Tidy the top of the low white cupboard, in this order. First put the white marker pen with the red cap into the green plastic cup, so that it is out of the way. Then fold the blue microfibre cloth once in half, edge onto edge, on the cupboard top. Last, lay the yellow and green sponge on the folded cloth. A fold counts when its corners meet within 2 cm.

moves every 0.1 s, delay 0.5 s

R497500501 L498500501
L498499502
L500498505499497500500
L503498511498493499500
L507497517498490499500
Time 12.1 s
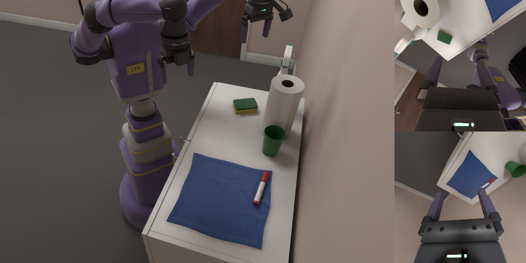C545 R488615418500600500589500545068e437581440 L544605454500600500411499455068e523581501

L510496523497486500500
L511497529496482501500e502502522
L512500533495479502500e502503527
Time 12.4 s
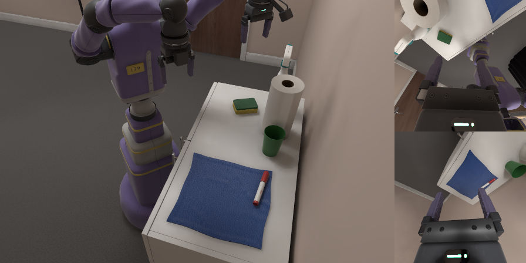C545 R488615418500600500589500545068e437581440 L544605454499600499411499454068e524581502

L511504535494477504500e504508530
L510510536494476506500e506514531
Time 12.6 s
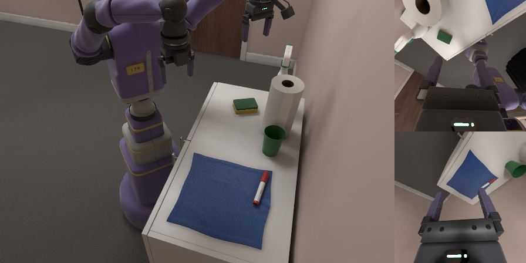C545 R488615418500600500589500545068e437581440 L546605457500600498414499449068e524581505

R498500501 L508516534494475509500e506519531
L504521530493475511500e507524530
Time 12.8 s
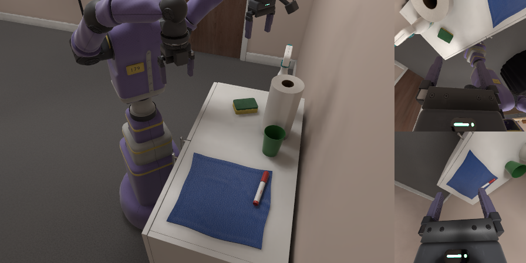C545 R488615418500600500589500545068e437581440 L549604464500600494423496436068e525581511

L499527523493477513500e508530528
L494531513494481515500e509535522
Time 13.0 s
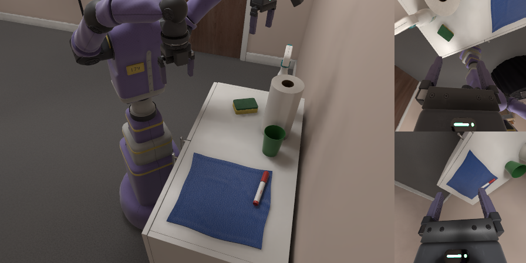C545 R488615418500600500589500545068e437581440 L552604469499600490432492427068e526583519

L488532502495484517500
L482531491496487517500
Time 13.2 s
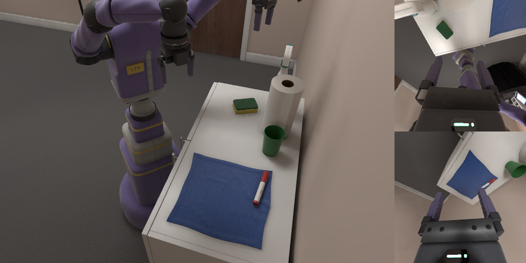C545 R488615418500600500589500545068e437581440 L554607477495599485448485416068e527588527

L477528482497491516500e512536498
L471523475498495515500e515535488
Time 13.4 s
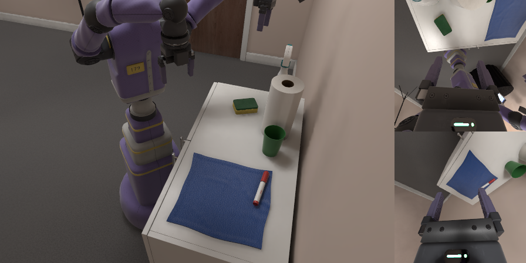C545 R488615418500600500589500545068e437581440 L555613483490597478466476409068e529595534

L466516470499499513500e515531480
L462510468501502510500e514528474
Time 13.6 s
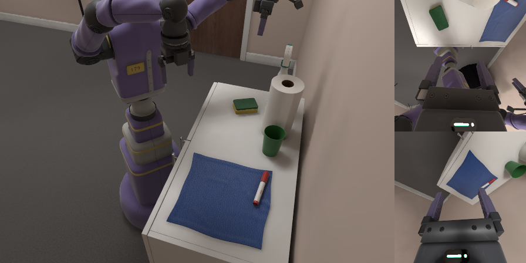C545 R488615418500600500589500545068e437581440 L553622484479593470486467407068e531603537

Re503501499 L459504468502504507500e513522469
L458499471502505503500e511514468
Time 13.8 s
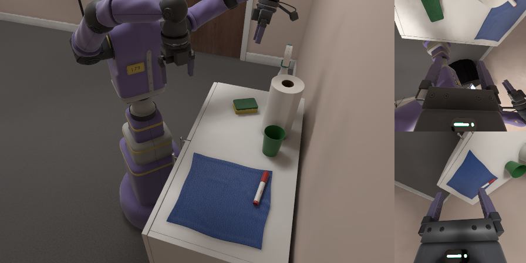C545 R488615418500600500589500545068e437581440 L549628480470589466497463407068e534611537

L459495475502505500500e509505467
L461494480502505499500e506500469
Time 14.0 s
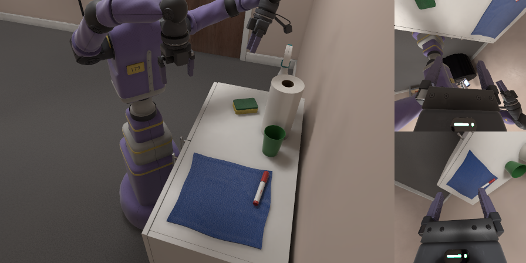C545 R488615418500600500589500545068e437581440 L544631475463586465501463407068e536617534

L464493485502505497500e504497471
L468494489502504496500e502493473
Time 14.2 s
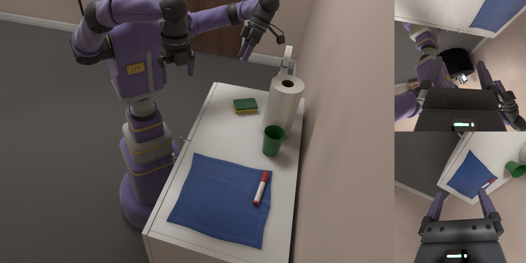C545 R488615418500600500589500545068e437581440 L535633468457584467502465407068e539622528

L473495492502503495500e501492478
L479496495501502495500e501493484
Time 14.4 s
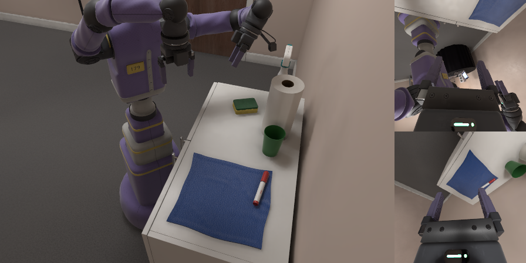C545 R488615418500600500589500545068e437581440 L524632460455585472498467406068e541623521

L484497497501502497500e501495488
L489497499500501498500
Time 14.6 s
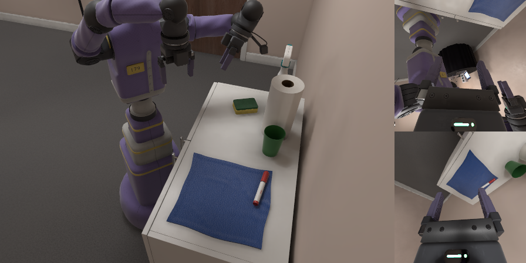C545 R488615418500600500589500545068e437581440 L518632458455586474494469405068e542623514

L494498500
hold
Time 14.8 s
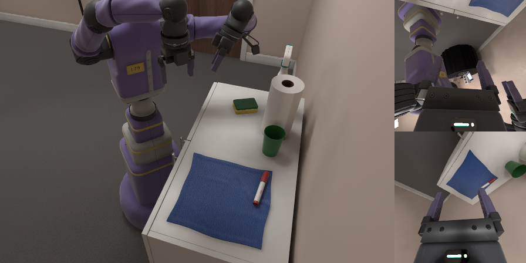C545 R488615418500600500589500545068e437581440 L511630455458588477491471405068e542621510

hold
hold
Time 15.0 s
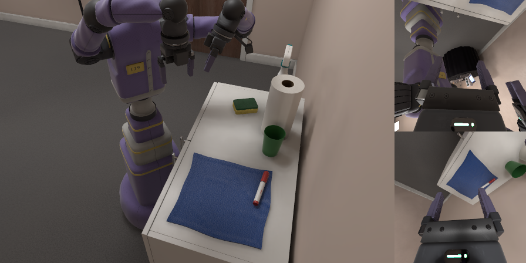C545 R488615418500600500589500545068e437581440 L507630454462590479488472405068e541619507

hold
L498499501
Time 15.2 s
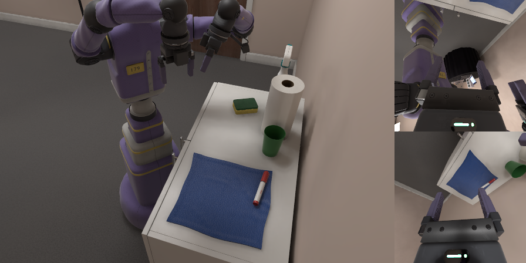C545 R488615418500600500589500545068e437581440 L505630454463590479487473405068e541619506

L497498501
hold
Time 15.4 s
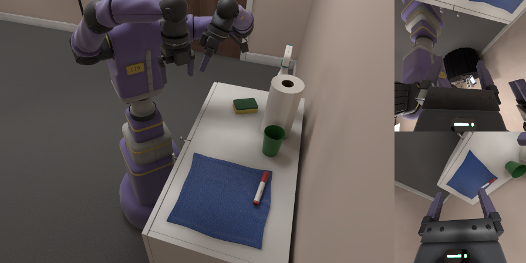C545 R488615418500600500589500545068e437581440 L506630454462590479487472405068e541619506

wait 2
R498501501 L498501501
R498506501e502512493 L498505501e500508496
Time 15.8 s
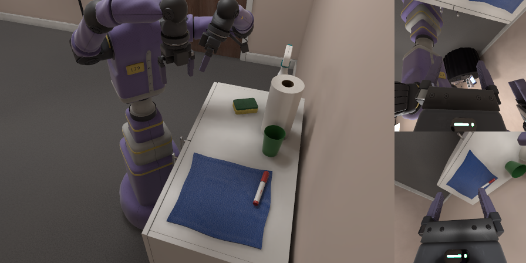C545 R488615418500600500589500545068e437581440 L505629454462590479488472405068e541619506

R497512501e501521489 L499511500501500500500e501516494
R497518500e502527489 L499517499e501522493
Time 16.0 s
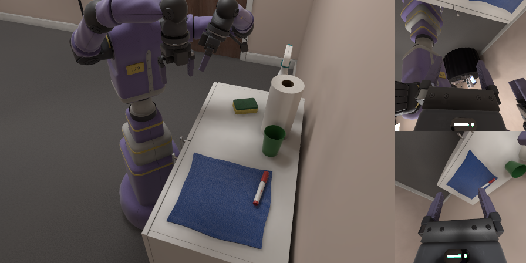C545 R488615418500600500589500545068e437581440 L505629454462590479487472405068e541619506

R498523500e502530488 L498522500e501526495
R498527501e501531487 L498526501e502528497
R498527502e500530488 L499526501e502527498
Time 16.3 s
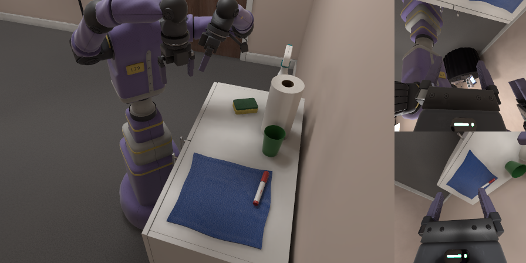C545 R488616418500600500589500545068e437583439 L505630454462590479487472405068e542620506

R498524502e502528491 L499523501e502525497
R498520501501500500500e503527493 L498520501e501524495
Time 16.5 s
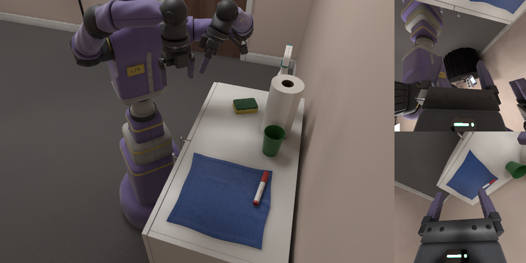C545 R488619418500600500589500545068e436588436 L505633454462590480488473404068e542625505

R498520501e504526493 L498519501e501523495
R498519501e503525494 L498518500e501521495
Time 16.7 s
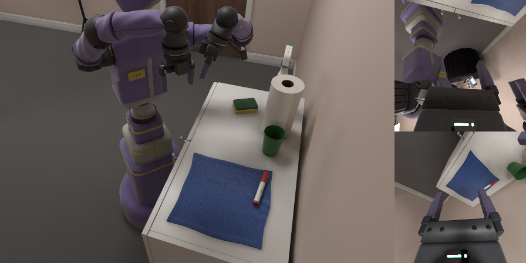C545 R488625418500600500589500545068e436594434 L505639454462590480488473404068e542631504

R497518501e503525494 L499518500e502521496
R497520501e503527493 L499520501e502523496
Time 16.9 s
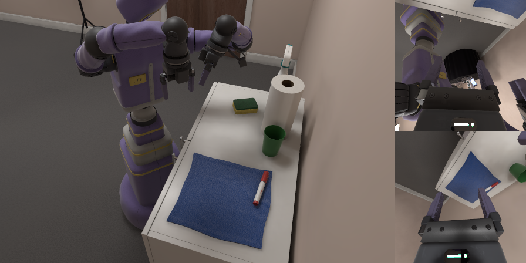C545 R488631418500600500589500545068e435600431 L505645454462590479488473404068e543636504

R498521501e504528493 L498521501e502524496
R498522501e504528493 L498521501e502524495
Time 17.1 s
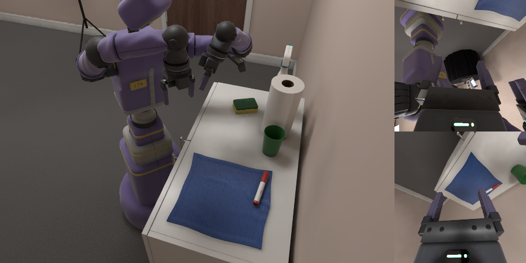C545 R488637418500600501589500545068e435606430 L505651454462590479487473405068e543641504

R498522501e504528492 L498520501e502524495
R498520502e504528492 L498519501e502523495
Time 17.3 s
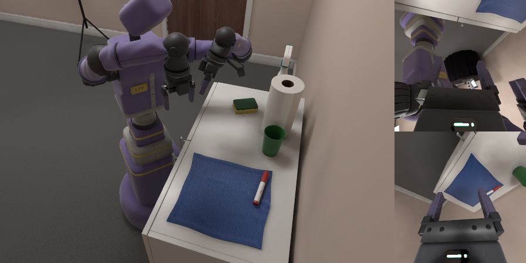C545 R488640418500600501589500545068e435611428 L505654454462590480488473404068e543646503

R498515502e505526494 L498516501e502521494
R498510501499500500500e506522497 L498510501e501517493
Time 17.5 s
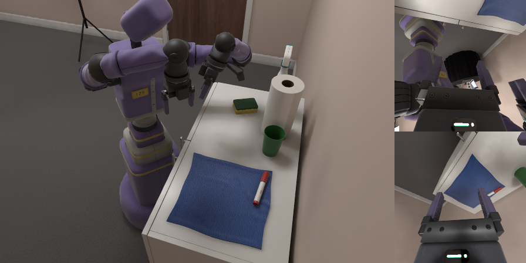C545 R488645418500600501589500545068e435617427 L505659454462590479488473404068e544651503

R497504502e505514498 Le501509495
hold
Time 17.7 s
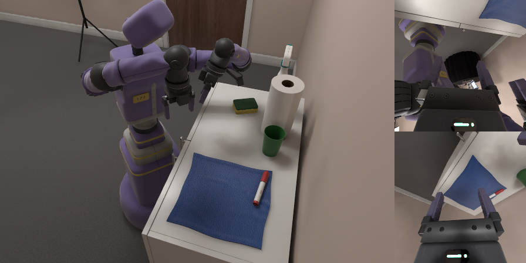C545 R488651418500600501589500545068e435622425 L505664454462590479488473404068e544656502

R498500501
hold
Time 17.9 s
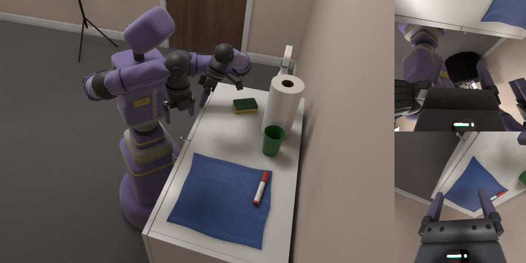C545 R488654418500600501589500545068e436628423 L505668454462590479488473404068e544661501

hold
L506503493500495500474
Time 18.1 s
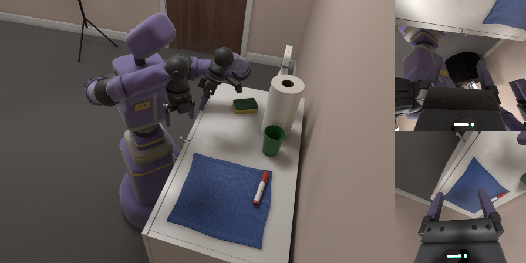C545 R488656418500600500589500545068e437631423 L505669454462590480488473404068e545663500

L513505484500490500500
L520508476501485500500
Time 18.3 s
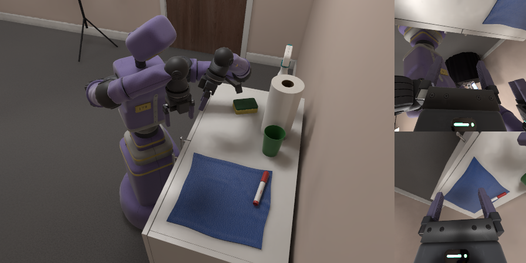C545 R488655418500600500589500545068e437631423 L505669454462590479488473405068e545663500

L526510469501480500500
L530511464501476500500
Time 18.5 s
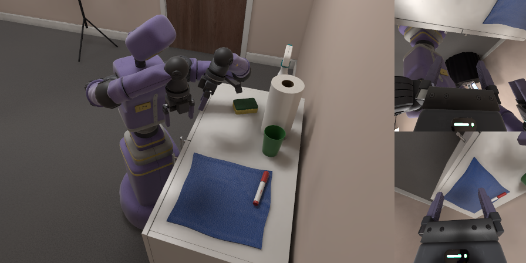C545 R488655418500600500589500545068e437631423 L505669454462590480488473404068e545663500

L533512461500474500500
L535513460500473500500
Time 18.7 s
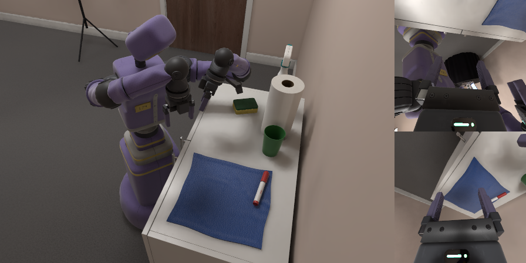C545 R488655418500600500589500545068e437631423 L508670451464590477495473404052e545663500

L536513460500472500500
L535513460500473500500
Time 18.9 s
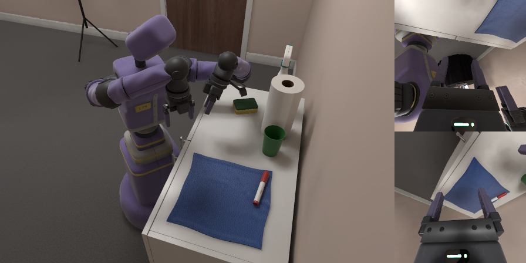C545 R488655418500600500589500545068e437631423 L512672446466590474505474403042e544664498

L535513460500473499500
L535513461500473500500
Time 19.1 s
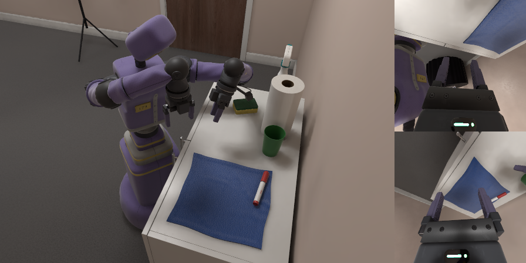C545 R488655418500600500589500545068e437631423 L519675437470590469523476406042e544665495

L534512463500474500500
L529510467500477499500
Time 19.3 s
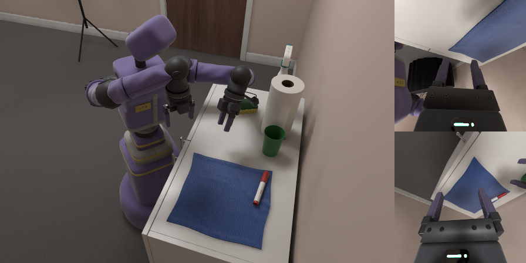C545 R488655418500600500589500545068e437631423 L527678428476590465542477412042e543666490

L523508473499481499500
L517505481499486499500
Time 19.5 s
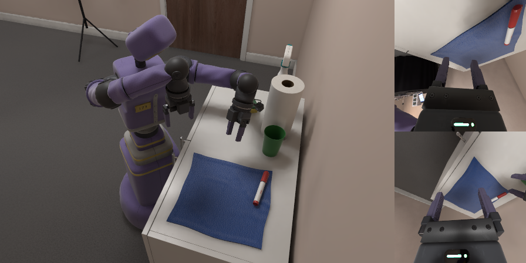C545 R488655418500600500589500545068e437631423 L535681418483591461559478422042e541666484

L511503488499490499500
L505501495499494499500
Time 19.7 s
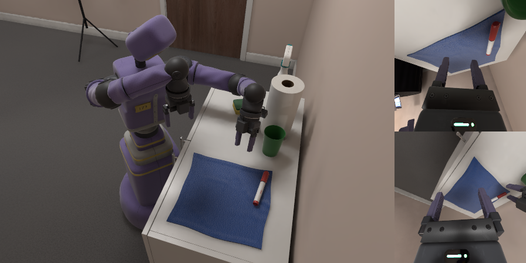C545 R488655418500600500589501545068e437631423 L545684408491591459576479439042e539665477

hold
L498499501
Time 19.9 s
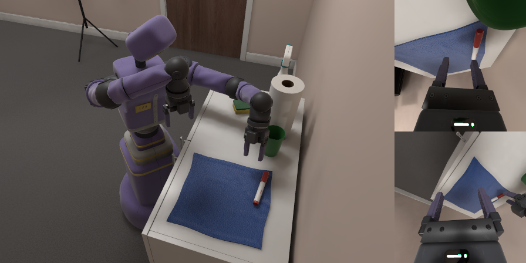C545 R488655418500600500589501545068e437631423 L549686402496591459583480447042e535664471

hold
hold
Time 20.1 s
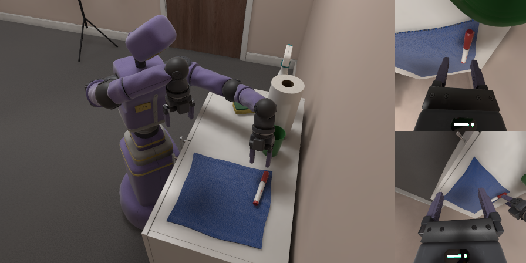C545 R488655418500600500589500545068e437631423 L554687398500591458588480457042e533662468

hold
hold
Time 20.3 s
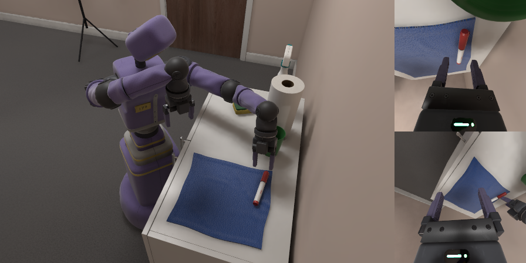C545 R488655418500600500589500545068e437631423 L554687397501591458589479459042e532662467

L497499503
L496500503
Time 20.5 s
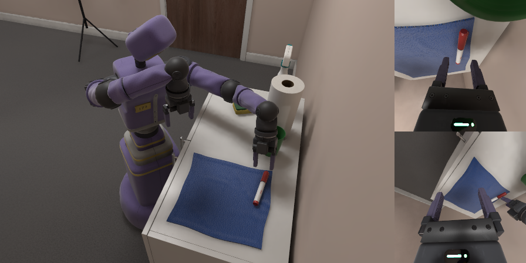C545 R488655418500600500589500545068e437631423 L554687397502591458589479459042e532662467

L496500503
hold
L498499502
hold
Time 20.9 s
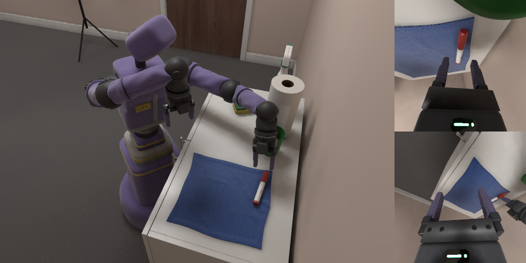C545 R488655418500600500589500545068e437631423 L554687397502591458589479459042e533662467

L499505501500500500488
L502516501
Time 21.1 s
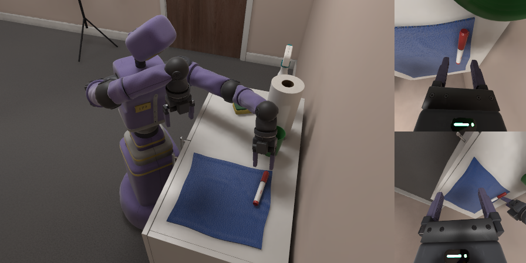C545 R488655418500600500589500545068e437631423 L554688397502591458589479459042e533662468

L504522501
L503522501
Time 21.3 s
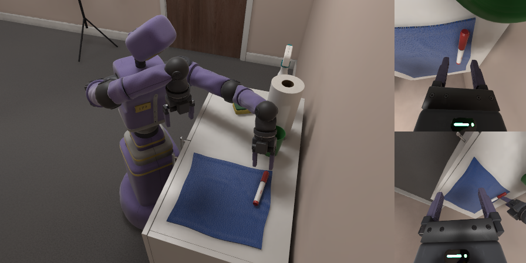C545 R488655418500600500589500545068e437631423 L554688398502591458589479459042e533662468

L502519501
L502517501
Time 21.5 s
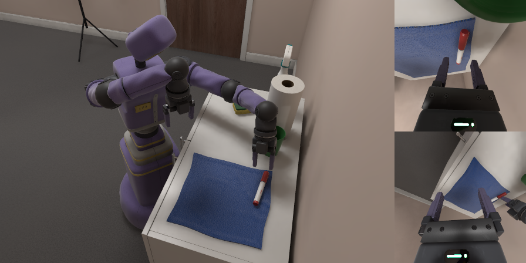C545 R488655418500600500589500545068e437631423 L554689397502591458589479459042e533663468

L500513501
L498505501
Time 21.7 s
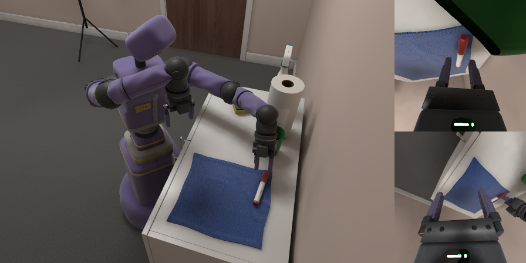C545 R488655418500600500589500545068e437631423 L556694397501591458589479459030e533665468

hold
L498502501500500500470
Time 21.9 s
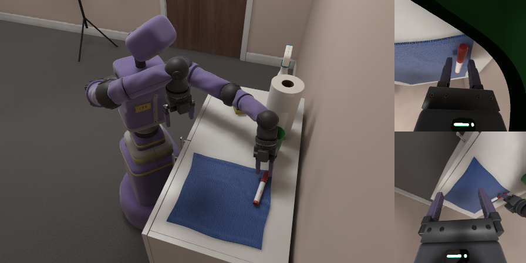C545 R488655418500600500589500545068e437631423 L557699397501591458589479459030e532667468

hold
hold
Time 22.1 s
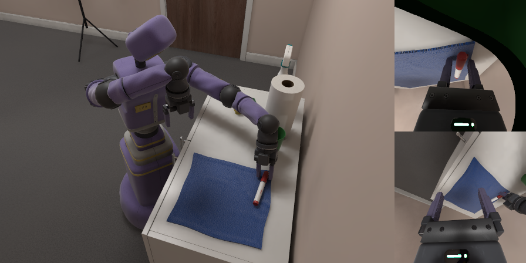C545 R488655418500600500589500545068e437631423 L557701396501591458589479459030e532668467

L498501502
hold
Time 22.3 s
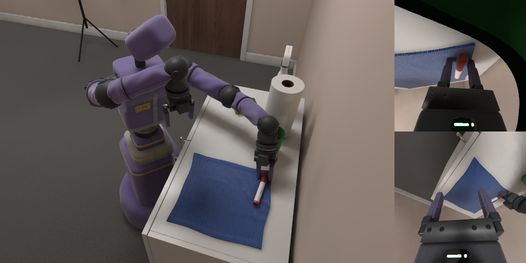C545 R488655418500600500589500545068e437631423 L557701397501591458589479459029e532668467

hold
hold
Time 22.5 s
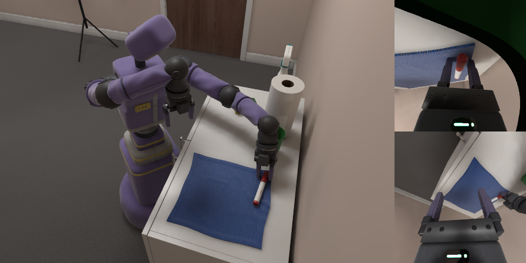C545 R488655418500600500589500545068e437631423 L557701396501591458589480459018e532668467

L496489504
L493477506502501499500
L491465512504504498500
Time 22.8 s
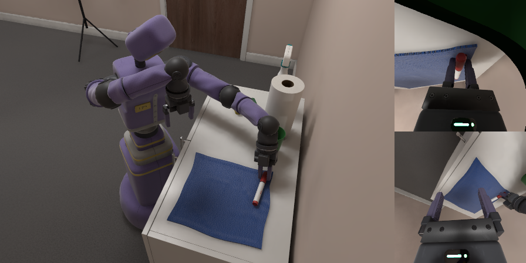C545 R488655418500600500589500545068e437631423 L557701396501590457589479459018e532668467

L490459519508508496500
L492460527513513494500e496471496
L495463533518517492500e492470496
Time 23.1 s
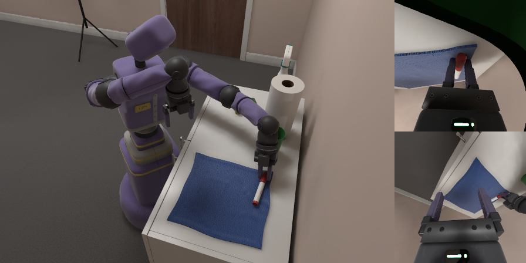C545 R488656418499600500589500545068e437631423 L557700397501591458589479459018e532668467

Re503502500 L497466536519518490500e493473497
L498469535519519488500
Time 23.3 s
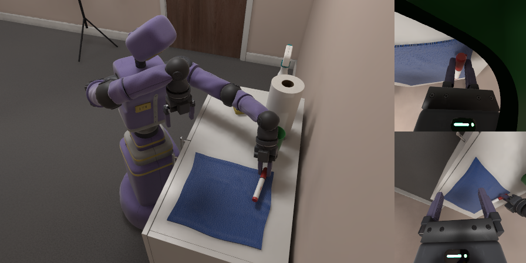C545 R488655418499600500589501545068e437631423 L556693399502592460587479456018e533665468

L502470533519519486500
L504470529518518485500
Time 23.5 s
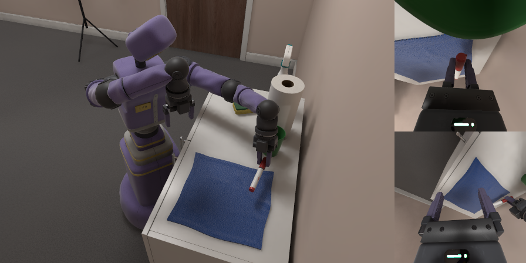C545 R488655418500600500589500545068e437631423 L555682406504596472579480442018e533659468

L507470524516518484500
L511470520515518482500
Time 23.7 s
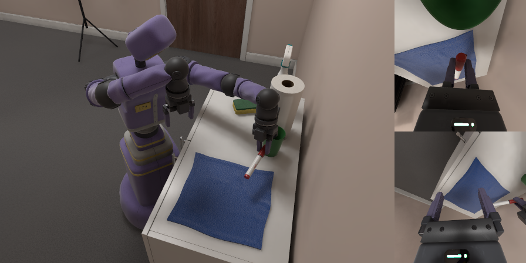C545 R488655418499600500589500545068e437631423 L555675413510598484568482429018e532653469

L515470514513518481500e492476504
L519471508512517480500e491481502
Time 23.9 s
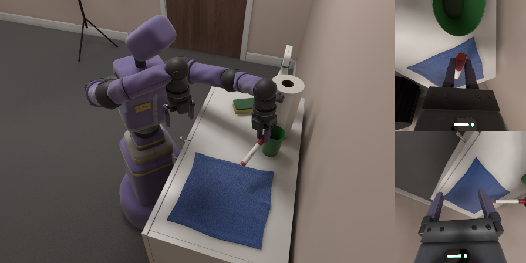C545 R488655418499600500589500545068e437631423 L556670418517598493559485420017e532649469

L522471503510517479500
L523473500508517478500
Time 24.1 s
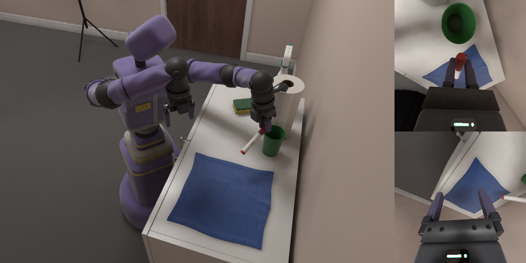C545 R488655418499600500589500545068e437631423 L558664423529596502545488412017e531644471

L520481501505515480500
L517491504503513482500
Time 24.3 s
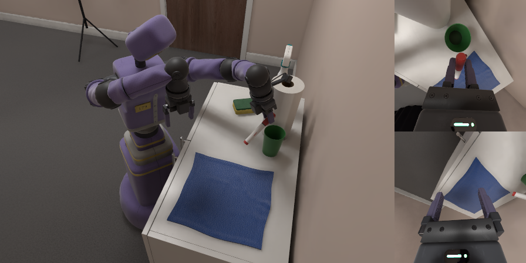C545 R488655418499600500589501545068e437631423 L562657426543590507531492405018e530639473

L513501507502510486500
L508507508501506491500
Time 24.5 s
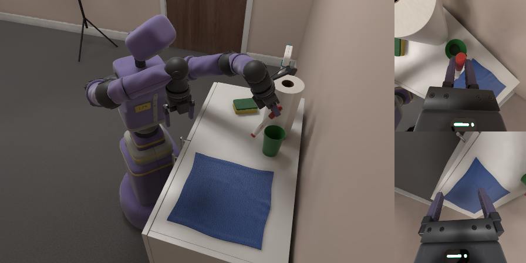C545 R488655418500600500589500545068e437631423 L568649426561579506514497401018e529636474

L503506505500503496500
hold
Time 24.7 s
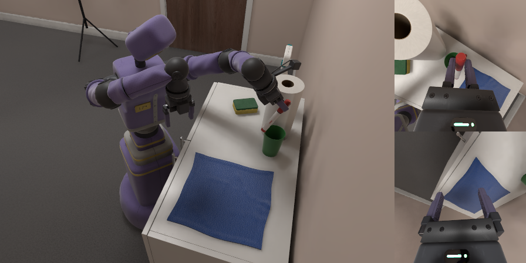C545 R488655418500600500589500545068e437631423 L572646426570571503505499400018e530635477

hold
hold
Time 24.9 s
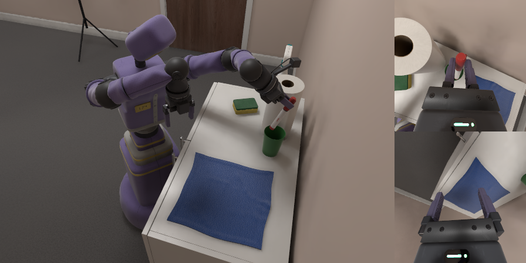C545 R488655418500600500589500545068e437631423 L576647428579562497496500400018e534637482

hold
hold
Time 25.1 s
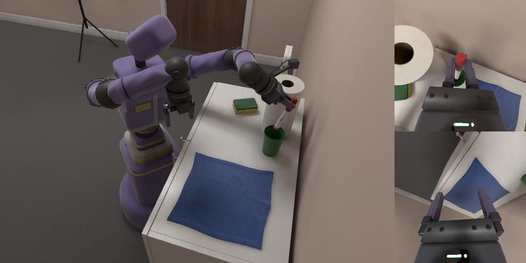C545 R488655418500600500589500545068e437631423 L577648429580560496494500400018e536639484

hold
L499499500
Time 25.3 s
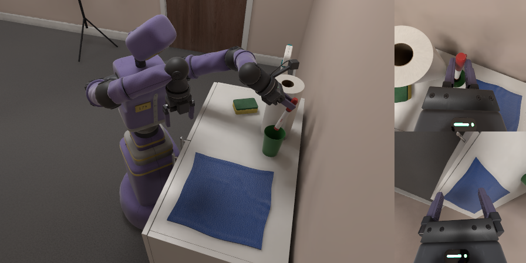C545 R488655418500600500589500545068e437631423 L577648429580560496494500400018e536639484

hold
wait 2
L497508501
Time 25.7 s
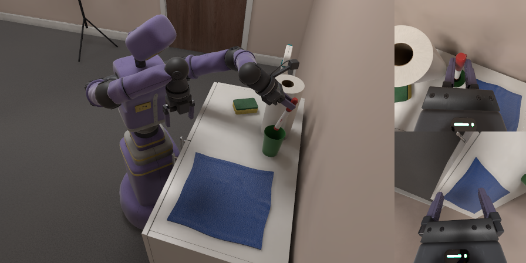C545 R488655418500600500589500545068e437631423 L577648429580560496494500400018e536639484

L496519501
L495526501
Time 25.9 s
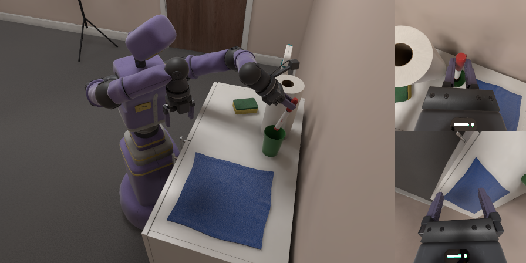C545 R488655418500600500589500545068e437631423 L577648428580560496494500400018e536639484

L495530501
L495531501e504510501
L495529501
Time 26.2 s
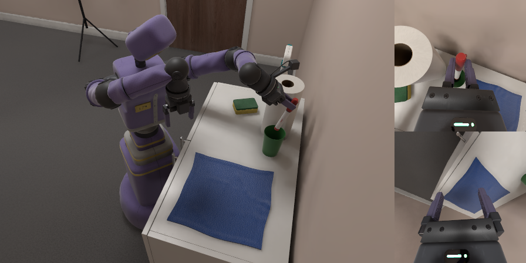C545 R488655418500600500589500545068e437631423 L577650428580560495494500400018e536639484

L495524501500500500500
L496520501
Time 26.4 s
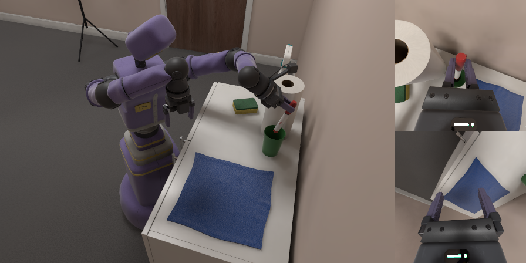C545 R488655418500600500589500545068e437631423 L576654428580560495494500400018e538642485

L496517501
L497513501500500500512
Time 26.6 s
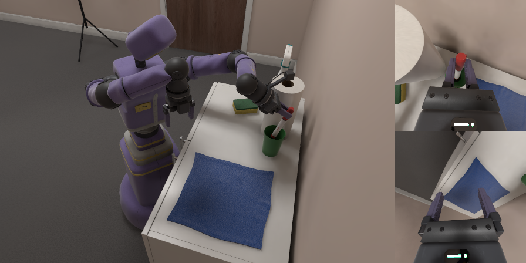C545 R488655418500600500589500545068e437631423 L575661428580560496494500400018e539644486

L497507501
hold
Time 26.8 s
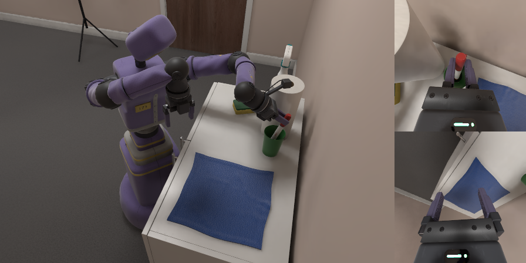C545 R488655418500600500589500545068e437631423 L575667428580560495494500400018e540647487

hold
hold
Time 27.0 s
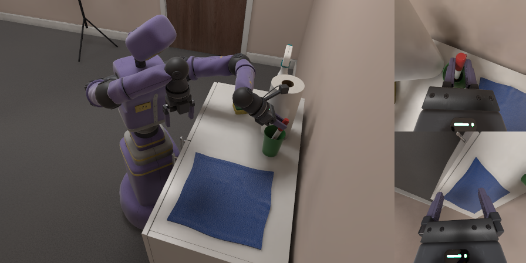C545 R488655418500600500589500545068e437631423 L574673428580560496495500400018e540648487

hold
hold
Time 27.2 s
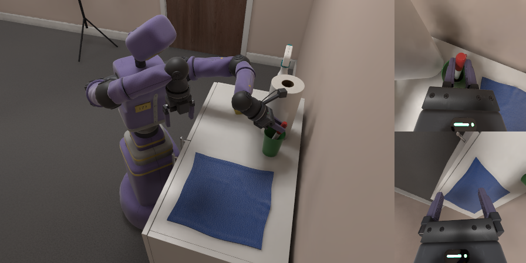C545 R488655418500600500589500545068e437631423 L574675428580560496495500400018e541649487

R498501499501505500474 L491491501
R498502497502510500500e501498502 L482483501
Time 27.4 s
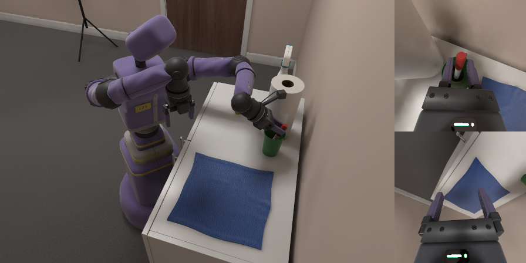C545 R488655418500600500589500545068e437631423 L574675428580560496494500400030e541649487

R497504495503516500500e500494504 L475477501500501501500
R497505493503521501500e501495505 L470475500500503502500
R497506491504525501500e503499502 L465481497501510505500
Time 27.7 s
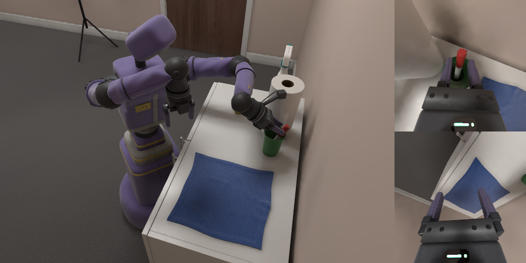C545 R488655418500600500589500545068e437631423 L574675428580560496494500400030e541649487

R498507490505529500500e502504498 L462489494501518509512
R498507490505530499500 L464499493503522511500
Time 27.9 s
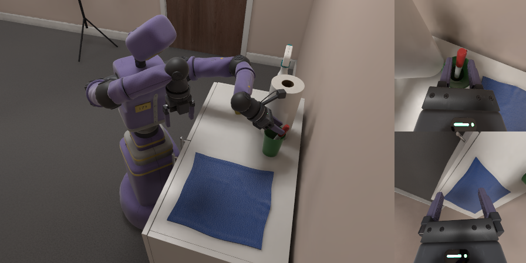C545 R488656417499600501591500540064e436630423 L571672429580560496494500400030e540648487

R498508490505530499500 L467506493504525512500
R499508489505530499500 L470510492505526513500
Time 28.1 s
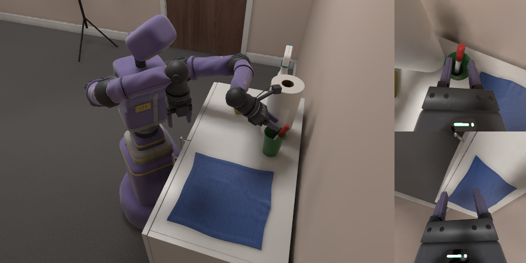C545 R488657415499600504597500523042e436629424 L564666429579561494492500400030e539645486

R499507489504530498500 L471512492506526513500
R498507489504530497500 L471513493508526511500
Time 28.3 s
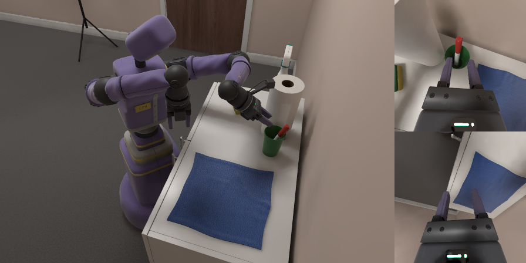C545 R487658413499600507600500507042e436629424 L558664428575564487483500401030e539643487

R498508489504530497500 L470513494509527510500e500502498
R499508488504530497500 L470512495509527510500
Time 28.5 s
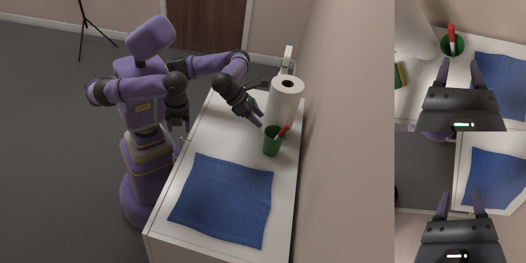C545 R487660411502599511599500484042e435630422 L550664426566571476466501406042e539644489

R499507488503531496500 L471512496510526509500
R499507488503531495500 L471512496511526508500
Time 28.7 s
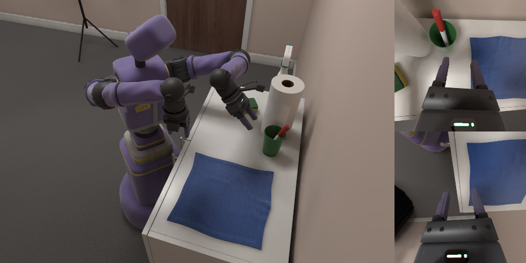C545 R488662408506599514592500461042e434631421 L544667424554578468448500415042e540645490

R499507487503530495500e490500496 L471512496512526507500
R499507487502530495500 L472511496512526505500
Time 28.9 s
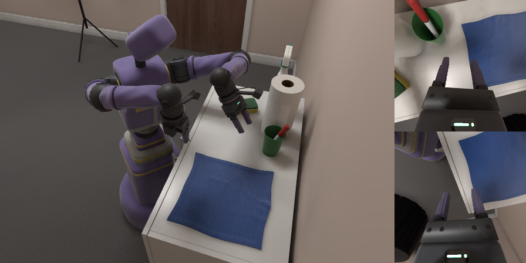C545 R488664405513598515577500436042e431632419 L536671423537585463428501430042e540645490

R499506487501530495500 L473511497512526504500
R499507487500530495500 L473512498513526503500
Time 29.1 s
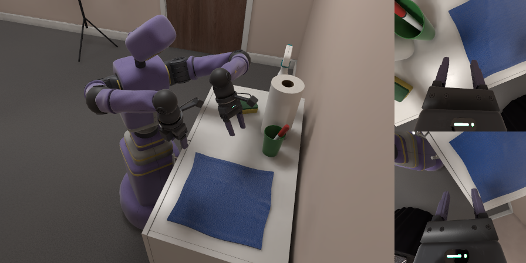C545 R488666402519597514559500420042e428633418 L530673422524590464416501446042e540646489

R499507486500531495500 L474514498513526501500
R499506486500530495500 L475518498512524500500
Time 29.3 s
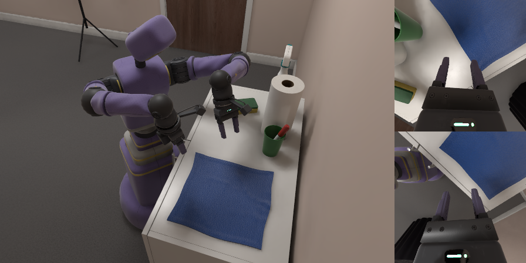C545 R488668399526596512539501408042e425633417 L524676421513594469407501464042e539646486

R498506486499530495500 L478523499511522499500
R498507487498531495500 L483528499508517498500
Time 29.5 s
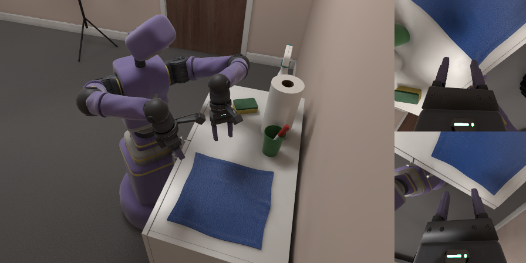C545 R488669396531595506517501401042e422632416 L518679420504597476401500483042e538647482

R498507486497531495500 L489530500505511499500
R498507486497530495500 L494526501503506500500e497509493
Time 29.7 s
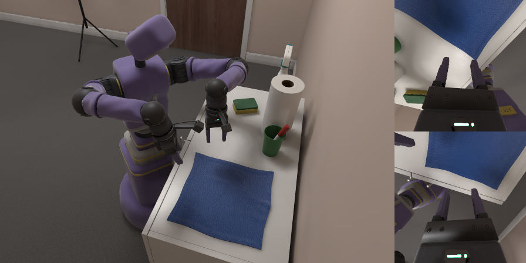C545 R488671393534594500499500400042e420632416 L514681420500599483400500499042e536648476

R497507486497530496500 L498520501e498507496
R497506486496531497500e513501502 L499510501
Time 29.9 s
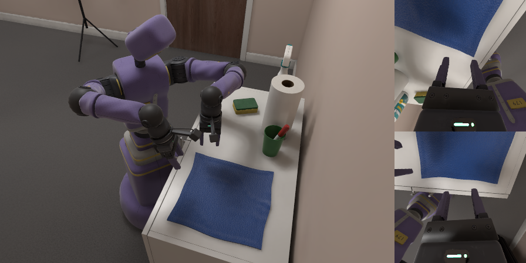C545 R488673389537592489470501405042e418631417 L508687419499600495402500521042e533649471

R497506486496531497500e515505499
R496507486496531497500e517507499
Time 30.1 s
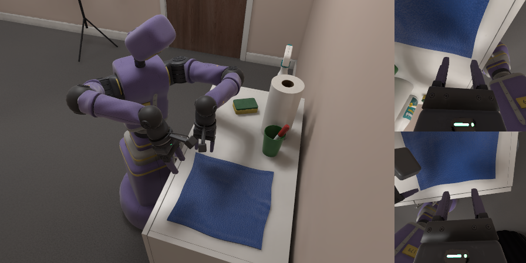C545 R488674386537591481453501411042e418629418 L506693419500600499404500528042e532653469

R496508487495530498500e520510498
R496509487495530499500e524513498
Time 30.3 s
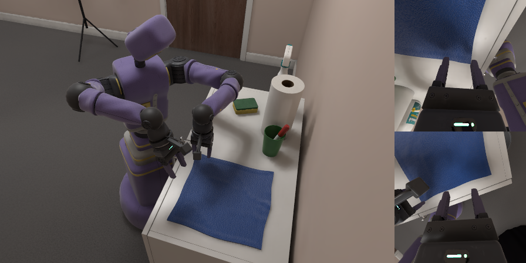C545 R487676382533589469430501428042e419628419 L505699418500600501405500532042e532654468

R496511486495531499500e527518498
R496515486494531500500e531523499
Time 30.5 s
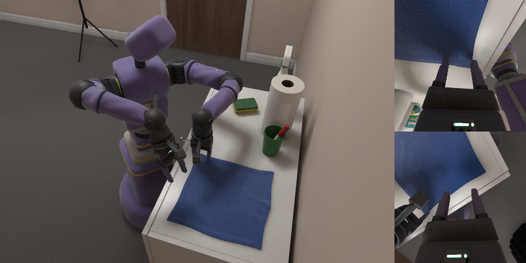C545 R487677379528588461419501442042e422628419 L505700418500600500405500532042e532654468

R497519486495529500500e534530499
R499525486496525500500e533538500
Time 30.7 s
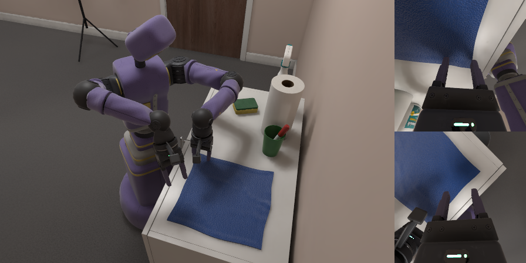C545 R486680375517585451405501468042e426630419 L505700418500600500405500531042e532654468

R500529488497519501500
R501526493498511501500
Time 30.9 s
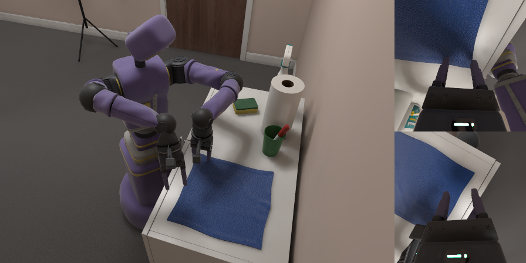C545 R486681372509584446401500485042e431633419 L505700418500600500405500531042e532654468

R502521497
R500512499
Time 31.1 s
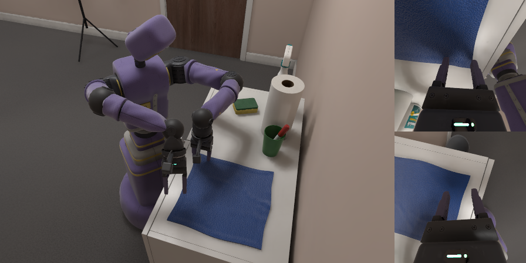C545 R485685369496581442400500508042e437638419 L505700418500600500405500531042e532654468

hold
hold
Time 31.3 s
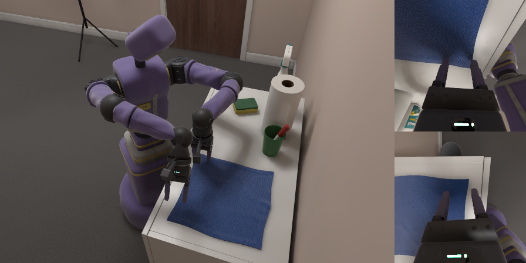C545 R486691365485580442403501525042e444646419 L505700418500600500405500531042e532654468

hold
hold
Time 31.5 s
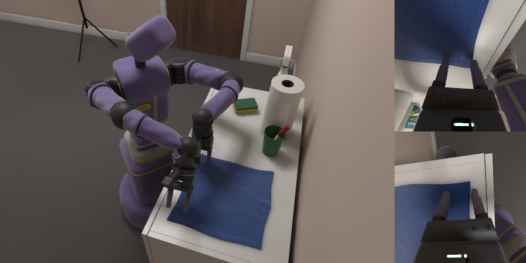C545 R487698363481579442405500532042e447651420 L505700419500600500405500531042e532654468

R497500503 L499500501
R500504506500499500500 L499505500500499499500
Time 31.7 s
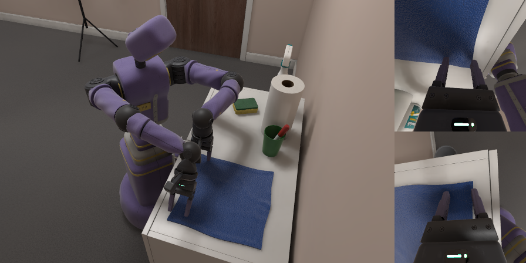C545 R487699363481579442405500532042e448652420 L505700419500600500405500531042e532654468

R502508508 L500509498
R501508505500499500500 L500510499500499499500
R498506501 L499509500
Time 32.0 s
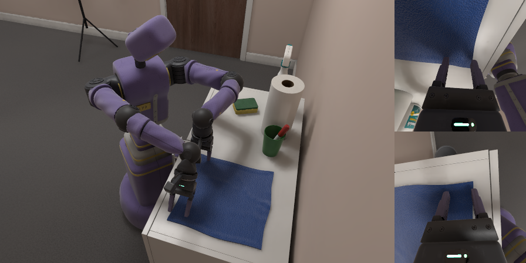C545 R487699363481579442405500531042e448652420 L505700419500600500405499531042e532654468

R496504499 L499507501
hold
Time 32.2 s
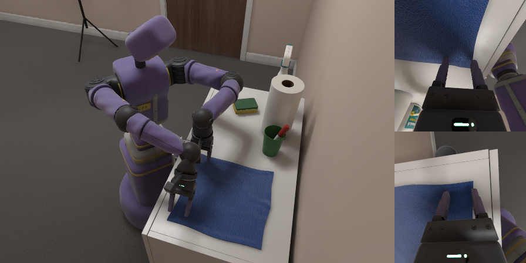C545 R487700364481579442405500531042e448652420 L505701418500600500405500531042e532655468

R498501500 L499505501
R499501500500500500490 L500504501500500500490
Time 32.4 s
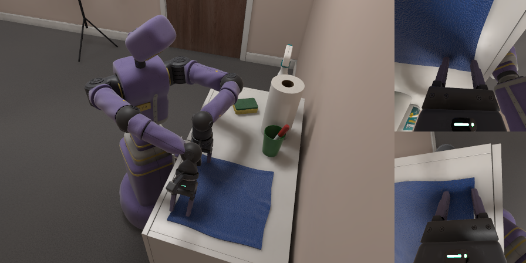C545 R488702365481579442405500530042e448653420 L505703418501600500405500530042e532656467

L500503500
R499501500500500500490 L501503500500500500490
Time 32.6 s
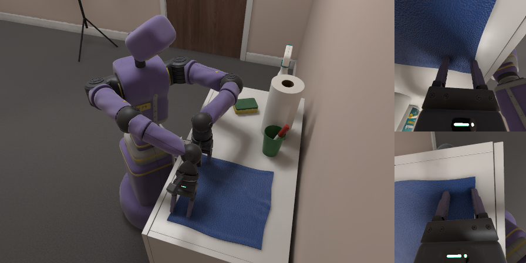C545 R488702364482579441405500530042e448654420 L505703418501600500405501530042e532656467

R499501500500500500490 L501502501500500500490
R499501501500500500490 L500502501500500500490
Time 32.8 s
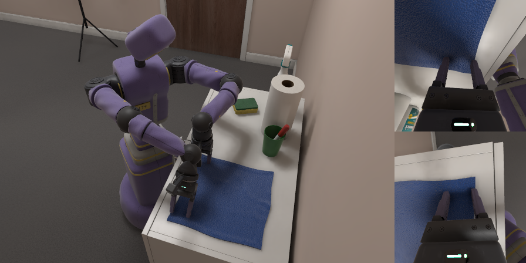C545 R488702364482579441405500530042e449654420 L505703418501600500405501530042e532656467

R499501501500500500490 L500502501501500500490
R498501501500500500490 L500502501501500500490
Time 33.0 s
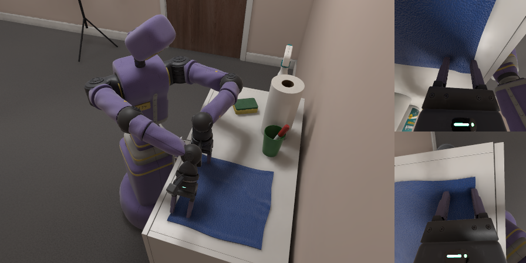C545 R488702364482579441405500530034e449655420 L505703418501600500405501530032e532656467

R498501502500500500493 L500502501500500500493
R498501502500500500494 L500503501500500500494
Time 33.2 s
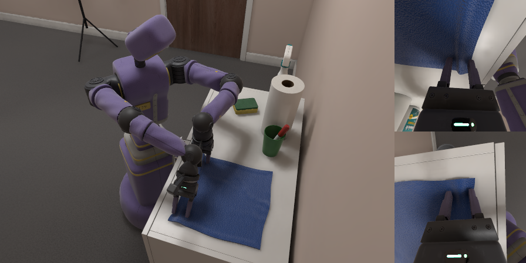C545 R489702364482579441405500530022e450655421 L506703417500600499405501530020e532656468

hold
hold
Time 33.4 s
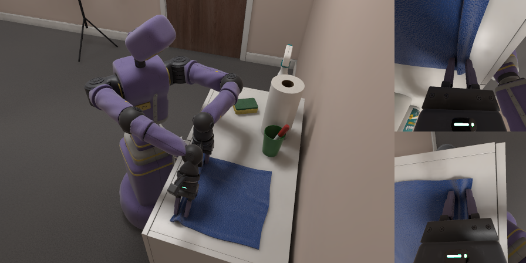C545 R489702364481579441405500530013e450656421 L506703417500600500405500530012e532656467

R492492506500499499500 L494492506
R486482511500498498490e474474487 L488481511500499500500
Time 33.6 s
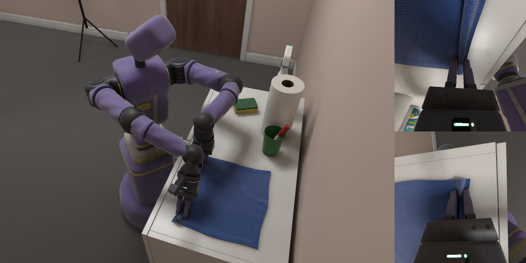C545 R489702364481579441405500530007e451656421 L506703417500600500405500530009e532656467

R482475515500498497500e472472488 L483473513
R481473516500498497500e473477491 L482471514
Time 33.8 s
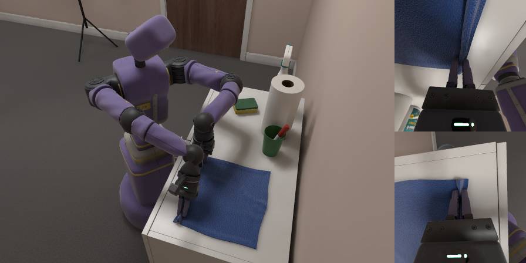C545 R489702364481579441405500530006e451656422 L506703417500600500405500530008e532656467

R483471515500497497500e476477496 L484470514
R485469513499497497500e478478500 L486468513
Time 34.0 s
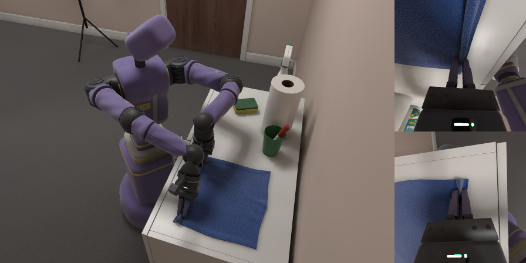C545 R488700365483579441404501529004e448653420 L505701419500600500405500530006e532655468

R486466513499498497500 L487466512501500501490
R488465513499498497500 L489466512
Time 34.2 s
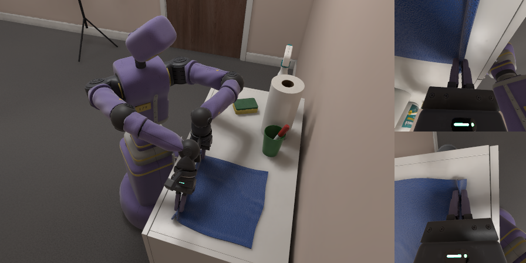C545 R486696367485579440404503528004e441646418 L502696421500600500404500529005e532652469

R491470510499497497500 L491471510500500500500
R493477507500498498500 L493478507
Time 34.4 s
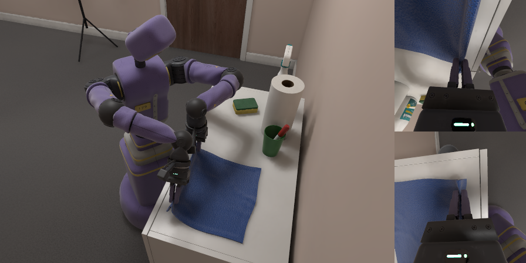C545 R482690371488579440403505526004e435640417 L499690424501600500404501530005e532649469

R496488504500499499500 L496488504
R498496502
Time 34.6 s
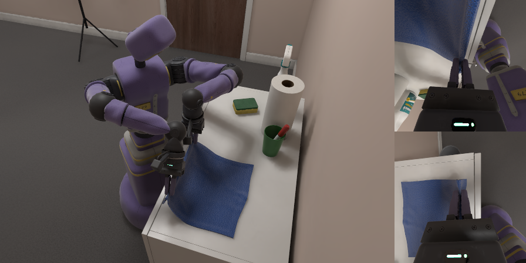C545 R479683373491578439403508524004e430635417 L496682426500600500404500529004e531645470

hold
hold
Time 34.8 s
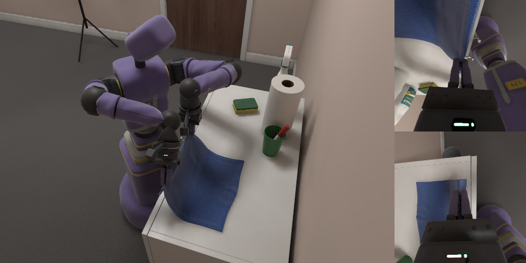C545 R478676375494578438403510522004e426631418 L494676429500600500404500529004e530642470

hold
hold
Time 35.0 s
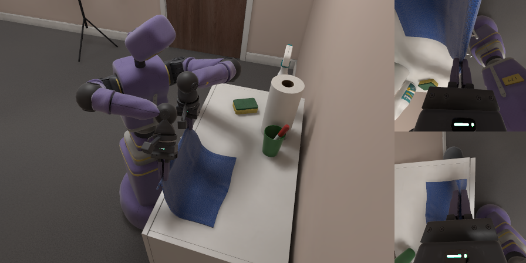C545 R477673376495578438403511521004e424630419 L494673429500600500404500529004e529641470

R498499502
L500500501
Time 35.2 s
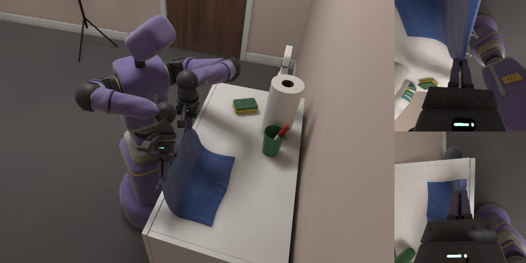C545 R477673376495578438403511521004e424630419 L494673429500600500404500529004e529641470

hold
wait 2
R506506498499499497500 L507506497
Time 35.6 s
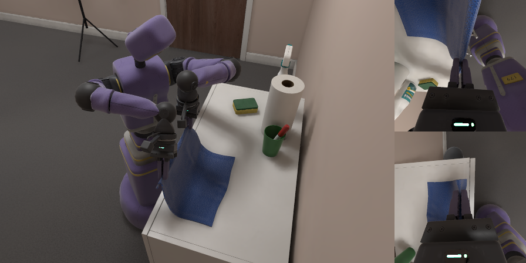C545 R477673376495578438403511521004e424630419 L494673429500600500404500529004e529641470

R513513494499498495500 L515513494500501500500
R518518491498497495500 L520518492
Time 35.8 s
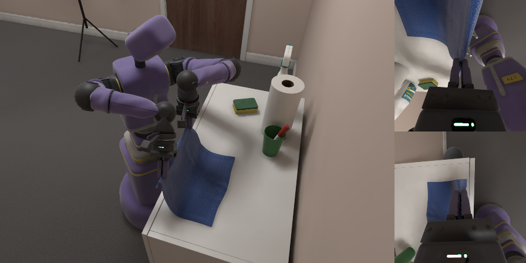C545 R476673376495578438403511521004e424629419 L494673429500600500404500529004e529641470

R520520491498497494500 L522520491500501500500
R520520492498497494500 L520521492500502500500
R518520493498497495500 L519520493e504511500
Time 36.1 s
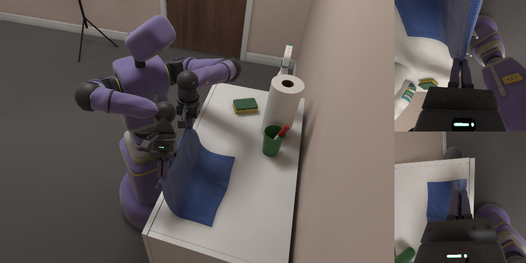C545 R477673376496578438403511521004e424630419 L494673429500600500404500529004e530642471

R516519494498497496500 L517519494e503509500
R515518495498497497500 L516519495e503510500
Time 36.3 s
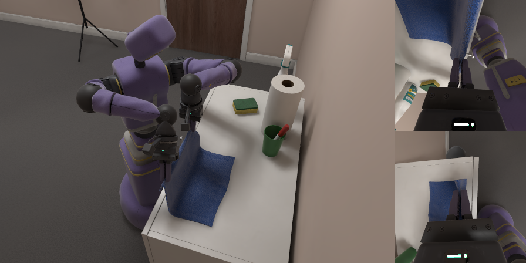C545 R481677374500578437403515519004e427633417 L498677427500600500405500530004e531644471

R515518495499498497500 L516519496499501499500
R515518495499498497500 L515518496
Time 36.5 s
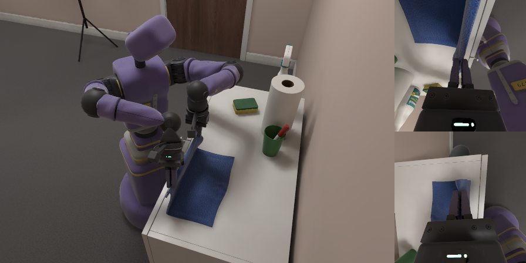C545 R485681372504577436403519517004e430636416 L503682425499600501405499531004e533648472

R513516496499498497500 L513516496
R509512497499499498540 L510513497500500500539
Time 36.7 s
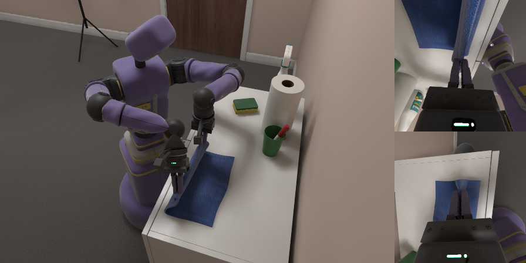C545 R489686370507576435404522515004e433639416 L508686423499600501405499532004e534649472

R504506499 L504507499
hold
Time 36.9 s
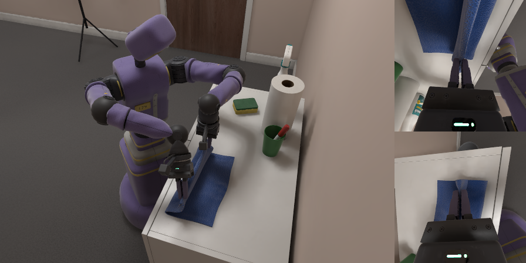C545 R494691368510575435404525513004e436643416 L512692421500600500405500532004e535652473

hold
L499499501
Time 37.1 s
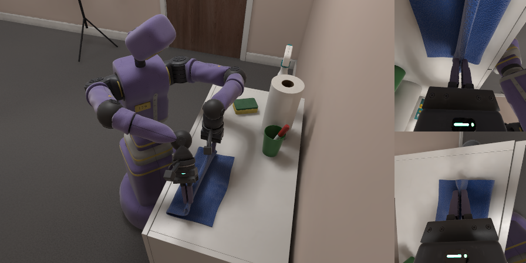C545 R497695367513575435404527511004e439646416 L516696420500600500405500533004e535654473

hold
R500500502500499499500 L500500500500500499500
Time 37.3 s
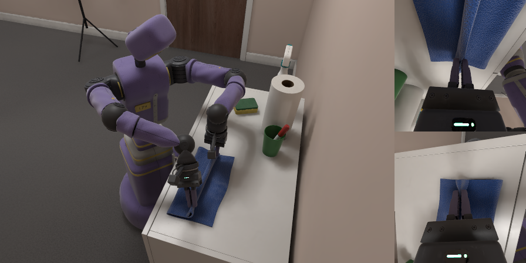C545 R499697367513574434404527511012e440648416 L517698420499600500405499533015e536655473

R507498502499498497500 L507502498499500497500
R514497501498496495500 L515504496498500495500
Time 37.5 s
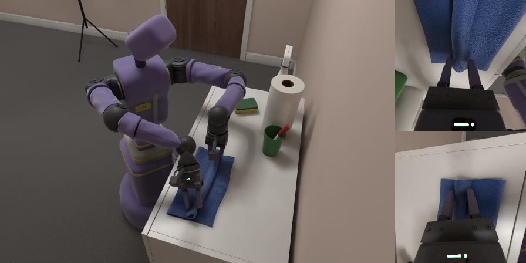C545 R499697367513574434404527511041e440648416 L517698420500600500406500533043e536655473

R519497499498494493500 L520503494498500494500
R521497496497494492500 L522500493498500493500
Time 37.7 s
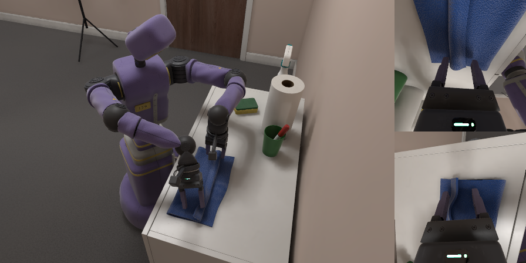C545 R499697367513574434404527511044e440648416 L517698420500600500406500533043e536655473

R521496495497494492500 L522497493498500493500
R520494496497494493500 L522494494498500493500
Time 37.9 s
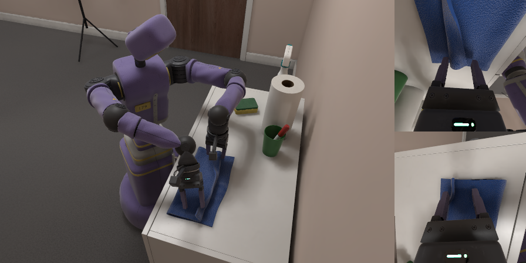C545 R500697367515574434405528510044e441648416 L518698419501600500406501533043e536655473

R514486497498496495500 L515486496
R507477499500499498500 L508477498
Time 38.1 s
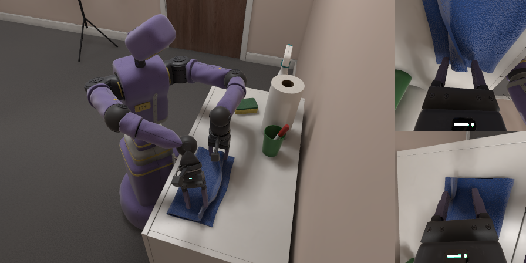C545 R504696367520572434406532506044e442650417 L522699418505600498406505533043e536655473

R501475501500501500500 L502475500500500500500
R498478501500501501500 L500478500500500501500
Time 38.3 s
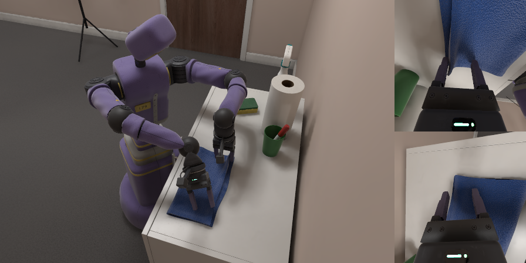C545 R509696365527569433407538501044e445652418 L527699416510599497406510533043e535655473

R497487502 L498487500
L498496501
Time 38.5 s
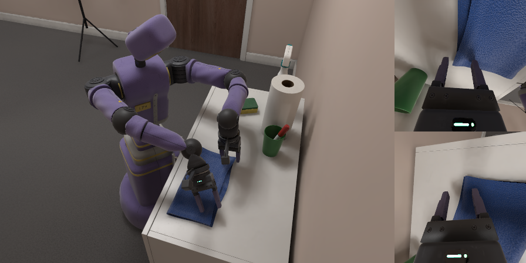C545 R514694364533567433409542497044e447653419 L532698414514599496407514533043e535654472

hold
hold
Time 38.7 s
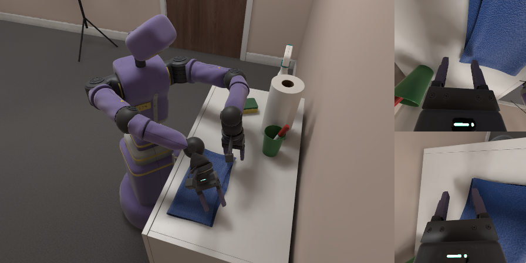C545 R516687363533567433409542497044e449652421 L534691414514599496407515532043e534652472

hold
hold
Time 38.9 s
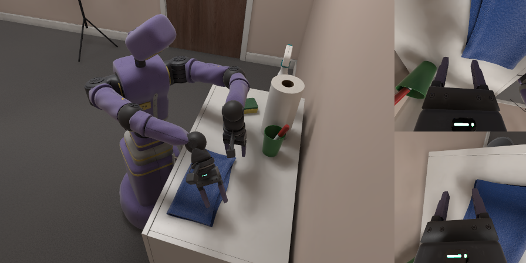C545 R516684363532567434409541498044e450651422 L534688414513599496406514533043e534650471

R487495503 L500499508500494501524
R475492503 L501499516500488502500
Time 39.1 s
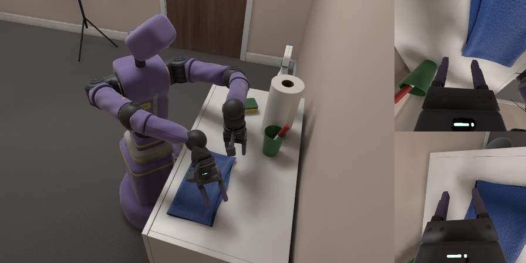C545 R516684363532567433409541498044e450651422 L534688414513599496406514533043e534650472

R464488504 L502499524501483503500e508500516
R457486504 L504499531501479504500e510499520
R451484504 L505498535500475505500
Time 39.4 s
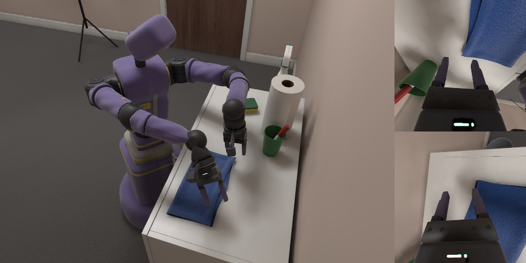C545 R515684363532567433409541498044e450651422 L534688414513599496406514531043e534650472

R447483504e452482494 L506499538500472505500
R446483504e452484499 L506499539500470505500
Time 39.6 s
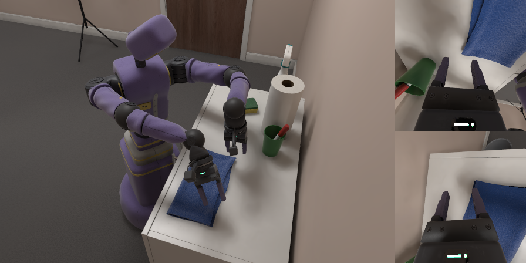C545 R509682364532567433409542497044e444647418 L535688418511599497403512521062e535651474

R448484504 L506499540499470506500
R454485503 L506498539498471506500
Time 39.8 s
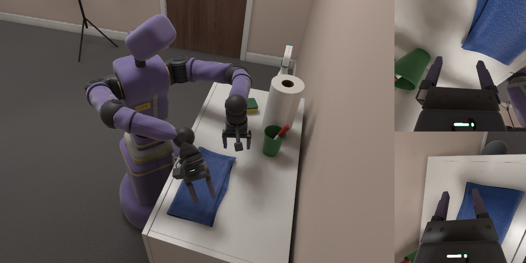C545 R502680364533567433409542497044e433642415 L536688423509600499401509508067e538650480

R461488502 L506498538498471505500
R470491501 L506499538498470505500
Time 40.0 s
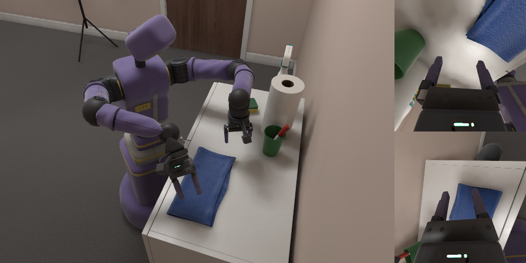C545 R491676365533567433409542497044e422637414 L538688431506600500401505487067e541651487

R479494501 L507499539497470504500
R489496501 L508499539496471504500
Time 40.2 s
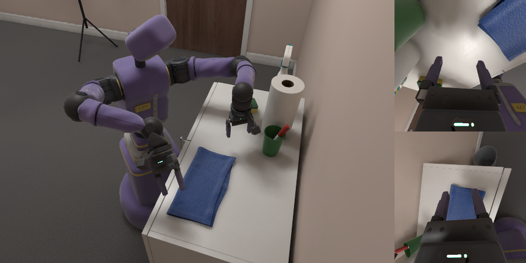C545 R480672366533567433409542497044e410634415 L539688440501600500406501465067e543653496

L507499538496471504500
R498500501 L507499538496470503500
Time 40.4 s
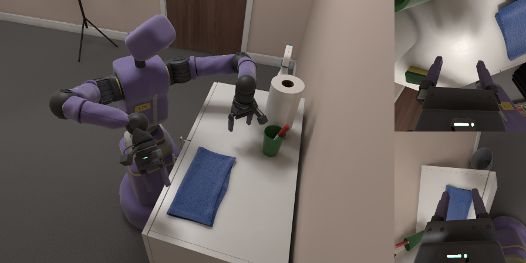C545 R470669367533567433409542497044e402634416 L541687450497600497420495440067e544655504

L508498538496470502500
L508498537496471501500e484515531
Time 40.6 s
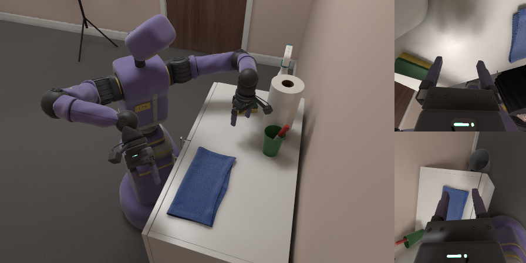C545 R467668367533567433409542497044e398634417 L543687457495600494431492428067e544657514

L508498535496473501500e483516525
L507499531496476501500
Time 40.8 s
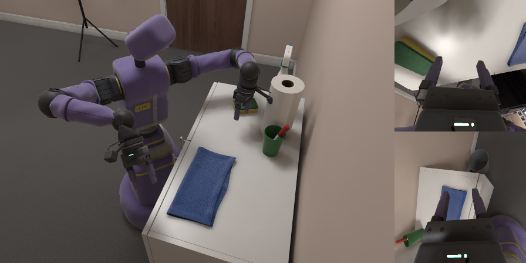C545 R466668367533567433409542497044e397634417 L545687465494599489449487415067e541660523

L505499525497480500500
L503499518498486500500e489499514
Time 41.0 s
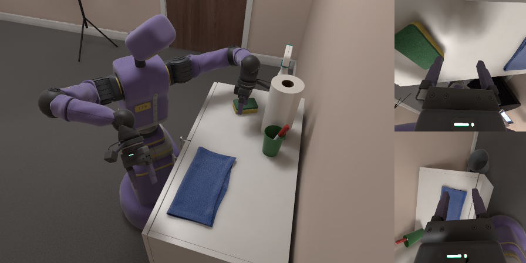C545 R466668367533567433409542498044e397634417 L547687473495599484470483406067e538663532

L502499512499491500500
L501499507499495499500
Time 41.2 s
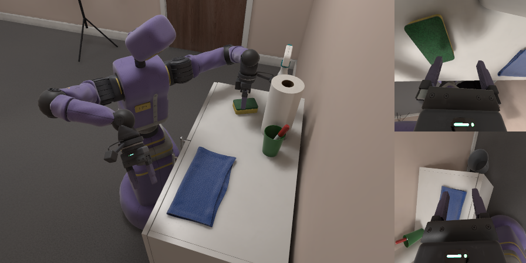C545 R466668367532567434409542498044e397635417 L549687483499598479495479402067e534667538

hold
hold
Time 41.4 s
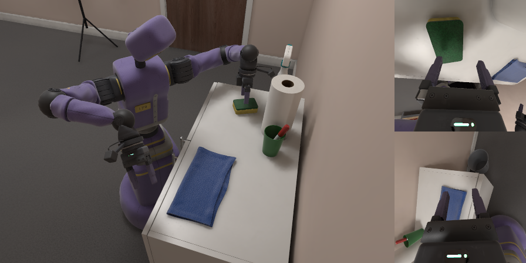C545 R466668367532567433409542498044e397635417 L550687487501597477506477403067e530669542

hold
hold
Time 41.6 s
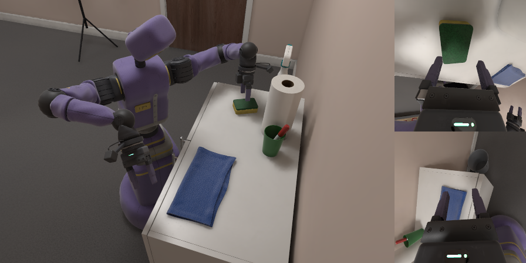C545 R466668367532567433409542498044e397635417 L551687489503597476513476404067e528668545

hold
L498498500
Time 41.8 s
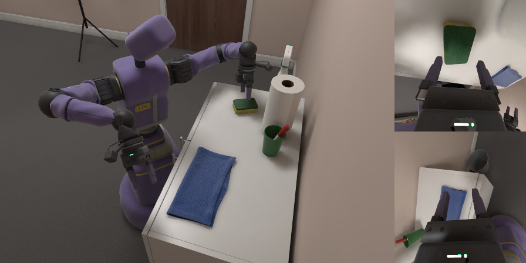C545 R466668367532567433409542498044e397635417 L551687490504597476515475404067e528669545

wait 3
L500510500
L501521501501501500500e495496506
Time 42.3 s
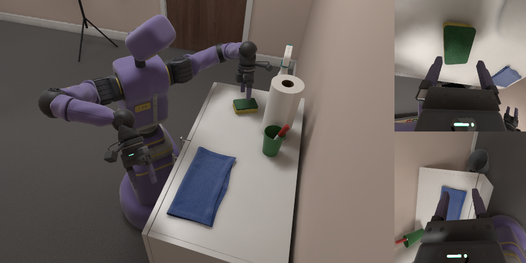C545 R466668367532567433409542498044e397635417 L551686490504597476514475404067e528669545

L501522502
L501518501
L501511496501500500500
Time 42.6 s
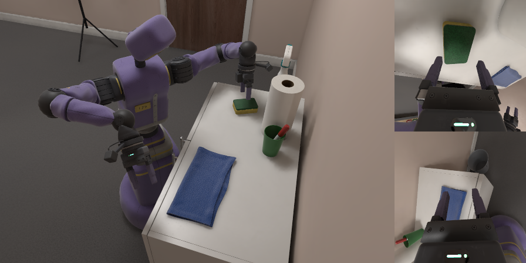C545 R466668367532567433409542498044e397635417 L551686490504597476514475404067e528669545

L500505492503500501500
L499505494511500502500
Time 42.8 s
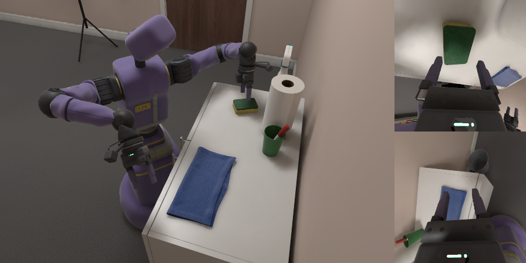C545 R466668367532567433409542498044e397634417 L552690490504597476514476404067e526668547

L499507498517500502500
L499510500515500502500
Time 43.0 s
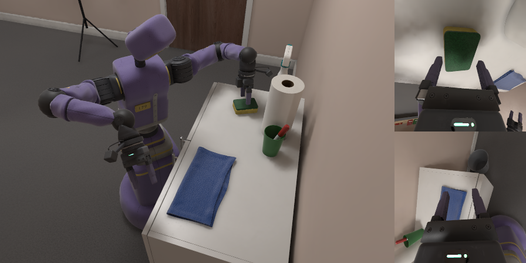C545 R466668367532567433409542498044e397634417 L552695490503597476514476404067e525668548

L499512502509500501482
L499508502504500500500
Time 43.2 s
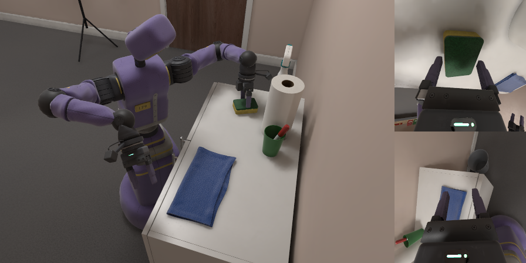C545 R466668367532567433409542498044e397634417 L553697488503597478514478403067e527667546

hold
L498500501500500500493
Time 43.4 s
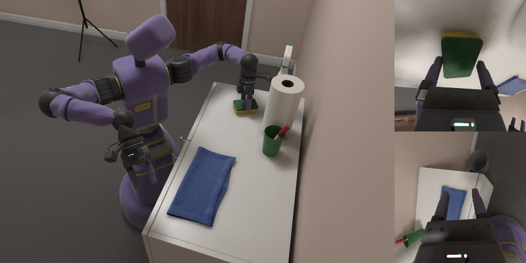C545 R466668367532567433409542498044e397634417 L553698487501599488514488402068e531665542

hold
hold
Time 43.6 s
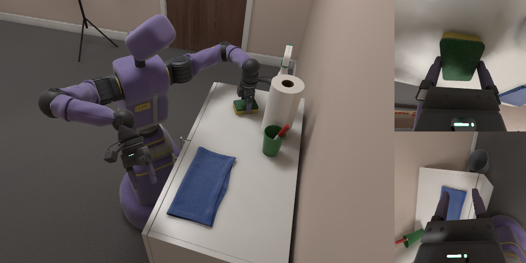C545 R466668367532567433409541498044e397634417 L553701487500600498514498401067e533664540

hold
hold
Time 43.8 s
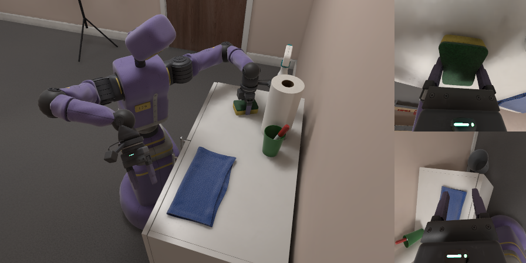C545 R466668367532567433409542498044e397634417 L553703488500600500514500401052e533664540

hold
hold
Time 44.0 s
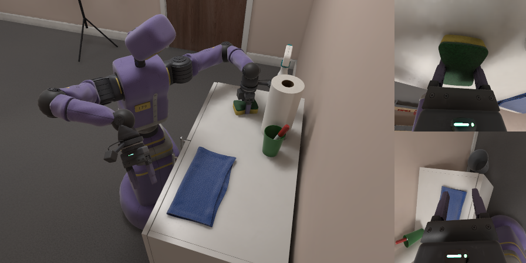C545 R466668367532567433409542498044e397634417 L553703488500600500514500401049e533664540

L499499500
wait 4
L498488501500500500497
L497476499
L494469490
L489469479499500499497
L483479466
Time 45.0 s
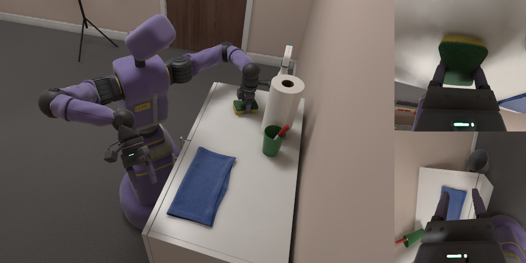C545 R466668367532567433409542498044e397634417 L553702487500600500514500401049e533664540

L478490455500501500497
L476496451
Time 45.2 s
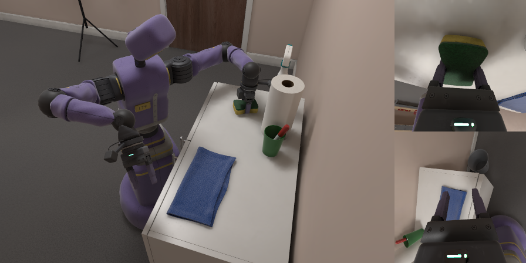C545 R466668367532567433409542498044e397634417 L552699488500600500514501401048e533664539

L475498451500500500497
L474499451
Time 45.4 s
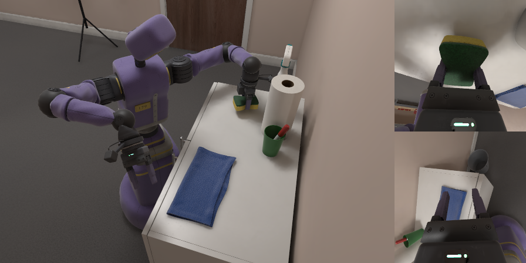C545 R466668367532567433409542498044e397634417 L551692484500600500514500401047e536663534

L474499450499500500497e505492448
L475499450e500492448
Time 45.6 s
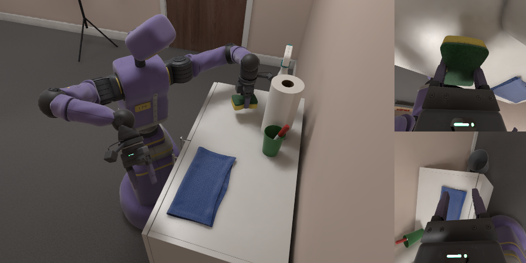C545 R466668367532567433409542498044e397634417 L547689476501600500514500401047e540661526

L475499451498500500497e495493448
L475500451e489495447
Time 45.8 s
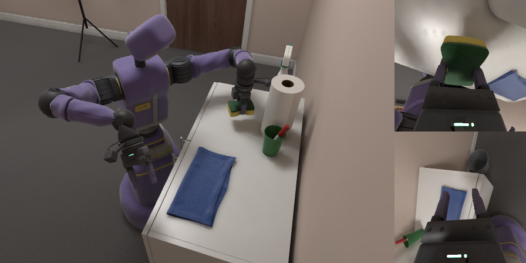C545 R466668367532567433409541498044e397634417 L542688465500600501513501401046e543660515

L475499450499500500497e484494448
L475499451
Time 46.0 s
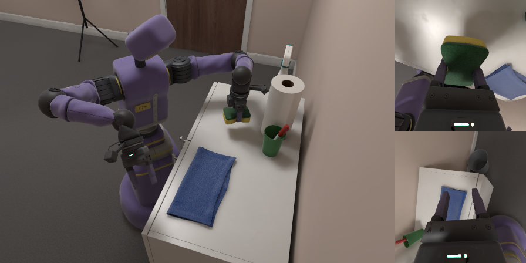C545 R466668367532567433409542498044e397634417 L535688452500600501514501401046e544658504

L476499452499500500497
L476500452
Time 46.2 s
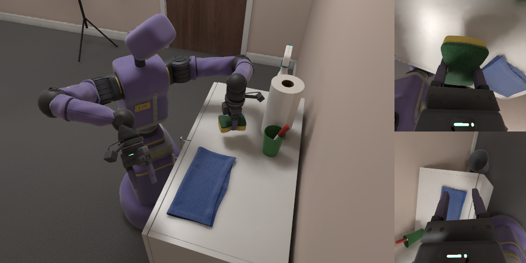C545 R466668367532567433409542498044e397634417 L531688443500600501514501401045e543656493

L477500454498500500497
L480500461
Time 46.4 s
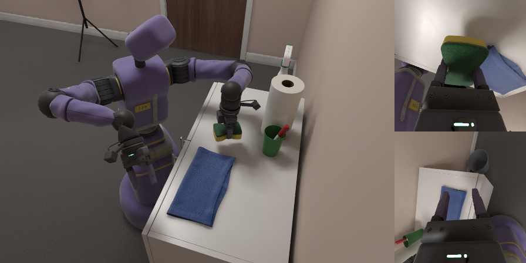C545 R466668367532567433409542498044e397634417 L524688430500600501514501401045e540655482

L484501469498501499497
L487504476
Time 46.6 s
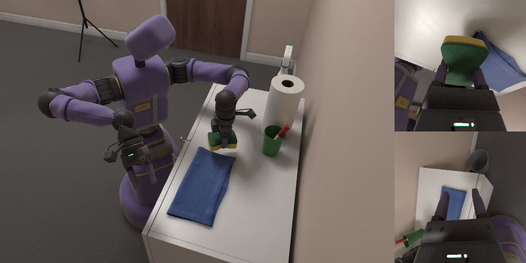C545 R466668367532567433409542498044e397634417 L520688422500600501514501401044e534654471

L489509481499500500500
L492515486
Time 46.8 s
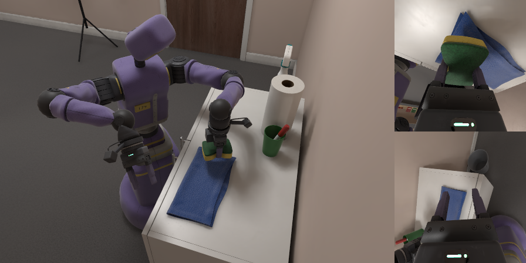C545 R466668367532567433409542498044e397634417 L515688411500600502514502401044e527653462

L495520492
L498521497
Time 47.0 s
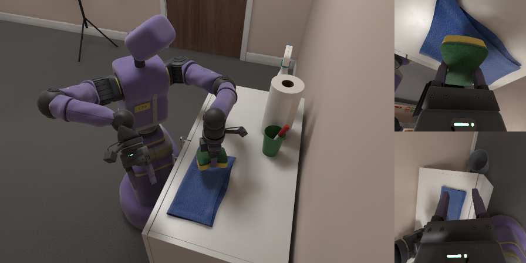C545 R466668366532567433409542498044e397634417 L511688403500600501514501401044e519653456

L499518501499500499524
L499510503
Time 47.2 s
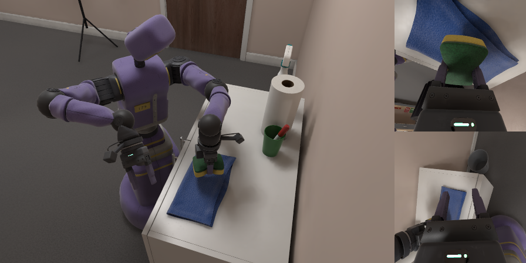C545 R466668367532567433409542498044e397634417 L508690396500600501514501401043e513653452

hold
L500500503
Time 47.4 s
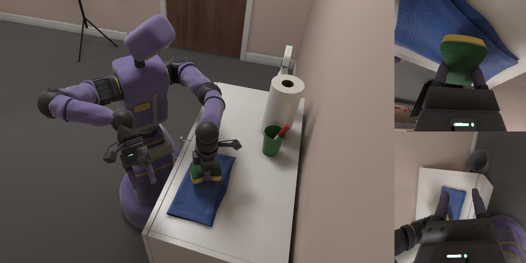C545 R466668366533567433409542498044e397634417 L507695394500600501514501401043e510655450

hold
hold
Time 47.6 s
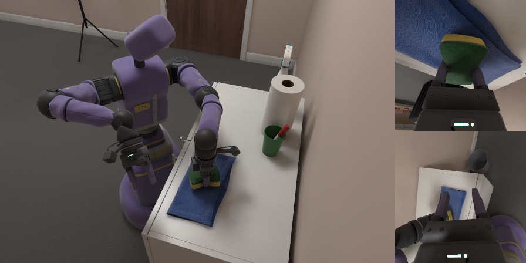C545 R466668366533567433409542498044e397634417 L507698393500600501514501401043e510658450

hold
hold
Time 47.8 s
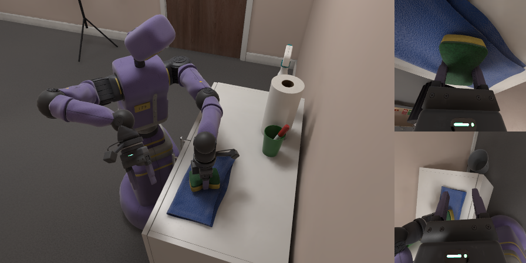C545 R466668367533567433409542498044e397634417 L506700393501600500514500401062e510658450

hold
L500490504
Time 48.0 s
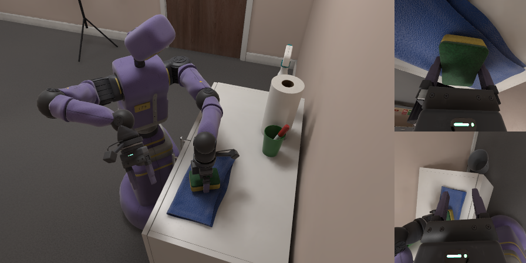C545 R466668367533567433409542498044e397634417 L507700393501600500514500401067e510658450

L500479505500500501500
L500472506
L500468508
L498467514
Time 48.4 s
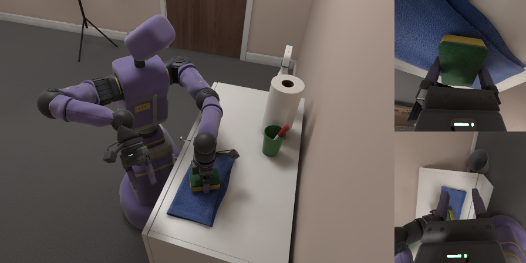C545 R466668367533567433409542498044e397634417 L507700393501600500514500401067e510658450

L496467520e511483511
L496470523
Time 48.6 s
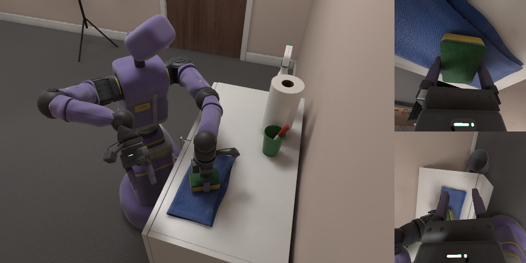C545 R466668367533567433409542498044e397634417 L507694393500600500514500401067e509656450

L496474522
L497479518e505488508
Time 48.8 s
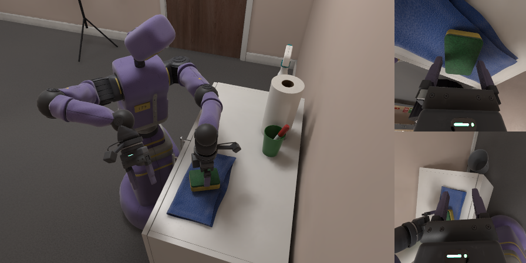C545 R466668367533567433409542498044e397634417 L507688394500600500514500401067e509652450

L498485513e501486507
L499493508e499493503
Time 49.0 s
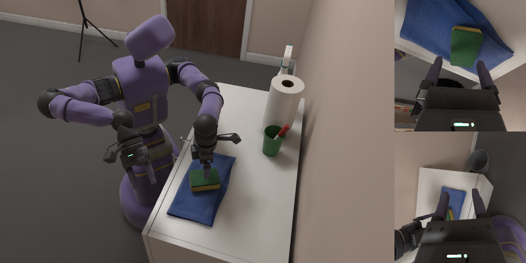C545 R466668366533567433409542498044e397634417 L506681397500600500513500401067e512648452

L499498504
hold
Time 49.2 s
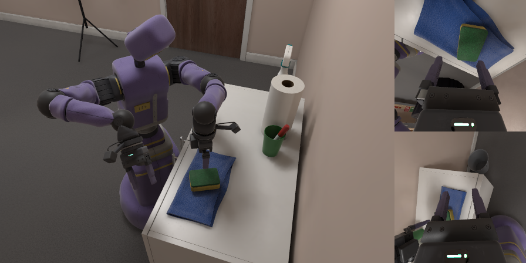C545 R466668367533567433409542498044e397634417 L505675402500600500514500401067e515645455

hold
hold
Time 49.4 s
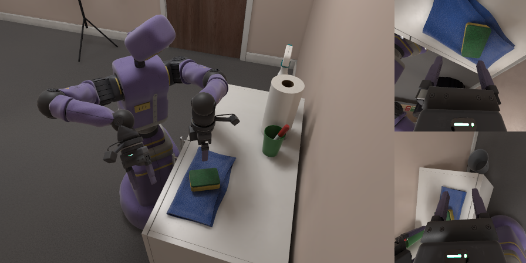C545 R466668367533567433409542498044e397634417 L505671405500600500514500401067e516642457

L500500503
L500500504
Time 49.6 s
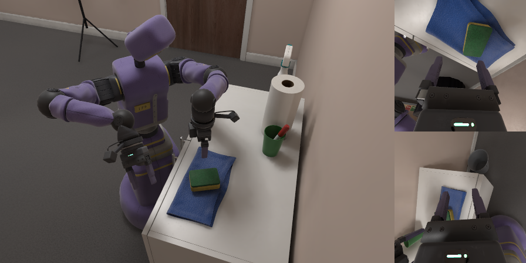C545 R466668367533567433409542498044e397634417 L505671405500600500514500401067e516641458

L501500504
hold
L500500503
hold
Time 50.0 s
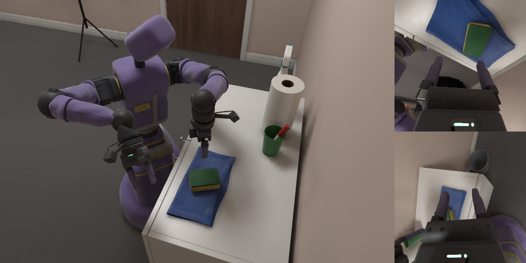C545 R466668367533567433409542498044e397634417 L505671405500600500514500401067e516641458

hold
hold
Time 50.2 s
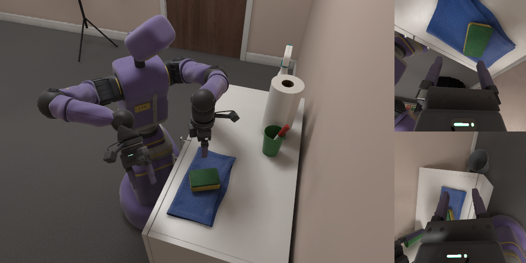C545 R466668367533567433409542498044e397634417 L505671405500600500514500401067e517641458

hold
hold
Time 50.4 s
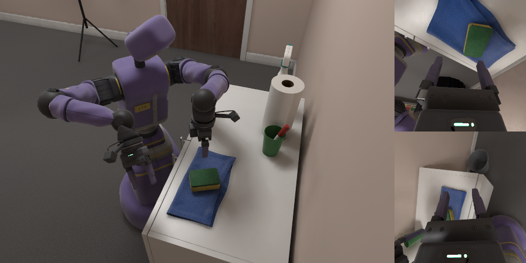C545 R466668367533567433409542498044e397634417 L505671406500600500514500401067e517641458

hold
hold
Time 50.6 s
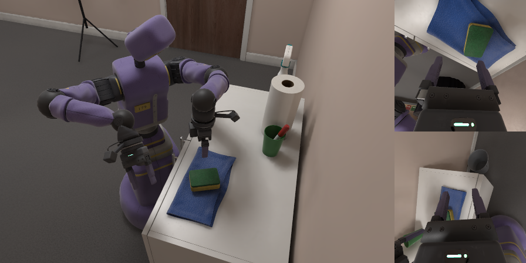C545 R466668367533567433409542498044e397634417 L505671406500600500514500401067e517641458

hold
hold
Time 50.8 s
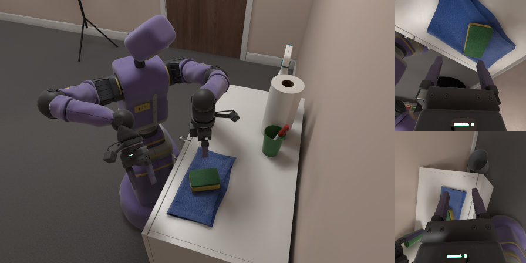C545 R466668367533567433409542498044e397634417 L505671406500600500514500401067e517641458

hold
hold
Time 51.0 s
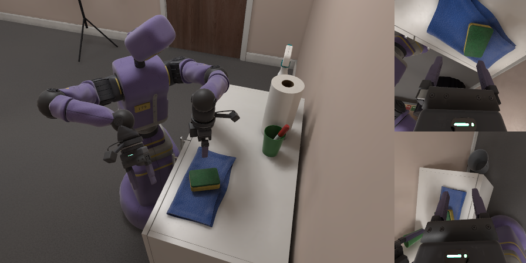C545 R466668367533567433409542498044e397634417 L505671406500600500514500401067e517641458

done
